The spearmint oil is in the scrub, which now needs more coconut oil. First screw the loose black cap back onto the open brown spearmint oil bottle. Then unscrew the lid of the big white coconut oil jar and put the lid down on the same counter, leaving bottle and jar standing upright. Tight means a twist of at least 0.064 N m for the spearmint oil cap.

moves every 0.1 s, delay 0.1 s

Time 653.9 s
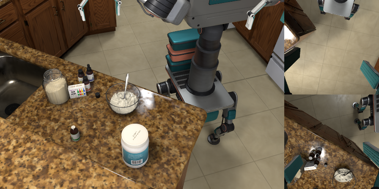C547 R455677534500600500595500530144e517627479 L622658492500600500595500530144e692613535

hold
R500500498 L499501500500499501500
R499501495500499500497 L498503499500498501497
R498503490500498500500 L496507498501496503500
R496506484500496500496 L493511496502494505496
R495508476500495500500 L489516494503490508500
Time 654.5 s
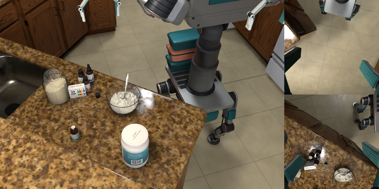C547 R454677533500600500595500531141e517628479 L622659492499600500595501532141e692614534

R494510468500494500495 L484520491504487511496
R493511462500493500500 L482523491504484513500
R494512460500492500496 L481525490505484514497
R494513459500492500500 L482525491504483514500
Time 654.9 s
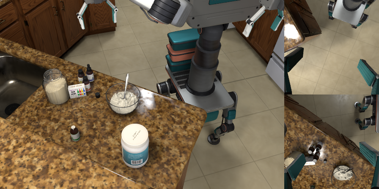C547 R453680523500600500593500537132e521632476 L617665490487599503589510545133e695623529

R494513460499492500496 L482525491504483514496
R493513459499492500500 L482525491504483514500
R491512460499492500496 L482525491505484514496
R491512459499492500500 L482524492505484514500
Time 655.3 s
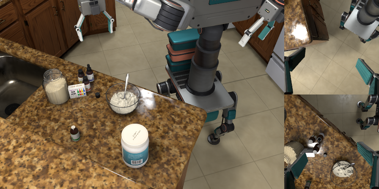C547 R451684509500600501589499546124e525638474 L611674486471596504575521562126e700636524

R491512459499492501496 L482524492504484514496
R492512459499492501500 L482524492504483514500
R493512459499492501496 L481524492504483514496
R493513459500492500500 L481523490504483514500
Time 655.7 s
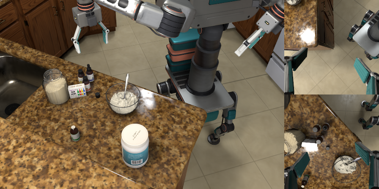C547 R448688495500600501584500554116e526643472 L604682483455589501558528577118e704650521

R493513460500492500496 L481523489504484514496
R493513460499492500500 L481523489504484514500
R492513460499492500496 L482525490504484514497e506548501
R492513459499492500500 L482525490504483514500
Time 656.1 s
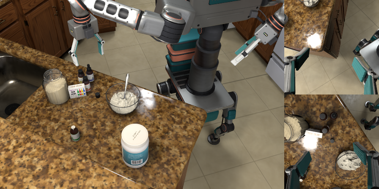C547 R445693481500600501579499562108e526649470 L598690480442581495537531587110e707664520

R493513460499492500496 L482525490504483514496
R493512459499492501500 L481525490504483514500
R493512460499492501496 L481525491504483514496
R493512459499492500500 L482525492504483514500
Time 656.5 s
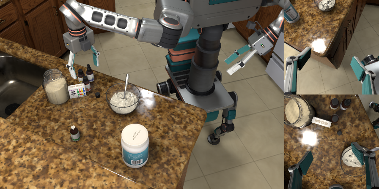C547 R443697467500600501572499569099e524653469 L592699476431571486513531594102e708680521

R493513459499492500496 L482525491504484514496
R493513459499492500500 L482524491504484514500
R492513460499492501495 L483524490504484514496
R492513460499492500500 L483524490504483514500
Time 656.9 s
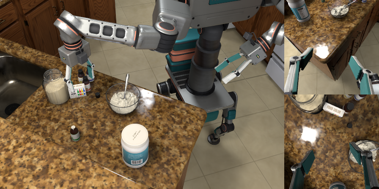C547 R441701453501600501565499576091e520658469 L586707473424561475490527596094e707695524

R491512461499493500496 L483524490504483514497
R491512460499493500500 L482525490504483514500
R491512460499492501496 L481524490504483514496
R492512459498492501500 L481524490504483514500
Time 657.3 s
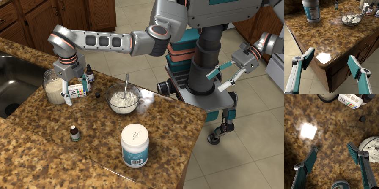C547 R438706439501600501558498581082e513662470 L580715469421549463467518593087e703710529

R492512459498492501500 L482524489504483514500
R492511462498493500500 L484522490504485512500
R492509468499494500497 L487519491504487510497
R493507476499495500500 L490514493502490508500
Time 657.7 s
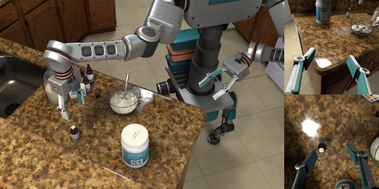C547 R436710426500600501550499586078e503664472 L574724466423539450448507585083e694726536

R495504484 L493510496501492506500
R497502491498498501500 L496506498
R499500495
hold
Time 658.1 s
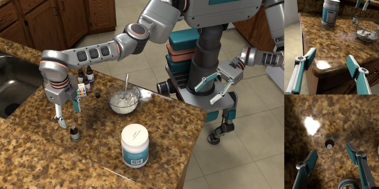C547 R434712419501600501546499589075e494663475 L571727464425534443440501580080e688734542

hold
hold
R499500500500500500497
R500502500
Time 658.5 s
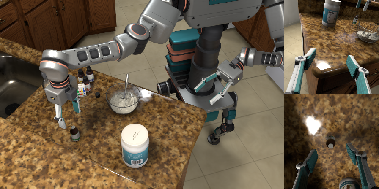C547 R434712418500600500546500589075e494664475 L571728464425534443439501579080e687735542

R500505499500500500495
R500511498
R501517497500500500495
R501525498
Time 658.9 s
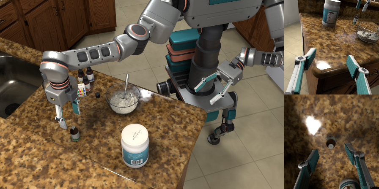C547 R434714418500600500546500589069e494664475 L571728464425534443439501579080e687735542

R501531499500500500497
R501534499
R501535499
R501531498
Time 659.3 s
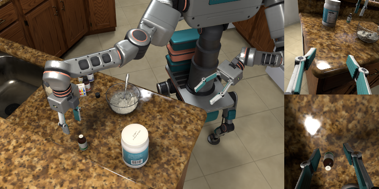C547 R434723418500600500546500589061e495670474 L571728464425534443439501579080e687735542

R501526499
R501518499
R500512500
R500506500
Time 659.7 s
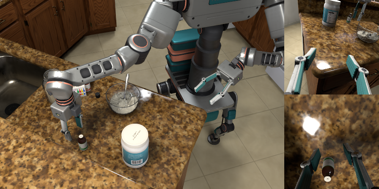C547 R435733417500600500546500589061e496676474 L571728464425534443439501579080e687735542

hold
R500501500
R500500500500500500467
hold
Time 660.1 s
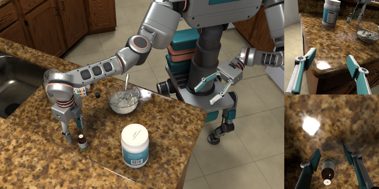C547 R435734417500600500546500589061e496676474 L571728464425534443439501579080e687735542

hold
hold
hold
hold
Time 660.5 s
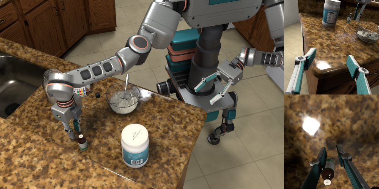C547 R435734417500600500546500589028e496676474 L571728464425534443439501579080e687735542

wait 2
R500501499500500500506
R500501497500500500525
R499500493
R499499490500500500527
R500499486
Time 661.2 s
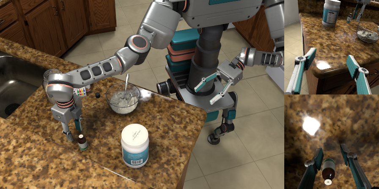C547 R435734416500600500546500589053e495676475 L571728464425534443439501580080e687735542

R503499483
R508500483e467483517
R513500485e487491507
R516500487e502497500
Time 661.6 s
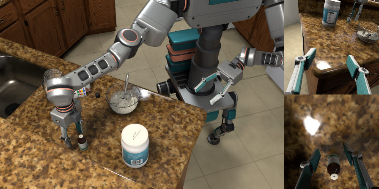C547 R436734411500600501546499589062e485671479 L571728464425534443439501580080e687735542

R517500487e505498496
R515500490e512502495 L501500499
R513500494e519507490
R511500497 L500500500
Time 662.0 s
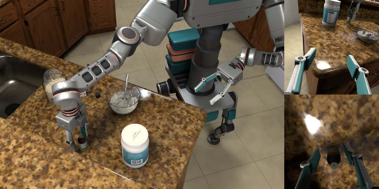C547 R441734407500600500546500589062e485670479 L571728464425534443439501580080e687735542

R508500498
hold
hold
hold
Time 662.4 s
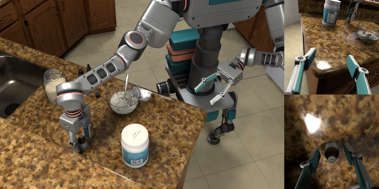C547 R444734406500600500546500589062e492673476 L571728464425534443439501579080e687735542

hold
R502500499500500500486
R502500499500500500476 L500500500
hold
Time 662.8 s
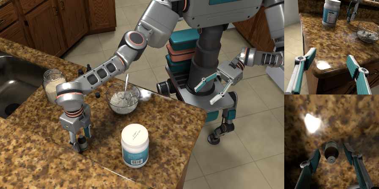C547 R444734406500600500546500589062e492673476 L571728464425534443439501579080e687735542

R501500500
hold
hold
hold
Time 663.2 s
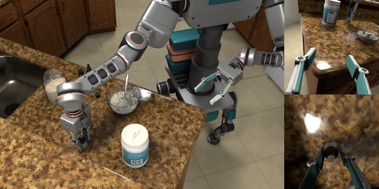C547 R445734406500600500546500589038e493673475 L571728464425534443439501580080e687735542

hold
R500500500500500500494
hold
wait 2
R500500500500500500490
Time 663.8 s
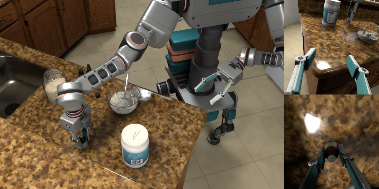C547 R445734406500600500546500589033e493673475 L571728464425534443439501579080e687735542

R500500500500500500490
hold
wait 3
R500500500500500500532
hold
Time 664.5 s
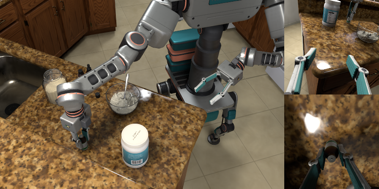C547 R445734406500600500546500589032e493673475 L571728464425534443439501579080e687735542

hold
hold
hold
hold
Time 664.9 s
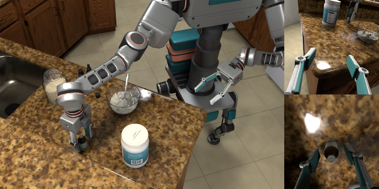C547 R445734406500600500546500589064e493673475 L571728464425534443439501579080e687735542

R500498500
R500494502
R500487504
R500478506
R500465507
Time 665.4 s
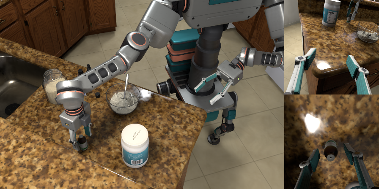C547 R445732407500600500546500589064e494673475 L571728464425534443439501579080e687735542

R500452507
R496446505499500503500
R487447500498499507500
R479451493496499513500
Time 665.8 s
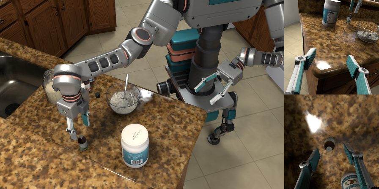C547 R444716409498600499546502589064e497667473 L571728464425534443439501579080e687735542

R476456487495499517500
R479458482493499520500
R484460478493498521500
R489459475492498522500
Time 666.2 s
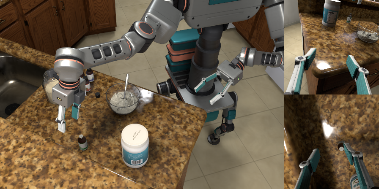C547 R436701405479598493543516589064e499660473 L571728464425534443439501579080e687735542

R491459473492498522500
R494459473492498523500
R497459473492498522500
R498460473492498522500
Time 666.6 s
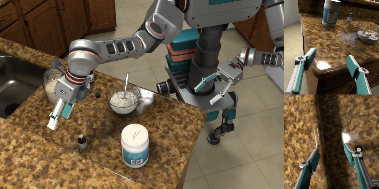C547 R434687396456588483535534587064e508658471 L571728464425534443439501579080e687735542

R499460472492498522500
R499462472492498522500
R499464471492498522500
R500467471492498522500
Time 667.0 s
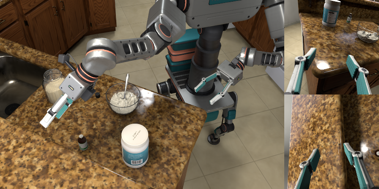C547 R433673387436572475522549584064e515659470 L571728464425534443439501579080e687735542

R501471471492498522500
R503475471492498523500
R505479471492498522500
R508483471492498522500
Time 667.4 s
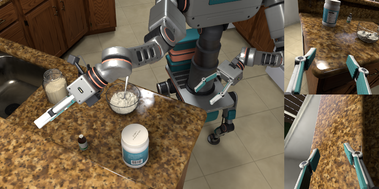C547 R434663377420551468506560580064e518662469 L571728464425534443439501579080e687735542

R509485473492498522500
R512487474492498522500
R515489474492498522500
R517492476493498520500
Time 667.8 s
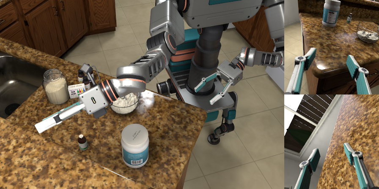C547 R437658368411526463489567574064e520667468 L571728464425534443439501579080e687735542

R516495480494498518500
R512497485495498514500
R509498489496498510500
R505498493
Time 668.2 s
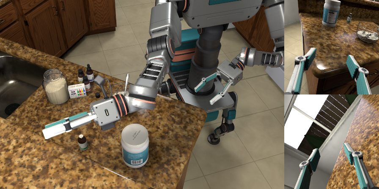C547 R442656361409506460474568568064e519671468 L571728464425534443439501579080e687735542

hold
R500499499500500501500
hold
hold
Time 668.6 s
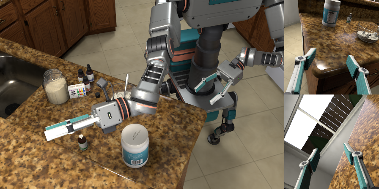C547 R443656360409502459471568567064e519670468 L571728464425534443439501579080e687735542

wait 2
R499499500
R497497499502499502500
R494494499504498505500
R491491498507497508500
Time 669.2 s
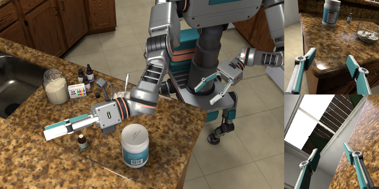C547 R443655360409501459470567568064e518670468 L571728464425534443439501579080e687735542

R487487497510497511500
R485482495513496514500
R483478495515495518500e483504502
R482474494518495521500e482507504 Le499500501
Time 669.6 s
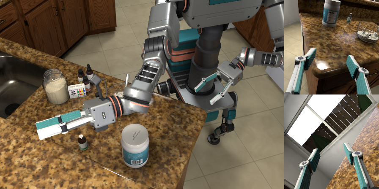C547 R439650359411494455459554574064e516671469 L571728464425534443439501580080e687735542

R481471493520495525500e480508505
R483469492523495528500e479509505 L500501500501500500500
R486465492525495533500e478512506
R490461493526495537500e476513507
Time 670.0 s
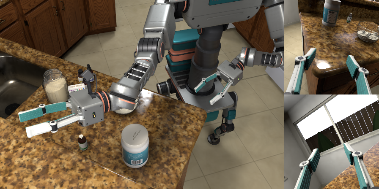C547 R433641356417481447444520580064e510673470 L571728464425534443439500579080e687735542

R494461493527495540500e475513508
R500463491528496544500e474512510
R506467490528496547500e471511510
R511472491528496548500e468511513 L500500500
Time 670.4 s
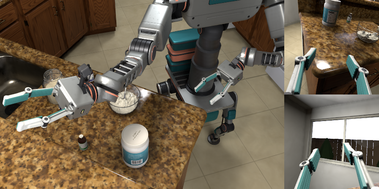C547 R431627354434464434444466575064e502676472 L571728464425534443439500580080e687735542

R514478492526496549500e468508514
R517487492525495549500e467505515
R519496492524494549500
R520504496522493549500e467502518
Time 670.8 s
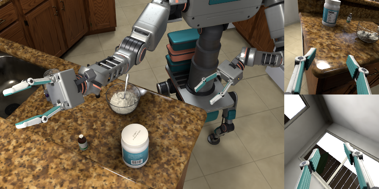C547 R436620351461456419475421556064e492679476 L571728464425534443439500580080e687735542

R521512500521492549500e468501519
R522518505519491550500e468500520
R523524509518491551500e467498520
R522531514517490551500e468498522
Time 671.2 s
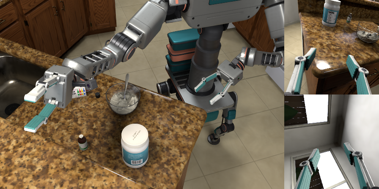C547 R443624350492463407523409534064e481679482 L571728464425534443439500580080e687735542

R520536518515488550500e471495523
R518540523513486549500e473493523
R515543528512485548500e475493523
R512546533510484547500e476493522
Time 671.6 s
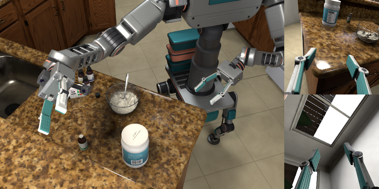C547 R450636356521483404568432527064e470679490 L571728464425534443439500580080e687735542

R509548537509483545500e478494522
R506548540508482543500e479492521
R503546542507481540500e481490521
R500545544506481537500
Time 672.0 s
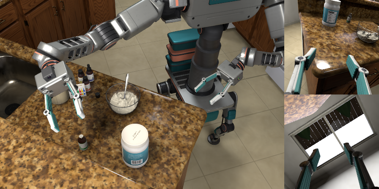C547 R453652369541509409588472537064e462677498 L571728464425534443439500580080e687735542

R497542545506481534500
R495540544505481530500
R493536543505481527500e490491515
R493533541504482524500e490492514
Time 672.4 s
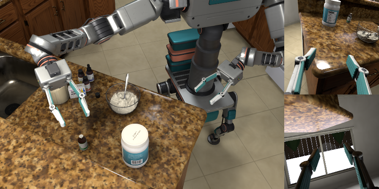C547 R452666383551532420583504555064e456675505 L571728464425534443439500580080e687735542

R492528538503484521500e490492513
R492524534503485518500e494494509
R492520529503487515500e496494507
R493517525503489512500
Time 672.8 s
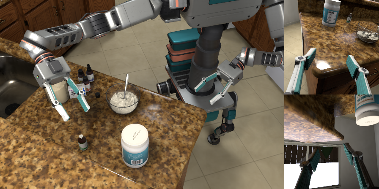C547 R449676396555548431569522570064e452673510 L571728464425534443439500580080e687735542

R495512519502492509500
R496508514501494506500
R498505508
hold
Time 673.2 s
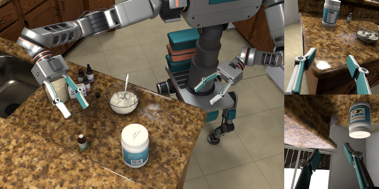C547 R447680402556554437559527576064e451672512 L571728464425534443439500580080e687735542

hold
hold
hold
R501501501502500502496
R500502502503500503500
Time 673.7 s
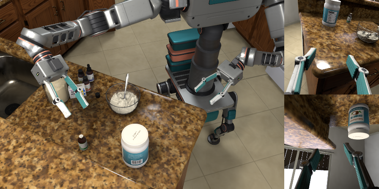C547 R447680403556555438558527577064e451672512 L571728464425534443439500580080e687735542

R500505503506500506500
R499508504508500508500
R499513505512499511500
R498517506515499513500
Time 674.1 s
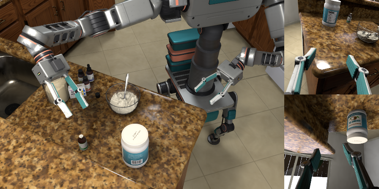C547 R447682404552563442556526578060e452671511 L571728464425534443439500579080e687735542

R498519506517499515500
R498521506518500516500
R497524506518500517500
R497526505518500517500
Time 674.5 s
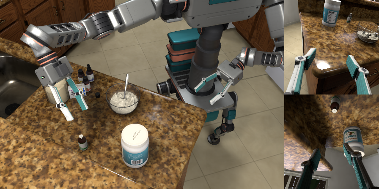C547 R446689406540581456552519583060e457668504 L571728464425534443439500579080e687735542

R498528504518500517500
R499529502518500516500
R499530502518499516500
R499530502518499516500
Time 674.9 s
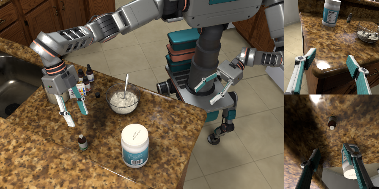C547 R445698407523594475549511587060e463666496 L571728464425534443439500579080e687735542

R499532502517499516500
R499533501516500515500
R499535499512500512500
R499535497509500509500
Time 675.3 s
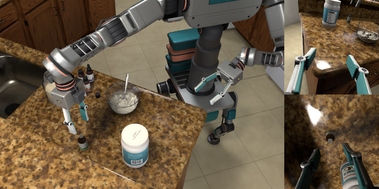C547 R445710408506600494546502589060e473665487 L571728464425534443439500579080e687735542

R498535496
R498535496
R498534496
R499534498
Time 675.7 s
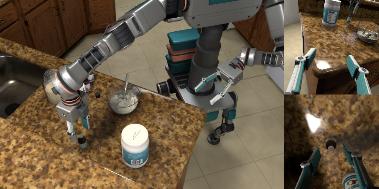C547 R444722407500600500546500589060e480666483 L571728464425534443439500579080e687735542

R499530498
R499525500
R499518500
R500511500
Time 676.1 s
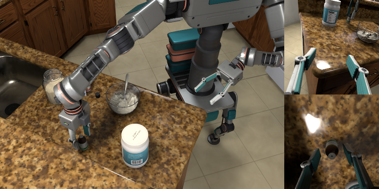C547 R444732406500600500546500589060e479672483 L571728464425534443439500579080e687735542

R500506500
hold
hold
hold
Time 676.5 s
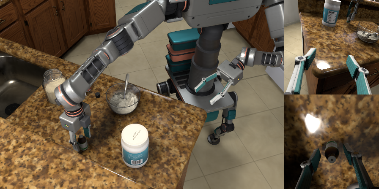C547 R444734406500600500546500589060e478674483 L571728464425534443439500580080e687735542

R500500499500500500486
hold
hold
hold
hold
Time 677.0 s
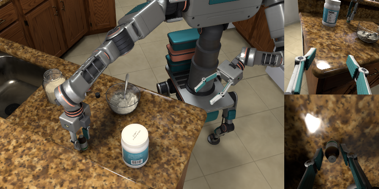C547 R444734406500600500546500589046e479673483 L571728464425534443439500579080e687735542

R500500501500500500490
hold
hold
hold
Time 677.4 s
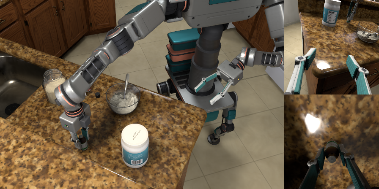C547 R444734406500600500546500589036e478674483 L571728464425534443439500580080e687735542

hold
R500500499500500500490
hold
hold
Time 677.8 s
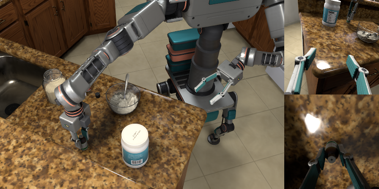C547 R444734406500600500546500589032e478674483 L571728464425534443439500580080e687735542

R500500500
R500500500500500500492
hold
hold
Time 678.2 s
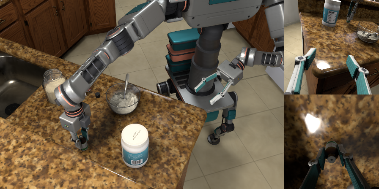C547 R444734406500600500546500589032e479674483 L571728464425534443439500580080e687735542

hold
hold
Re497497502
hold
hold
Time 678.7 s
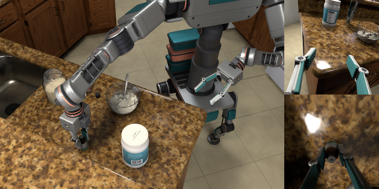C547 R444734406500600500546500589032e479673483 L571728464425534443439500580080e687735542

Re497494503
hold
hold
Re499493501
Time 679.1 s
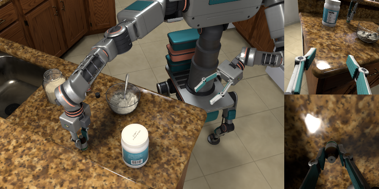C547 R444734406500600500546500589032e478672484 L571728464425534443439500580080e687735542

hold
hold
Re500493500
hold
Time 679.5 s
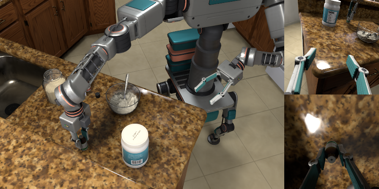C547 R444734406500600500546500589032e477670484 L571728464425534443439500580080e687735542

hold
Re500494500
hold
hold
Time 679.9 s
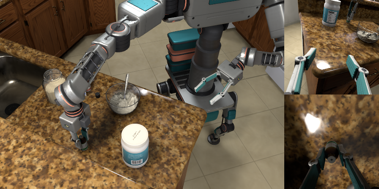C547 R444734406500600500546500589032e477668484 L571728464425534443439500580080e687735542

hold
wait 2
R500496501
R501491502500499500500
R503482504
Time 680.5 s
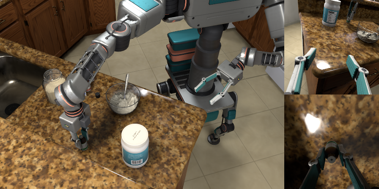C547 R444734406500600500546500589032e477667484 L571728464425534443439500580080e687735542

R506475507500498500500
R514469513500496500500
R522466519500493499500
R531469524500492499500e466484534
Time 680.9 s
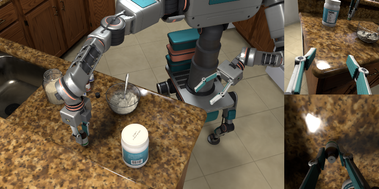C547 R446726408499600500544501590032e471663489 L571728464425534443439500580080e687735542

R539474526501492499500e472491533
R545483526501492499500e478494526
R548488526501492499500
R550494523501491499500
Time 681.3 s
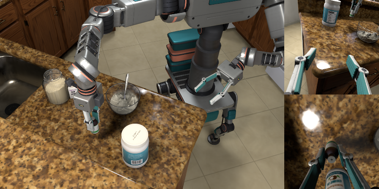C547 R458717416499600499536502593032e459659501 L571728464425534443439500580080e687735542

R552497521502490499500
R554499517502489499500
R554501516502489499500
R555501515501489499500
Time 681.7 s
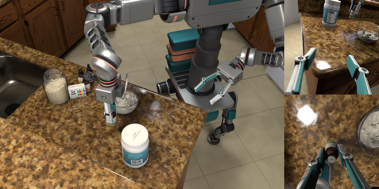C547 R475715424499600499525501597032e456660506 L571728464425534443439500580080e687735542

R555501515501489499500
R556500515500489499500
R556500516501489499500
R556500516500488499500
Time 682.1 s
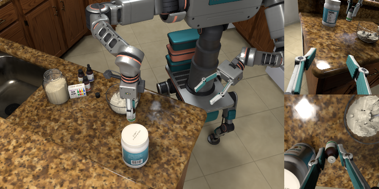C547 R494716429499600500512500599032e457659505 L571728464425534443439500580080e687735542

R555500516501488499500e510491489
R554500515500488499500
R553499516501489500500
R552500516500489500500
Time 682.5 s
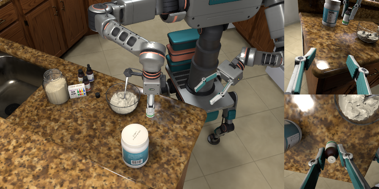C547 R512716435500600500498500600032e460657501 L571728464425534443439500580080e687735542

R552502516500488500500
R553505517500488499500
R553509517501488499500
R551516517501489499500
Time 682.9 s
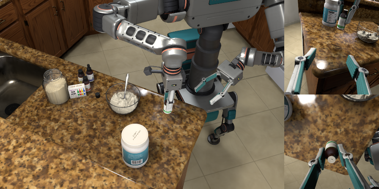C547 R530716441499600499484500599032e466654495 L571728464425534443439500579080e687735542

R546522514500489499500
R534527511500492499500
R521529506500495499500e511506490
R510524503e505506495
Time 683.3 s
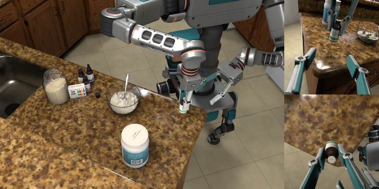C547 R546723446499600500472500596032e474655488 L571728464425534443439500579080e687735542

R504518501
R501509500
hold
hold
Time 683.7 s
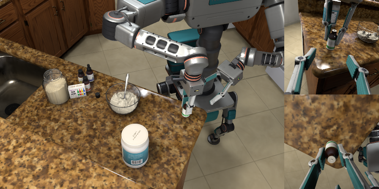C547 R549730447500600500470500596032e475657487 L571728464425534443439500579080e687735542

hold
R500503500
R500507500
R500509500
R500508501
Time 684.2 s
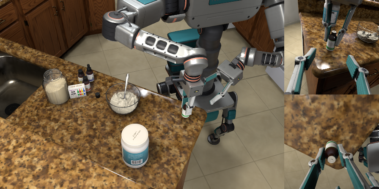C547 R549731446500600500470500596032e475658487 L571728464425534443439500580080e687735542

R500505501
R500503501
hold
R500501499500499500515
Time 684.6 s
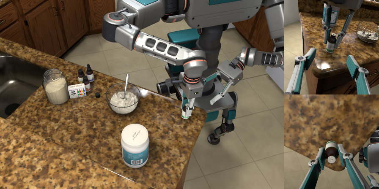C547 R549733447500600500470500596032e475659486 L571728464425534443439500580080e687735542

R500501499500499500506
hold
R500500500
hold
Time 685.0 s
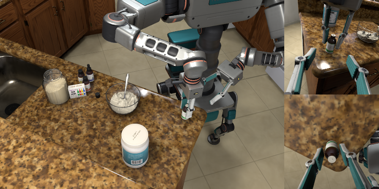C547 R549734446500600500470500595047e475659486 L571728464425534443439500580080e687735542

hold
R500500500500500500516
hold
hold
hold
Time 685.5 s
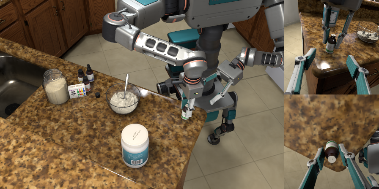C547 R549734447500600500470500595038e475659486 L571728464425534443439500580080e687735542

hold
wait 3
R500496500
R500491500500501500500
R500482500
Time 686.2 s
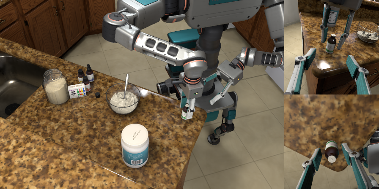C547 R549733447500600500470500595054e475659486 L571728464425534443439500580080e687735542

R499473500500502500500
R497461500500503500500
R492456500500506500500
R477462500500508500500
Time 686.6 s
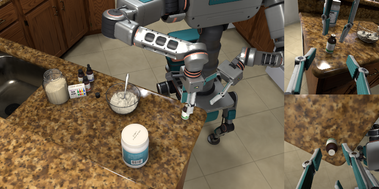C547 R548723446500600500472500596054e475655487 L571728464425534443439500580080e687735542

R461475501500510501497
R449486500500510501500
R444491500501510500500
R442493500501510500500
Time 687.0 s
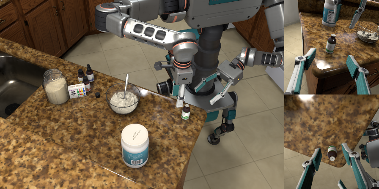C547 R535714446500600499483501599051e468653494 L571728464425534443439500580080e687735542

R441495501501510500500
R441497501500510501500 L498501499
R441499501500511501497 L497502498500500500497
R442500501500511501500 L494503496
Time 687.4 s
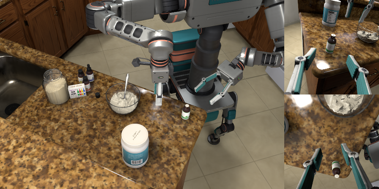C547 R515713446501600500495500600048e457657505 L570728464425534443439500580080e687735542

R443500502500512501500 L491504494
R443501502500512501500 L487506490
R442501503500512501500 L484507487
R442502504501512501500 L482508486
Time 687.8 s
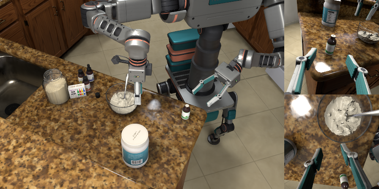C547 R496713447501600500509500600048e450662515 L567729461425534443439500580077e684735541

R442502506501512501500 L482509486500500500496
R443501511500512501500 L481509487
R445501516500513501500 L482510487500500500494
R449502525500513501500 L481509487
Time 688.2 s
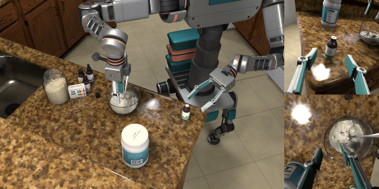C547 R476713449500600500523500597048e445667524 L561732456425534443440500580071e678734539

R455502529500512500500 L482509487e485492492
R470502524500508500500e493517525 L488506491e494488489
L494503495e504485488
R495501504 L499501498e509485488
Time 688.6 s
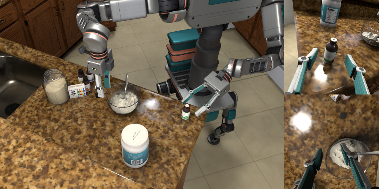C547 R462714458501600499535500594048e441673535 L555735452425534443440500580071e673732536

R490502512501503501500 L496503495500499500497
R479505526501506501500 L489504493
R478505528 L487504493e489495494
R485503519500504500500 Le497490492
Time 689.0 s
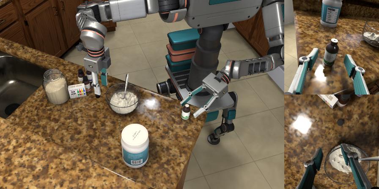C547 R457715463500600500540500592048e440676539 L553736451425534443439500579068e673728533

Le505487490
R495505510501502500500e498500513 L497502496
R487513523501504500500e497502526 L490504493
R484514527500504500500e497502532 L488505492e490489492
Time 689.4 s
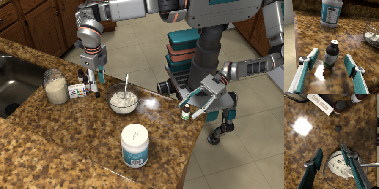C547 R454716467500600500542500591048e440679544 L552737449426534443439500579068e672725530

R488509520500503500500 L492503494e496486490
R496503508 Le504485489
R500506503 L499502497500500500497
R500516506500501500500 L495503495e497490493
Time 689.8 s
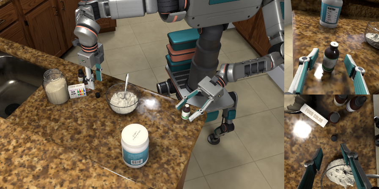C547 R451719473500600500545500589048e439680553 L549738447426534442439500579068e671721527

R498522509 L492503494
R498521509 L492502494
R499514505 L496503496
R500507502
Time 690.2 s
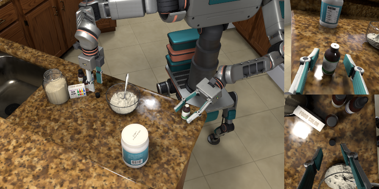C547 R450725476500600500546500589048e439682556 L547739445426534443439500579065e669718525

hold
L500500500
hold
R500500500
R500500500500500500497 L500500500500500500489
R500502500
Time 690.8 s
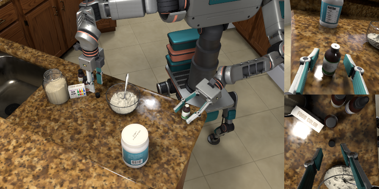C547 R450726476500600500546500589048e439683557 L546739445426534443439500579065e668718525

R500504500500500500496 L500500500500500500479
R500508501
R500511501 L500500500500500500495
R500516501
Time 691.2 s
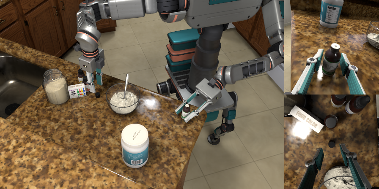C547 R450728476500600500546500589044e439683557 L546739445426534443439500579041e668718525

R500519500500500500496 L500500500500500500496
R500522500e502511502
R500523500e502511503 L500500500500501500495
R500521500e502510502
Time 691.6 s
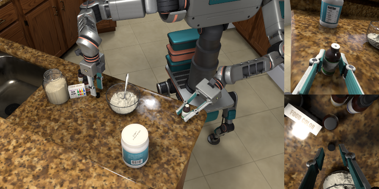C547 R450735476500600500546500589040e439685558 L547739445426534443439500579032e668718525

R500517500e502509502 L500500499500500500490
R500512499e501505502
R500508499e501504501
R500504500 L500500500
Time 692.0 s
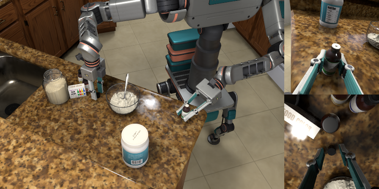C547 R450740476500600500546500589040e440689559 L547739445425534443439500579030e668718525

hold
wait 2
R500500500500500500489
hold
hold
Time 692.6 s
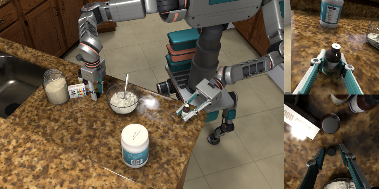C547 R450741476500600500546500589040e440689559 L547739445426534443439500579030e668718525

hold
hold
hold
R500500500500500500494
hold
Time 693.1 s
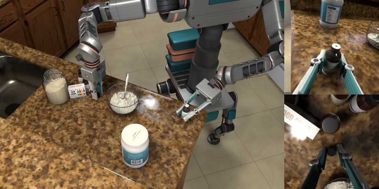C547 R450741476500600500546500589029e440689559 L547739445426534443439500579030e668718525

hold
hold
R500500500500500500493
hold
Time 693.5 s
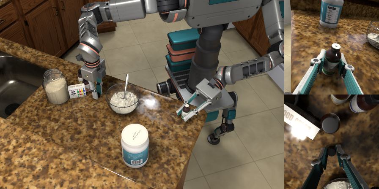C547 R450741476500600500546500589021e440689559 L547739445426534443439500579030e668718525

hold
hold
R500500500500500500494
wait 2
R500497500
R500492500
R500484500
R500476499500499500500
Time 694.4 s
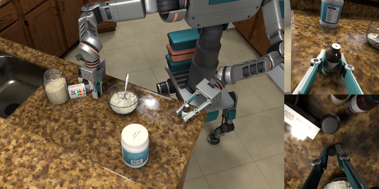C547 R450740476500600500546500589021e440689559 L547739445426534443439500579030e668718525

R501466498500497500500e498488492
R501457496501494500500e497484488
R503453494501489500500e497481485
R504453491501484500500e497476482
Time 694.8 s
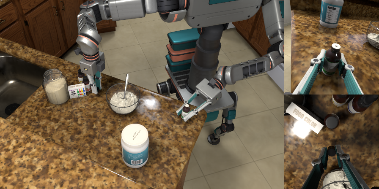C547 R450730476500600499543501590021e439685557 L547739445426534443439500579030e668718525

R506460487501479500500e498475480
R507470485500477500500e499476480
R509482483500476500500
R511489483500476500500
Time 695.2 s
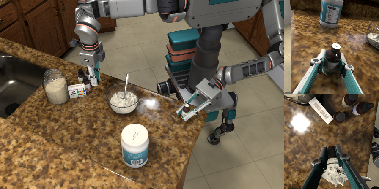C547 R452715472500600500523500597021e439677551 L547739445426534443439500579030e668718525

R512493482500476500500
R513494482500476500500
R514495482499476500500
R514495483499476500500
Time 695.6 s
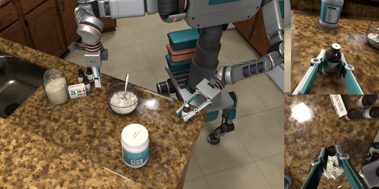C547 R456712466500600500494500600021e439674544 L547739445426534443439500579030e668718525

R515496482499475500500
R515496482500475500500
R516497482500476500500
R517498483500476500500
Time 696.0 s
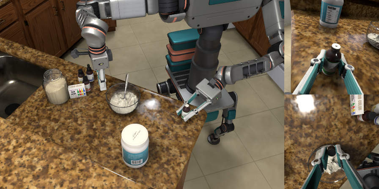C547 R461711460500600500466500594021e440672538 L547739445426534443439500579030e668718525

R518499484499476500500
R519499485499475500500
R519499487499476500500
R520499489500476500500
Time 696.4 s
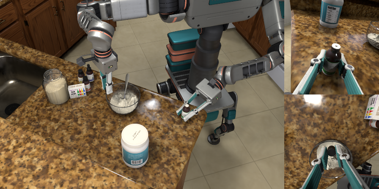C547 R467710455500600500440500580021e442670531 L547739445426534443439500579030e668718525

R521500490500476500500
R524500491500476500500
R526501491500476500500
R528500492500476500500
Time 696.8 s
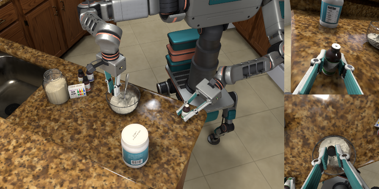C547 R474710451500600500420500560021e444668526 L547739445426534443439500579030e668718525

R530500493500475499500
R532500494500475499500
R534500496500476499500
R534500497500476500500e509493485
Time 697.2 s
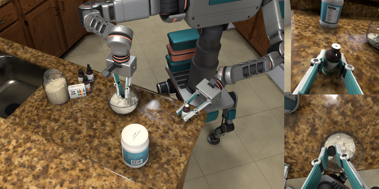C547 R484710449500600500406500534021e446666521 L547739445426534443439500579030e668718525

R536500497500476500500e509492484
R536500497499476500500e510491483
R537500497500475499500
R536500498500475499500
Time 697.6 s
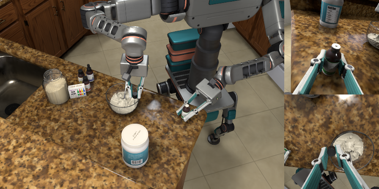C547 R496710448500600500400500506021e450664515 L547739445426534443439500579030e668718525

R535500498500476499500
R534499498500476500500
R533499498500476500500
R533499497500476500500
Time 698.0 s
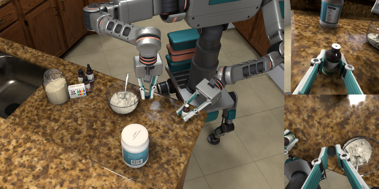C547 R508710447500600500403500477021e454662508 L547739445426534443439500579030e668718525

R533501497500476499500
R533501497500476499500
R534501498500475499500
R535500499500475500500
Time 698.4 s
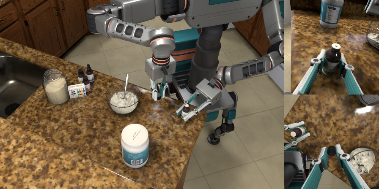C547 R520710446500600500413500450021e459661502 L547739445426534443439500579030e668718525

R536500500500476500500e519494480
R536501500500476500500
R535502500500476499500
R533502500499475499500
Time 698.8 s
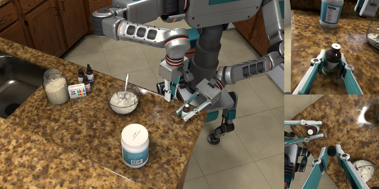C547 R532710446500600500431500427021e465659495 L547739445426534443439500579030e668718525

R531502500499476499500
R528503501500476499500
R523505501500476500500
R519507501500476500500
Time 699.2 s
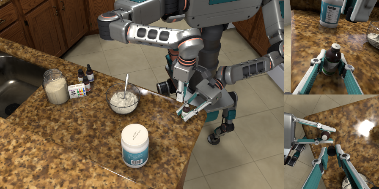C547 R543711446500600500455500411021e471660489 L547739445426534443439500579030e668718525

R514512501500479500500
R510517501500482500500
R505517501500488500500
R503513501500492499500
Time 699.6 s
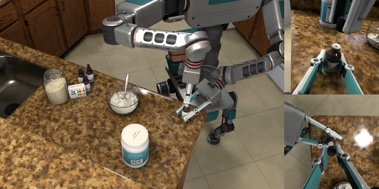C547 R548715447500600500480500402021e475663486 L547739445426534443439500579030e668718525

hold
R500503500500498500500
hold
hold
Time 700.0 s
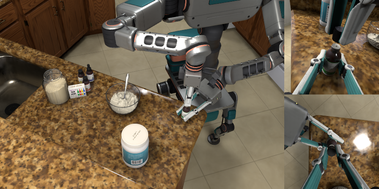C547 R549718447500600500487500401021e475665486 L547739445426534443439500579030e668718525

hold
R500502500
R500504501
R500507501
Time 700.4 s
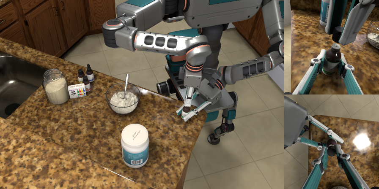C547 R549718447500600500487500401021e475665486 L547739445426534443439500579030e668718525

R500508500
R500508500
R500508500
R501507500
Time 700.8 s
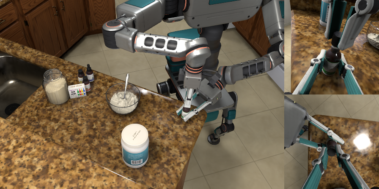C547 R549721447500600500487500401021e475666486 L547739445426534443439500579030e668718525

R501506500
R501505500
R500505500
R500504500
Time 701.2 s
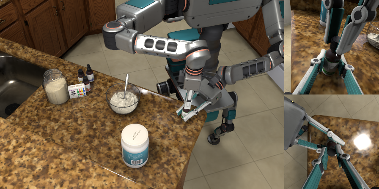C547 R549723447500600500487500401021e475667486 L547739445426534443439500579030e668718525

R500504500
hold
hold
R500500500
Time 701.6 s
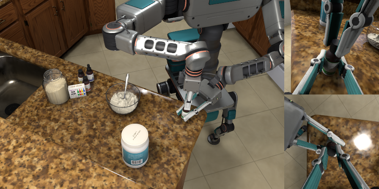C547 R549724447500600500487500401021e475668486 L547739445425534443439500579030e668718525

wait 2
R499501500500505500500
R499501500500513500500
R499501500500526500500
R500501500500538500500
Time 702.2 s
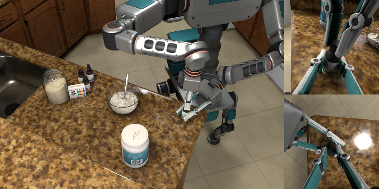C547 R549724447500600500482500402021e475668486 L547739445426534443439500579030e668718525

R500501500500546500500
R500501500500549500500e500487500
R500501500500549500500
R501501500500550500500
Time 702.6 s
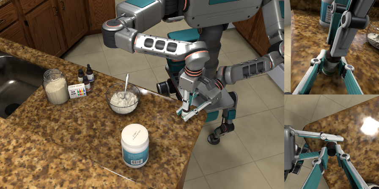C547 R549724447500600500438500422021e474665486 L547739445425534443439500579030e668718525

R500501500500550500500
R500501500501550500500
R500501500501549500500
R500501500500549500500
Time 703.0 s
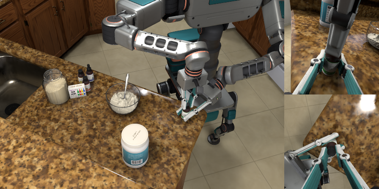C547 R549724447500600500405500470021e474661486 L547739445425534443439500579030e668718525

R501502500500549500500
R501502500500550500500
R501502500500550500500e501489501
R501502500500550500500
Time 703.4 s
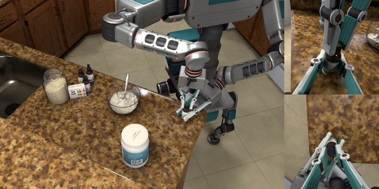C547 R549724447500600500404500527021e475658487 L547739445425534443439500579030e668718525

R501502500500550500500
R501502500500550499500
R501502500500550499500 L500500500
R501502500500549499500e501488502
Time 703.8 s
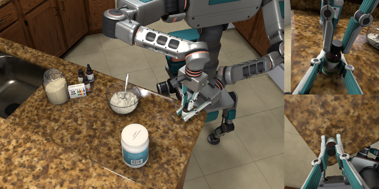C547 R549724447500600500435500576021e475655487 L547739445425534443439500579030e668718525

R501502500500549500500
R501502500500548500500
R501502500500539500500
R501502500500528500500
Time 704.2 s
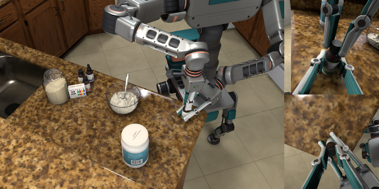C547 R549724447500600500488500599021e476650487 L547739445425534443439500579030e668718525

R501502500500515499500
hold
hold
hold
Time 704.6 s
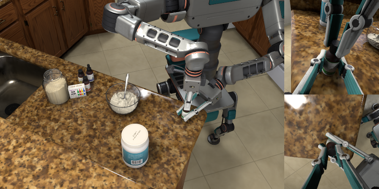C547 R549725447500600500513500599021e476649488 L547739445425534443439500579030e668718525

R501501500500505500500
R501501500500513500500
R501501500500526500500
R501501500500538500500
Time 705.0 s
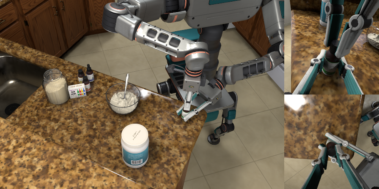C547 R549725447500600500519500598021e476649488 L547739445425534443439500579030e668718525

R501501499500546500500
R501502499500550499500
R501502499500551499500e504486502
R501502500500551500500
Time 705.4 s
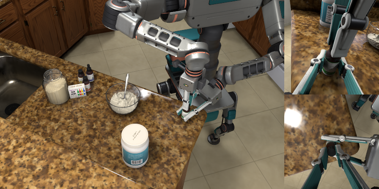C547 R549725447499600500563500578021e477646488 L547739445425534443439500579030e668718525

R501502500500551500500e502493501
R501502500500551500500
R500502500500551500500e498504500
R500502499500551500500
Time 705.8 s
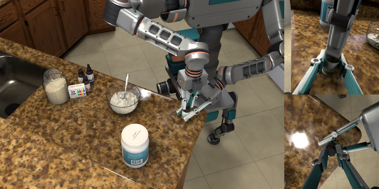C547 R549725447500600500596500528021e478642489 L547739445425534443439500579030e668718525

R500502499500551500500e498503500
R500502499500551500500e500502499
R500502500500551500500
R500502500500551500500e498503500
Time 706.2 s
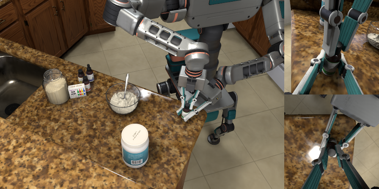C547 R549725447500600500595500468021e478642489 L547739445425534443439500579030e668718525

R500502499500551500500
R500502499500549500500
R500502499500539500500
R500502500500528500500
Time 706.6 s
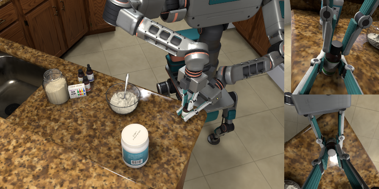C547 R549725447500600500560500420021e478642489 L547739445426534443439500579030e668718525

R500502500500515500500
R500502500500507500500
hold
hold
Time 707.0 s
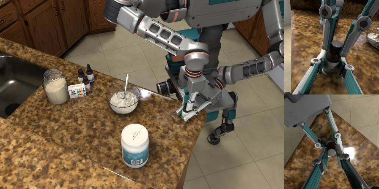C547 R549725447500600500538500408021e479640489 L547739445426534443439500579030e668718525

hold
R500501500500504500500
R500501500500509500500
R500501500500513500500
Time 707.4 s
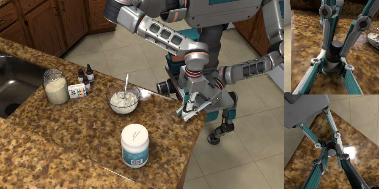C547 R549725447500600500535500406021e479640489 L547739445425534443439500579030e668718525

R500501499500514500500
R500501500500513500500
R500501500500511500500
hold
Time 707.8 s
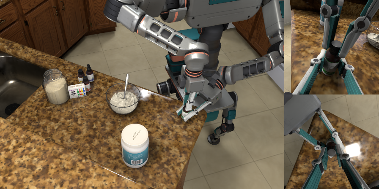C547 R549725447500600500520500402021e479638489 L547739445426534443439500579030e668718525

hold
hold
R500501500500500500500
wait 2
R500501500500499500514
R500501500500499500513
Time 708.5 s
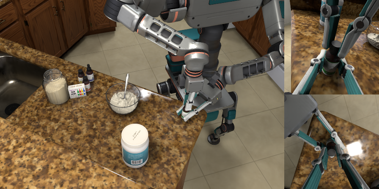C547 R549725447500600500515500401021e480638489 L547739445425534443439500579030e668718525

hold
hold
hold
hold
R500499500500496500500
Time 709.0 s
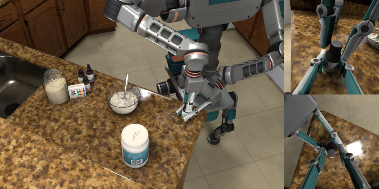C547 R549725447500600500516500401034e480638489 L547739445425534443439500579030e668718525

R500499499500490500500
R500499499500477500500
R500499500500461500500
R500500500500447500500
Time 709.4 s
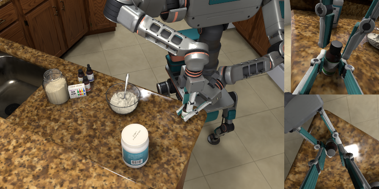C547 R549725447500600500531500405034e479639489 L547739445426534443439500579030e668718525

R500500500500440500500
R500501500500438500500
R500501500500438500500
R500501500500439500500
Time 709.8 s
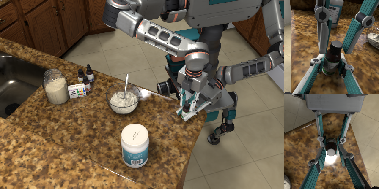C547 R549725447500600500585500447034e477644488 L547739445426534443439500579030e668718525

R499500500500439500500
R500500500500438500500
R500500500500438500500
R500500499500438500500
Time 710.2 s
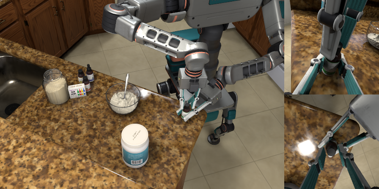C547 R549725447500600500599500517034e476650488 L547739445426534443439500579030e668718525

R499500499500438500500
R500500499500445500500
R500501500500458500500
R500501501500474500500
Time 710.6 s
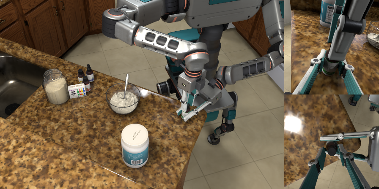C547 R549725446500600500565500576034e475655487 L547739445426534443439500579030e668718525

hold
hold
hold
R500500500500500500482
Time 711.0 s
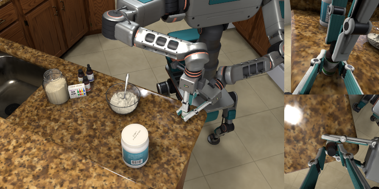C547 R549725447500600500552500586034e475656487 L547739445426534443439500579030e668718525

hold
hold
hold
hold
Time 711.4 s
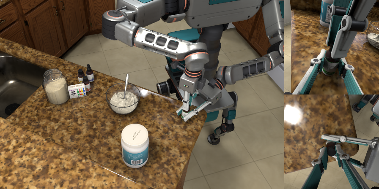C547 R549725447500600500552500586020e475656487 L547739445426534443439500579030e668718525

hold
R500500500500503500494
R500500500500507500500
R500500500500516500500
R500500500500527500500
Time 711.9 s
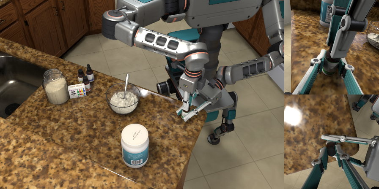C547 R549725447500600500556500583020e475656487 L547739445426534443439500579030e668718525

R500500500500536500500
R500500500500540500500
R500500500500542500500e502489501
R500500500500542500500
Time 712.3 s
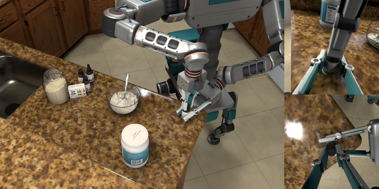C547 R549725447500600500584500554020e475654487 L547739445425534443439500579030e668718525

R500500500500542500500
R501500500500542500500
R501500500500542500500
R500500500500542500500
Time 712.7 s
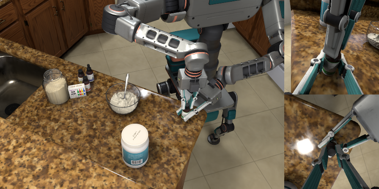C547 R549725447500600500600500507020e476650488 L547739445426534443439500579030e668718525

R500500500500542500500
R500500500500542500500
R500500500500542500500
R501500500500542500500e504485502
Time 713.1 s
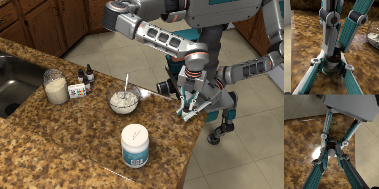C547 R549725447500600500591500458020e477647488 L547739445425534443439500579030e668718525

R501500500500538500500
R501500500500529500500
R500500500500518500500
R500500500500509499500
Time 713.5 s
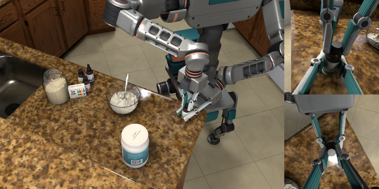C547 R549725447499600500567500425020e478643488 L547739445425534443439500580030e669718525

hold
hold
hold
R501500500500506500500
R500500500500512500500
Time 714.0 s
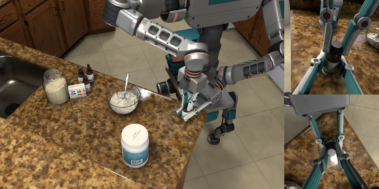C547 R549725447500600500563500423020e478643489 L547739445425534443440500580030e669717525

R500500500500518500500
R500500500500521500500
R500500499500522500500
R500500499500522500500
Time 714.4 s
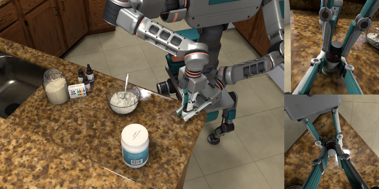C547 R549725447500600500550500413021e478641489 L547739445425534443440500580030e669717525

R500499500500519500500
R500499500500516500500
R500499500500510500500
hold
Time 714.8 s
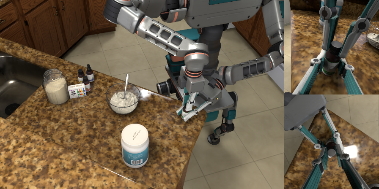C547 R549725447500600500529500404021e479640489 L547739445425534443439500580030e668718525

hold
hold
L500500500500500500539
hold
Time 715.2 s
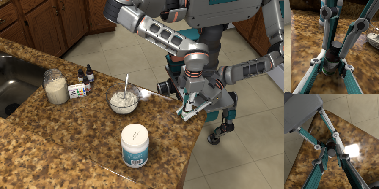C547 R549725447500600500525500403020e479639489 L547739445425534443439500580030e669717525

hold
hold
L500500500500500500540
L500500500499500500540
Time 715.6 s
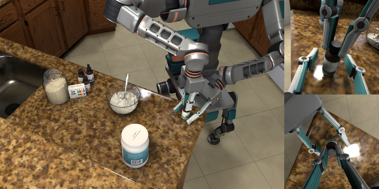C547 R549725447500600500524500403020e479639489 L547739445425534443439500580074e669717525

L500499500499501501540
R500496501 L499497500498502502536
R500491501 L498495500498503503500
R499482500 L497493500497504505500
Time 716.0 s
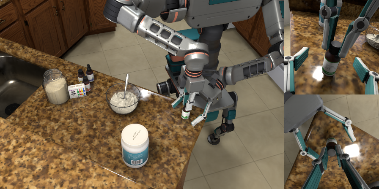C547 R549725447500600500524500403020e479639489 L546738445424532444441500580123e669718525

R496473498 L497491500496506506500
R486465495500501500500 L497491500496506507500
R474462491500502500500 L498491499496506507500
R461468488500504500500 L498492499496506506500
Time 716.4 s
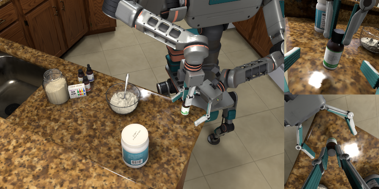C547 R547715446500600500524500403020e478636491 L545735445419525447446500584144e670716524

R453476485500505500500 L498493499497505505500
R449486484500506501500 L499495499498504504500
R447491484500506501500
R446495484500507501500 L500498500499501501500
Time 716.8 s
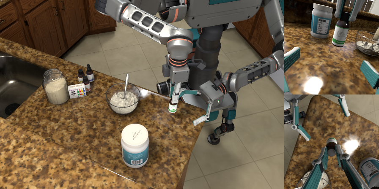C547 R531707441501600500518500402020e470637498 L545733445415518451450500587144e671712522

R446498484500507501500e481517512
R446500483500508501500e482520511
R446500483500509501500e485519509
R445499483500509501500
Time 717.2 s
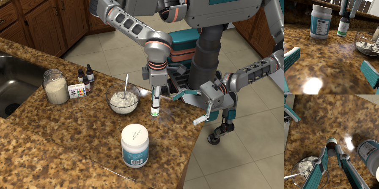C547 R513707435501600500510500400020e463642502 L545733445414517452451500587144e672711521

R446498484500509501500
R445499485500509501500e491514506
R445500485500509501500
R444501484500510501500
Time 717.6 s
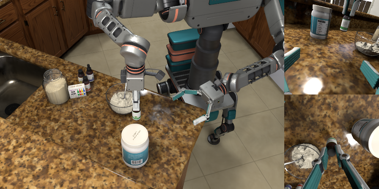C547 R494706429500600500499500400020e459647505 L545733445414517452451500587144e672711521

R444501483500510501500
R445500483499509501500
R446500482499509501500
R446501483499509501500
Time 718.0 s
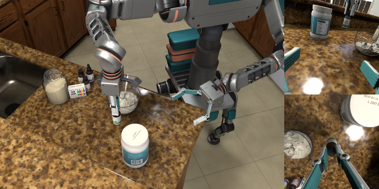C547 R475706423501600501488501401020e458650505 L545733445414517452451500587144e672711521

R445503483499509501500e507506488
R446506485499508501500
R447509486499508501500
R449515486499508501500
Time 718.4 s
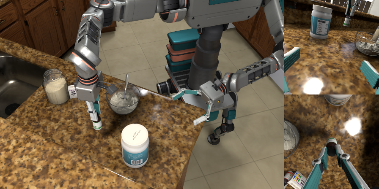C547 R456708418501600501477501403020e460652502 L545733445414517451451500587144e672711521

R452520486499507501500
R462526488
R474528491
R486526494
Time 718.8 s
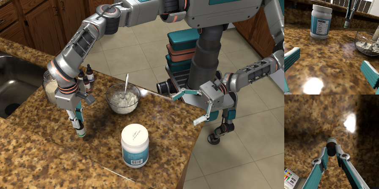C547 R441715414501600500470501405020e467655494 L545733444414517451451500587144e672711521

R494521496 L500500501
R499517498
R500514499500500500500
R500511500
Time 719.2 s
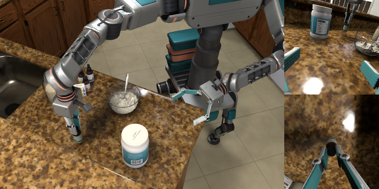C547 R439722413500600500470500405020e469659491 L545733445414517452451500587144e672711521

R500508500
hold
R500503501
hold
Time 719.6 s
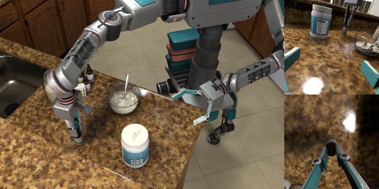C547 R439725413500600500470500405020e469660491 L545733445414517452451500587144e672711521

hold
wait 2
R500500500
R500501500500500500514
R500501500500500500509
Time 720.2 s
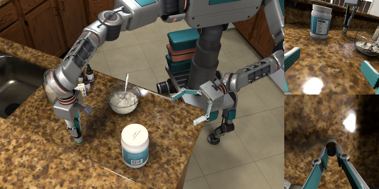C547 R439725413500600500470500405020e468660492 L545733445414517452451500587144e672711521

hold
R500500500
R500500500500500500515
hold
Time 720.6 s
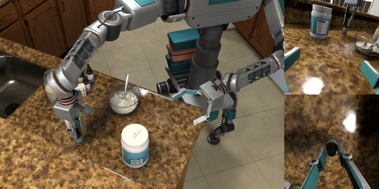C547 R439725413500600500470500405030e468660492 L545733445414517452451500587144e672711521

hold
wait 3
R500497500
R500492500
R500484501
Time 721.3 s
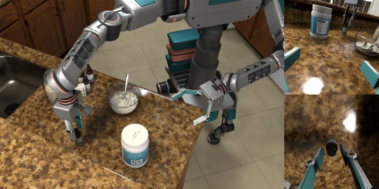C547 R439725413500600500470500405044e468660492 L545733445414517452451500587144e672711521

R501476501500500500508
R505466502
R511460502500500500519
R519458500
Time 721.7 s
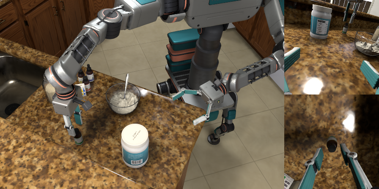C547 R439718413500600500470500405052e468658492 L545733445414517452451500587144e672711521

R525461499500500500512
R531465497
R536470497501500500513
R540474496
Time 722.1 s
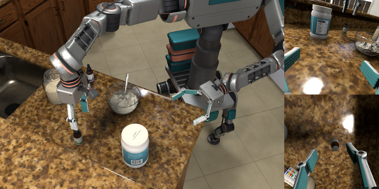C547 R447705413500600499470499405076e468652494 L545733445414517452451500587144e672711521

R543479495501500500514
R545485492
R546491489500500500512
R546496486
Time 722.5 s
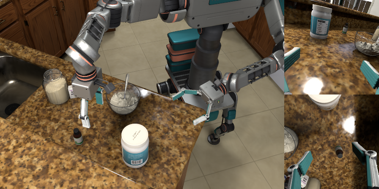C547 R461697411500600500470500405102e470648494 L545733445414517452451500587144e672711521

R546498484500500499509
R546499482
R545498480
R544499479
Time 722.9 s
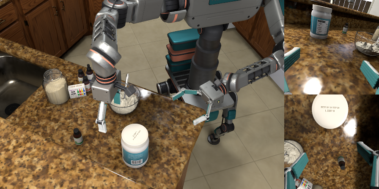C547 R477695406500600500470500405122e476646489 L545733445414517451451500587144e672712521

R542501479500500500500
R535506482
R527510485
R518511489
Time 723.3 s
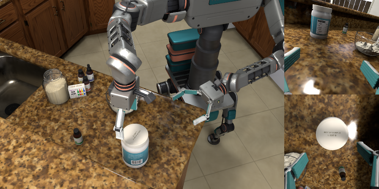C547 R491696399500600500470500405122e487645482 L545733445414517452451500587144e672712521

R511508492
R506505496
hold
hold
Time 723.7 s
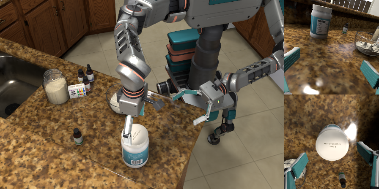C547 R496699396500600500470500405122e491646479 L545733445414517451451500587144e672712521

hold
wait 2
R500500500
R500501500
R500504500
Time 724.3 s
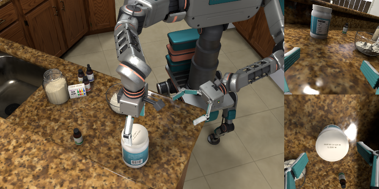C547 R496699396500600500470500405122e491646480 L545733445414517452451500587144e672711521

R500507500500500500496
R500511500
R500513501500500500492
R500514500e496502501
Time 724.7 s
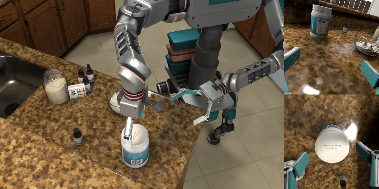C547 R496702396500600500470500405115e490647480 L545733445414517452451500587144e672711521

R500514500
R500513500
R500512501
R500509501
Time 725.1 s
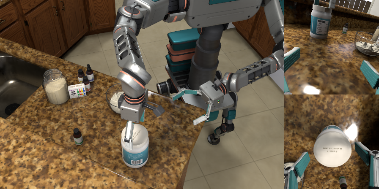C547 R496706396500600500470500405114e489648480 L545733445414517452451500587144e672711521

R500506501
hold
hold
hold
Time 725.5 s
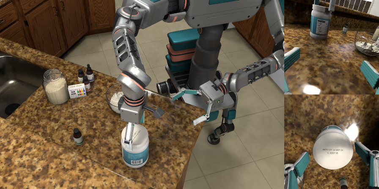C547 R496708397500600500470500405114e488649480 L545733445414517452451500587144e672711521

R500500498500500500492
R500501497500500500485
hold
hold
hold
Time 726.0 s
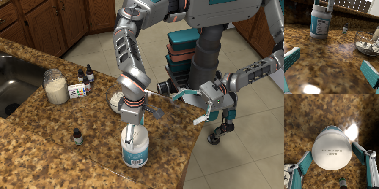C547 R496708396500600500470500405099e489649480 L545733445414517452451500587144e672711521

R500499500500500500493
hold
hold
R500500500500500500490
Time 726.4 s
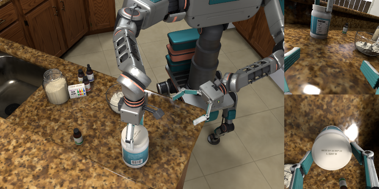C547 R496708396500600500470500405095e489649480 L545733445414517452451500587144e672711521

R500500500500500500490
R500500500500500500490
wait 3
R500497500
R500493500
R501487502500498500500
R504481506500497500500
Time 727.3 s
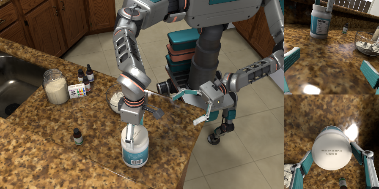C547 R496708396500600500470500405094e489649480 L545733445414517452451500587144e672711521

R509482517500493500500
R514486526500490500500
R517492532500487500500
R519495534501487499500
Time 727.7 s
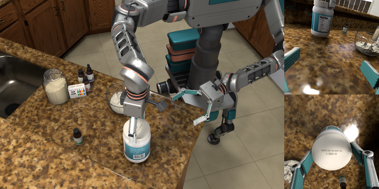C547 R498703400499600500476500403094e484646483 L545733445414517452451500587144e672711521

R520497535501487499500
R521498535501487499500
R522498535501486499500
R523498534501486499500
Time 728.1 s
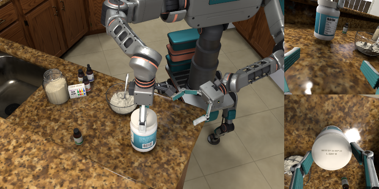C547 R505702412499600499491499400094e474646490 L545733445414517452451500587144e672711521

R525498532501486500500
R527498530501486500500
R529498528501485500500
R530497526501485499500
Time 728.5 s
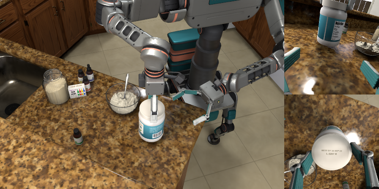C547 R513703423499600500508500400094e469646494 L545733445414517452451500587144e672711521

R531498524500485499500
R532498523500485500500
R533499523500484500500
R534499522501484500500
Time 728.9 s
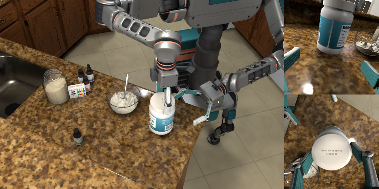C547 R523702431500600500526500403094e468646495 L545733445414517452451500587144e672711521

R535499522501485500500
R535500520501487500500
R536500520500488499500
R535500519500490499500
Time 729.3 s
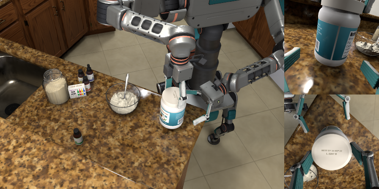C547 R535703439499600500543500410094e471645493 L545733445414517452451500587144e672711521

R530502517500492499500
R524503514500494500500
R516504510
R510503506500498500500
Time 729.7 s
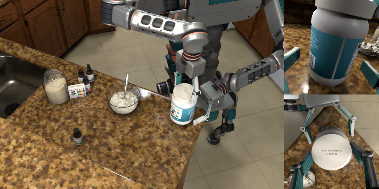C547 R545704445500600500552500415094e474644491 L545733445414517452451500587144e672711521

R506504503
R503505502
R501506501
R500505501
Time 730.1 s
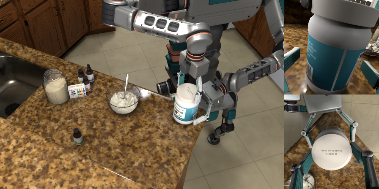C547 R548706446500600500553500415094e476644490 L545733445414517452451500587144e672711521

R500504501
R500503501
hold
hold
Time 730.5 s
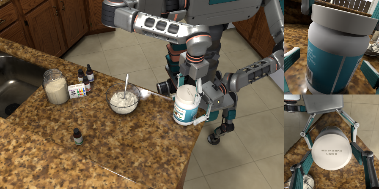C547 R548708447500600500553500415094e475645489 L545733445414517452451500587144e672711521

hold
L500500500500500500478
hold
hold
hold
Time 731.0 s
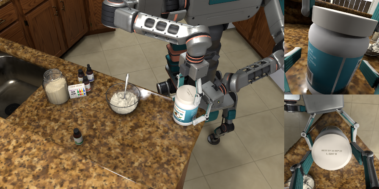C547 R548708447500600500553500415094e475645489 L545733445414517452451500587131e672711521

hold
R501498500
L500499500500500500486
hold
hold
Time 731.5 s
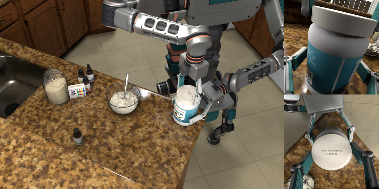C547 R548708447500600500553500415094e475645489 L545733445414517452451500587109e672711521

hold
L500500501500500500492
hold
L500500501500500500475
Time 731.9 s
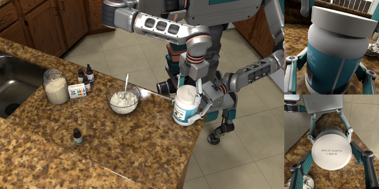C547 R548708447500600500553500415094e476645489 L545733445414518452451500587100e672711521

L501500500
hold
hold
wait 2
R500498500500496500500
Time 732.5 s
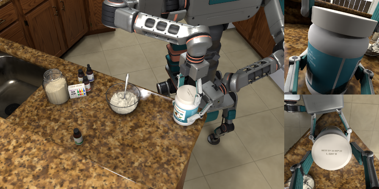C547 R548708447500600500553500415094e476645489 L545733445414518452451500587096e672711521

R500498500500491500500
R500498501500486500500
R500498502500481500500
R499498502501476501500
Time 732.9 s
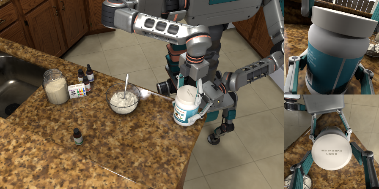C547 R548708446501600499559499419094e475645489 L545733444416518449448501586096e671715523

R499499502501472501500
R499498502501467501500
R499498503501464501500
R500498502501462501500
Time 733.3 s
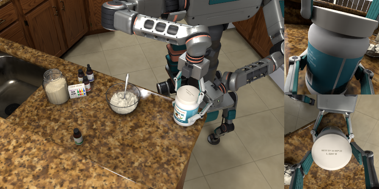C547 R548708446501600499579499439094e475647489 L545733444416518449448501585096e670716524

R501498502501461501500
R501498501500463500500
R500498500500466500500
R499498500500472500500
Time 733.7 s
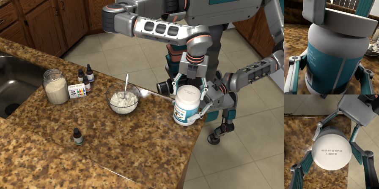C547 R548708447500600500598500479094e475650488 L545733445414517451451500587096e672712522

R500498500500478500500
R500498500500486500500
hold
hold
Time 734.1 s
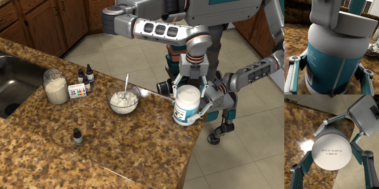C547 R548708447500600500600500504094e475652488 L545733444414518451451500587096e672711521

hold
hold
R500498500500494500500
R500498501500486500500
R500498501500472500500
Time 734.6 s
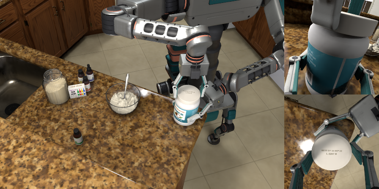C547 R548708447500600500600500508094e475652488 L545733445414518451451500587096e672711521

R500498500500460500500
R500497500500452500500
R500498500500449500500
R500497500500448500500
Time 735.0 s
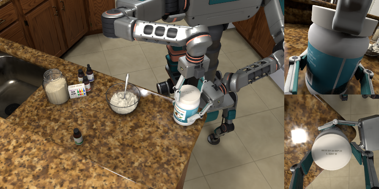C547 R548708447500600500586500551094e475655487 L545733445414518451451500587096e672711521

R500497500500447500500
R500497500500447500500
R500498501500447500500
R500498500500447500500
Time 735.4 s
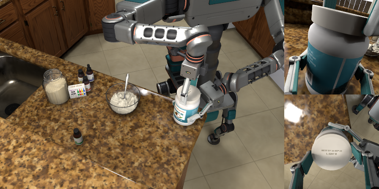C547 R548708447500600500540500592094e475659486 L545733445414518451451500587096e672711521

R500498500500447500500
R501497500500447500500
R501497501500447500500
R501497501500447500500
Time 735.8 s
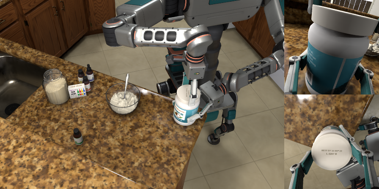C547 R548708446500600500479500598094e476663485 L545733445414518451451500587096e672711521

R501498501500448500500
R500498501500448500500
R500498501500447500500e501509499
R500498501500447500500e501506499
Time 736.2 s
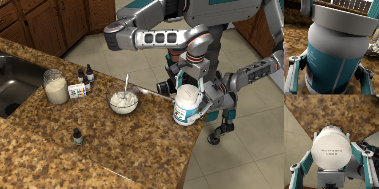C547 R548708447500600500426500567094e477667484 L545733445414517451451500587096e672712522

R500498500501447500500e501502499
R500498500501447500500e500498500
R500497500501447500500
R500497501500447500500e500499500
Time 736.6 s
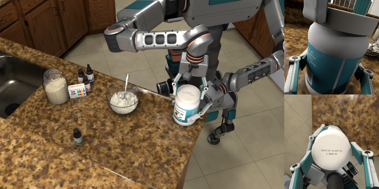C547 R548708446500600500401500511094e478669484 L545733445414518451451500587096e672712522

R500498501500448500500e500499500
R500498501500448500500e500497500
R500497501501447500500e500497500
R500497501500447500500e500498500
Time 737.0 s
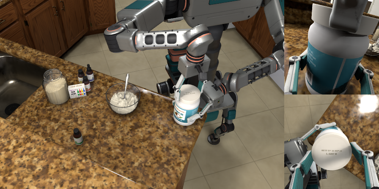C547 R548708447500600500413500451094e478669484 L545733445414518451451500587096e672712522

R500497501501447500500e500497500
R500500500500448500500e500499500
R500501500501447500500
R500500501500447500500
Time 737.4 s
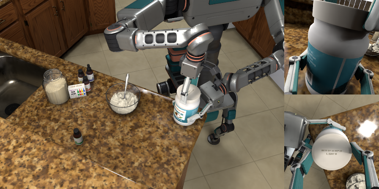C547 R548707447500600500458500409094e478668484 L545733445414518451451500587096e672711521

R500500500500449500500
R500500500500459500500
R500500500500471500500
R500500500500485500500
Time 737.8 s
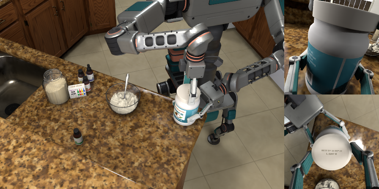C547 R548707447500600500513500401094e479672483 L545733445414518452451500587096e672711521

hold
hold
hold
R500499500500491500500
R500498500500482500500
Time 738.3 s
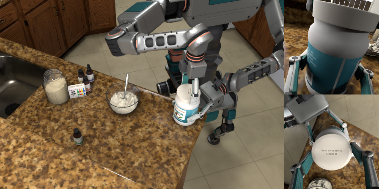C547 R548707447500600500521500402094e479673483 L545733445414518452451500587096e672711521

R500498500500475500500
R500499500500473501500
R500498500500475501500
R500498500500479500500
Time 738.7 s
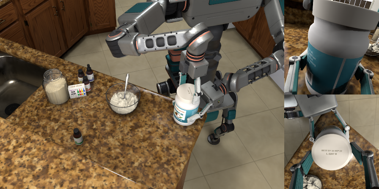C547 R548706447500600500544500410094e480675482 L545733445414518452451500587096e672711521

R500497500500487500500
R500497500
R500497500
hold
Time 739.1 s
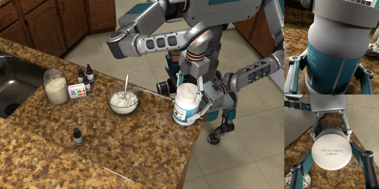C547 R548705447500600500561500420094e481676482 L545733445414518452451500587096e672711521

hold
hold
R500498500500501500500
R500496500500503500500
R500491500500507500500
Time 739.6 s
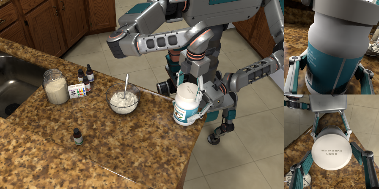C547 R548705447500600500560500420094e481675482 L545733445414518452451500587096e672711521

R500488501500511500500
R500485500500515500500
R497486500500519500500
R492487497500521500500
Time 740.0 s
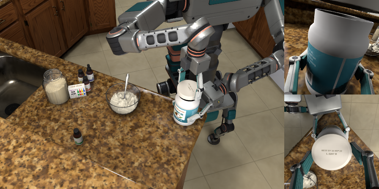C547 R548701447500600500549500413094e480671482 L545733445414518452451500587096e672711521

R485489494500522500500
R479492492500522500500
R475494491500522500500
R472497491500522500500
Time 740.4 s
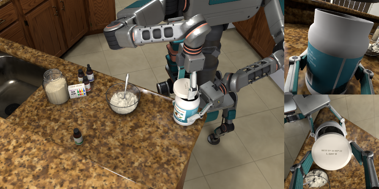C547 R543697445500600500525501403094e478666484 L545733445414518452451500587096e672711521

R469499490500522500500
R465500489500522500500
R462501487499522500500
R459503486499522500500
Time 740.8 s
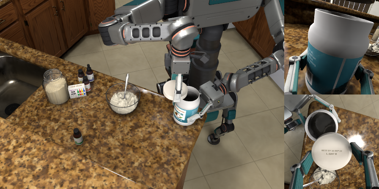C547 R532697441500600501499501400094e472664488 L545733445414518452451500587096e672711521

R459505485500522500500
R461507486500522500500
R465511487500522501500
R468520488499522501500
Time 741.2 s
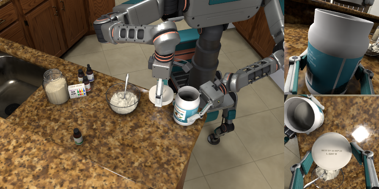C547 R519699436501600501473501404094e466665493 L545733445414518452451500587096e672711521

R472530490500521501500
R479539493500520500500
R487544496500519500500
R494547499499518500500
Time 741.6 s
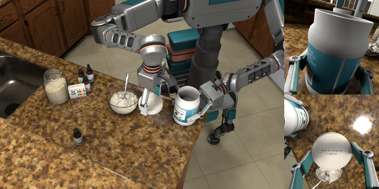C547 R510709433500600501450501414094e463669496 L545733445414518452451500587096e672711521

R498547500499516500500
R499543500499512500500
R500536499499508500500
R500525499499505500500
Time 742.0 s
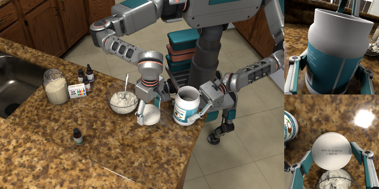C547 R509725432500600501435500424094e461675499 L545733445414518452451500587096e672711521

R500516500500503500500
hold
R500503501
hold
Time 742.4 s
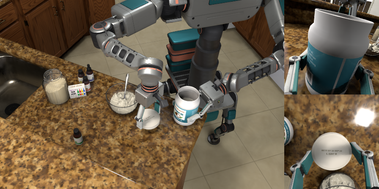C547 R509730432500600500432500426094e460677500 L545733445414518452451500587096e672711521

hold
R500500500
hold
R500502500
R501505500
R501510500
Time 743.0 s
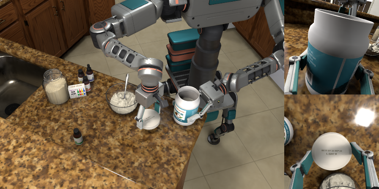C547 R509731432500600500432500426094e460677500 L545733445414518452451500587096e672711521

R501514500
R500517500
R500518500
R500517501
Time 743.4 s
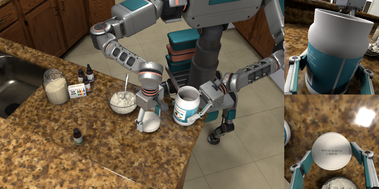C547 R509735432500600501432500426094e460679500 L545733445414518452451500587096e672711521

R500514500
R500511501
R500509500
R500507500
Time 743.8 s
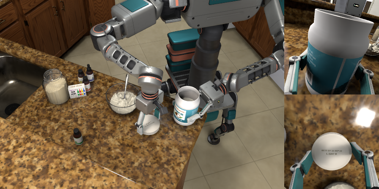C547 R509740432500600500432500426094e460680500 L545733445414518452451500587096e672711521

R500505500
R500503500
hold
hold
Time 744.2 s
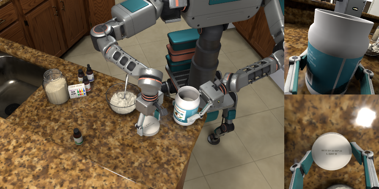C547 R509742432500600500432500426094e460681501 L545733445414518452451500587096e672711521

hold
R500502500500500500514
R500502500500500500508
hold
hold
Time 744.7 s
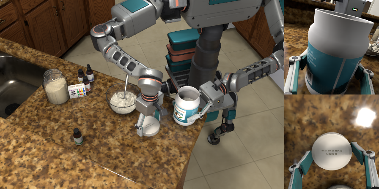C547 R509742432500600500432500426103e460681501 L545733445414518452451500587096e672711521

R500500500500500500511
hold
hold
hold
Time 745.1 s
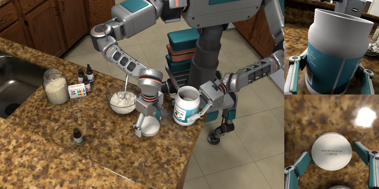C547 R509743432500600500432500426113e460681501 L545733445414518452451500587096e672711521

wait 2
R501497500
R501493500500501500500
R500483500500502500500
R500474500500503500500
R499463500500504500500
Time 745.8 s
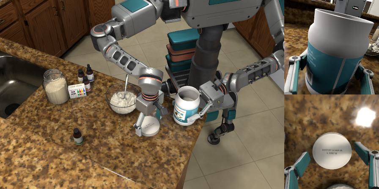C547 R509740432500600500432500427113e460681500 L545733445414518452451500587096e672711521

R500455500500504500500
R502451500500505500500
R506450501500505500500
R512451503500506500500
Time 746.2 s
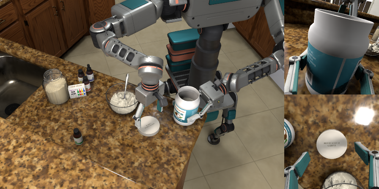C547 R509726432500600500428500430113e460676500 L545733445414518452451500587096e672711521

R517452505500506500500
R522454508501506500500
R527458510501506500500
R534467513501506501500
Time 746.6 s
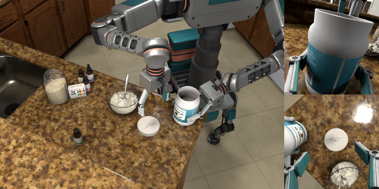C547 R514710434501600499424500436113e463670496 L545733445414518452451500587096e672711521

R540477515500506500500
R545486517500506500500
R547491518500506500500
R549494518501505500500
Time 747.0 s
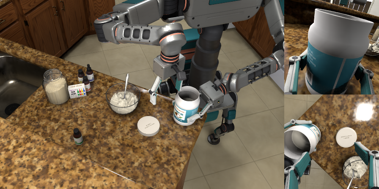C547 R527700439500600499419500441113e468664492 L545733445414518452451500587096e672711521

R547497518501505500500
R540502515
R531508511
R521511507
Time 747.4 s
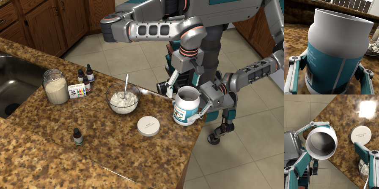C547 R543699445499600500416499446113e475660486 L545733445414518452451500587096e672711521

R512512504
R506512502
R501514501
R500514500
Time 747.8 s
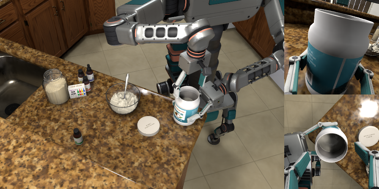C547 R548703447500600500416500446113e477662484 L545733445414518452451500587096e672711521

R499513499
R500511499
R500508499
R500506500
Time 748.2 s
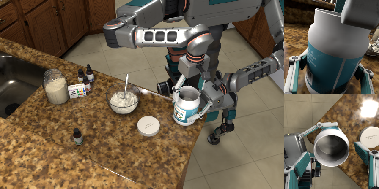C547 R548707447500600500416500446113e477665485 L545733445414518452451500587096e672711521

hold
hold
hold
R500500500500500500487
hold
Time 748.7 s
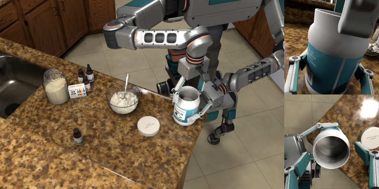C547 R548709446500600500416500446113e476666485 L545733445414518452451500587096e672711521

hold
hold
hold
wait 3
R500499501500500500491
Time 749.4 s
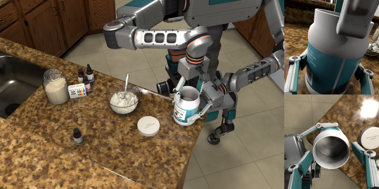C547 R548709446500600500416500446100e476666485 L545733445414518452451500587096e672711521

hold
R500500500500500500493
R500500500
hold
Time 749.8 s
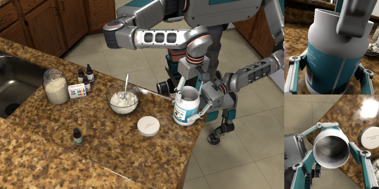C547 R548709447500600500416500446086e476666485 L545733445414518452451500587096e672711521

hold
R500500500500500500490
R500500500500500500490
R500500500500500500490
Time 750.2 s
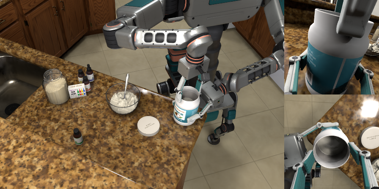C547 R548709447500600500416500446086e476666485 L545733445414518452451500587096e672711521

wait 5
L500500500500500500540
L500500500500500500540
L500500500500500500540
L500500500500500500539
hold
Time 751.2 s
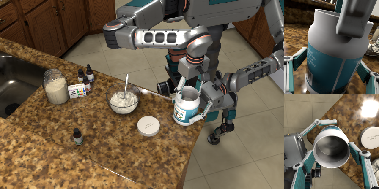C547 R548709447500600500416500446086e476666485 L545733445414517452451500587129e672711521

hold
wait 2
R500499499 L501500501
R500497499 L503499501
R499492499 L506497504
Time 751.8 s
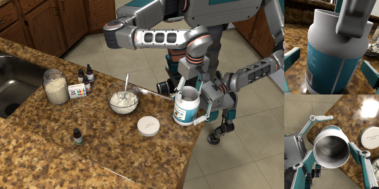C547 R548709447500600500416500446086e476666485 L545733445414517452451500587144e672711521

R497486498 L511495506500500499500
R493480497499502500500 L516493511501500498500
R488478493499504500500 L522491513
R482479488499507500500 L525489515501500498500
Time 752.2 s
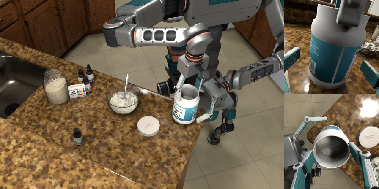C547 R547705446500600500415500447086e476664485 L549731447415519451451500587144e676713522

R478483483500508500500 L527489515502500497500
R475488480500510500500 L527488515e533491502
R473492479500511500500 L527489516502501497500e533488502
R473495479500511500500 L528489516501501497500e532489503
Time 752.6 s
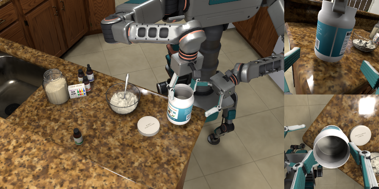C547 R539700440500600501410500456086e475661486 L558727452415522451450500587144e686713524

R473496479499511500500 L529489516502501497500e532490505
R474498478499512500500 L529488516e532489506
R475498477499512500500 L528489516502500497500
R476499476500513500500 L528489516
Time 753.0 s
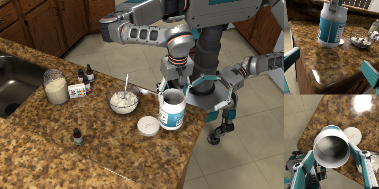C547 R530699432501600500405501469086e473661488 L568723458416526452451500587144e697710526

R478498475500512501500 L528488516501501497500
R479498474500513501500 L527489514501501498500
R479497473499512501500 L523491512501501498500
R478498473499513500500 L517494510501500498500
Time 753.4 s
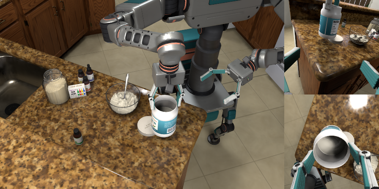C547 R523699424500600501401500483086e474660487 L577720463417529453451500587144e707706529

R478499474499512500500 L511495507
R479499474500513500500 L507497504501500499500
R479499474500512501500
R479498475500512501500 L501500501
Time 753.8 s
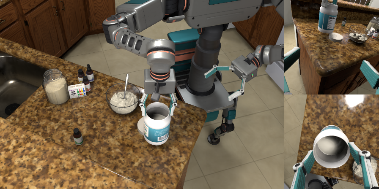C547 R515699414501600501400501498086e477660485 L581718465417531453451500587144e712704531

R477498476499512501500
R477499477499512500500
R476501477499512500500
R476505477499512500500
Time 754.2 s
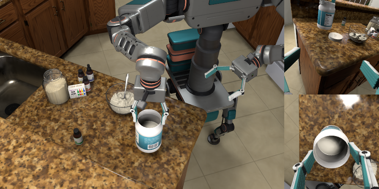C547 R508699406500600500401500513086e481660482 L581718465417531453451500587144e712703531

R475508478499511501500
R477509481499510501500
R480509485500508501500
R486508489500506500500
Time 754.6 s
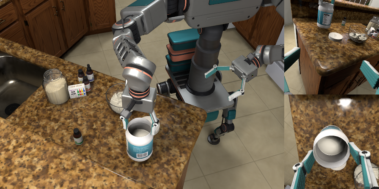C547 R499702398500600500403500525086e486660479 L581718465417531453451500587144e712703531

R491505493500504500500
R495504496
R498504499
R500505500
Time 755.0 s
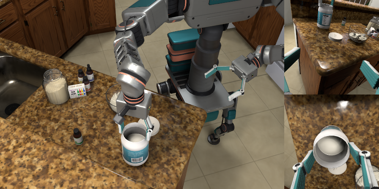C547 R496705396500600500405500530086e490661477 L581718465417531453451500587144e712703531

R501506501
R501505500
R501504500
R500503500
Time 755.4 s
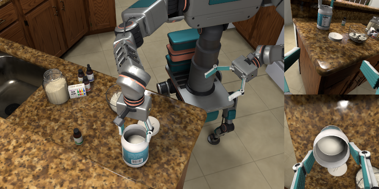C547 R496708396500600500405500530086e489662477 L581718465417531453451500587144e712703531

R500502501
hold
hold
hold
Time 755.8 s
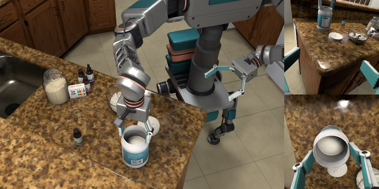C547 R496709396500600500405500530086e489663478 L581718465417531453451500587144e712703531

R501500500500500500514
hold
hold
R500501500
R500501500500500500525
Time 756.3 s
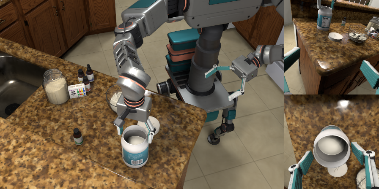C547 R496709396500600500405500530100e489663478 L581718465417531453451500587144e712703531

hold
hold
hold
R500500500500500500503
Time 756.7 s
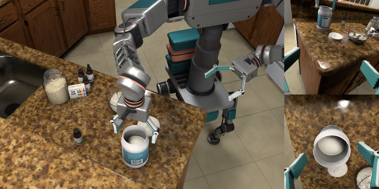C547 R496709396500600500405500530125e489663478 L581718465417531453451500587144e712703531

R499497500
R500493500500500500509
R500484501
R502475503500500500507
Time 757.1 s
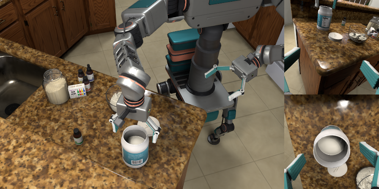C547 R496708396500600500405500530138e489663478 L581718465417531453451500587144e712703531

R505465507
R511460512
R519461518
R527467524
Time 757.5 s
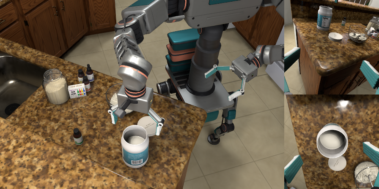C547 R498698398500600500405501530144e489658478 L581718465417531453451500587144e712703531

R533476528
R536482531
R538488533501500500500
R537491534
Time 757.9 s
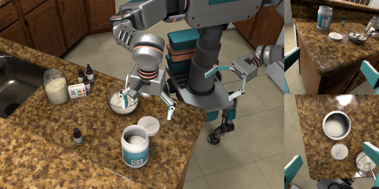C547 R508688407500600499405500530144e483654482 L581718465417531453451500587144e712703531

R534495530
R528497525
R521500517
R514501511
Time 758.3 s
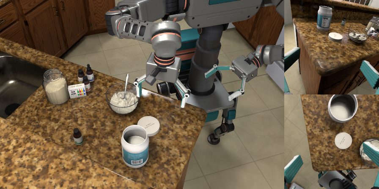C547 R519685417499600499405500530144e479651485 L581718465417531453451500587144e712703531

hold
R503500502
hold
hold
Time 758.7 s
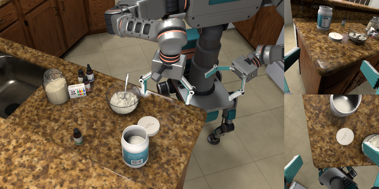C547 R523686420500600500405500530144e479651485 L581718465417531453451500587144e712703531

hold
hold
hold
hold
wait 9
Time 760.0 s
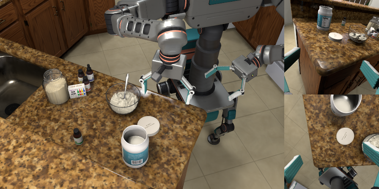C547 R523686420500600500405500530144e479651485 L581718465417531453451500587144e712703531

done
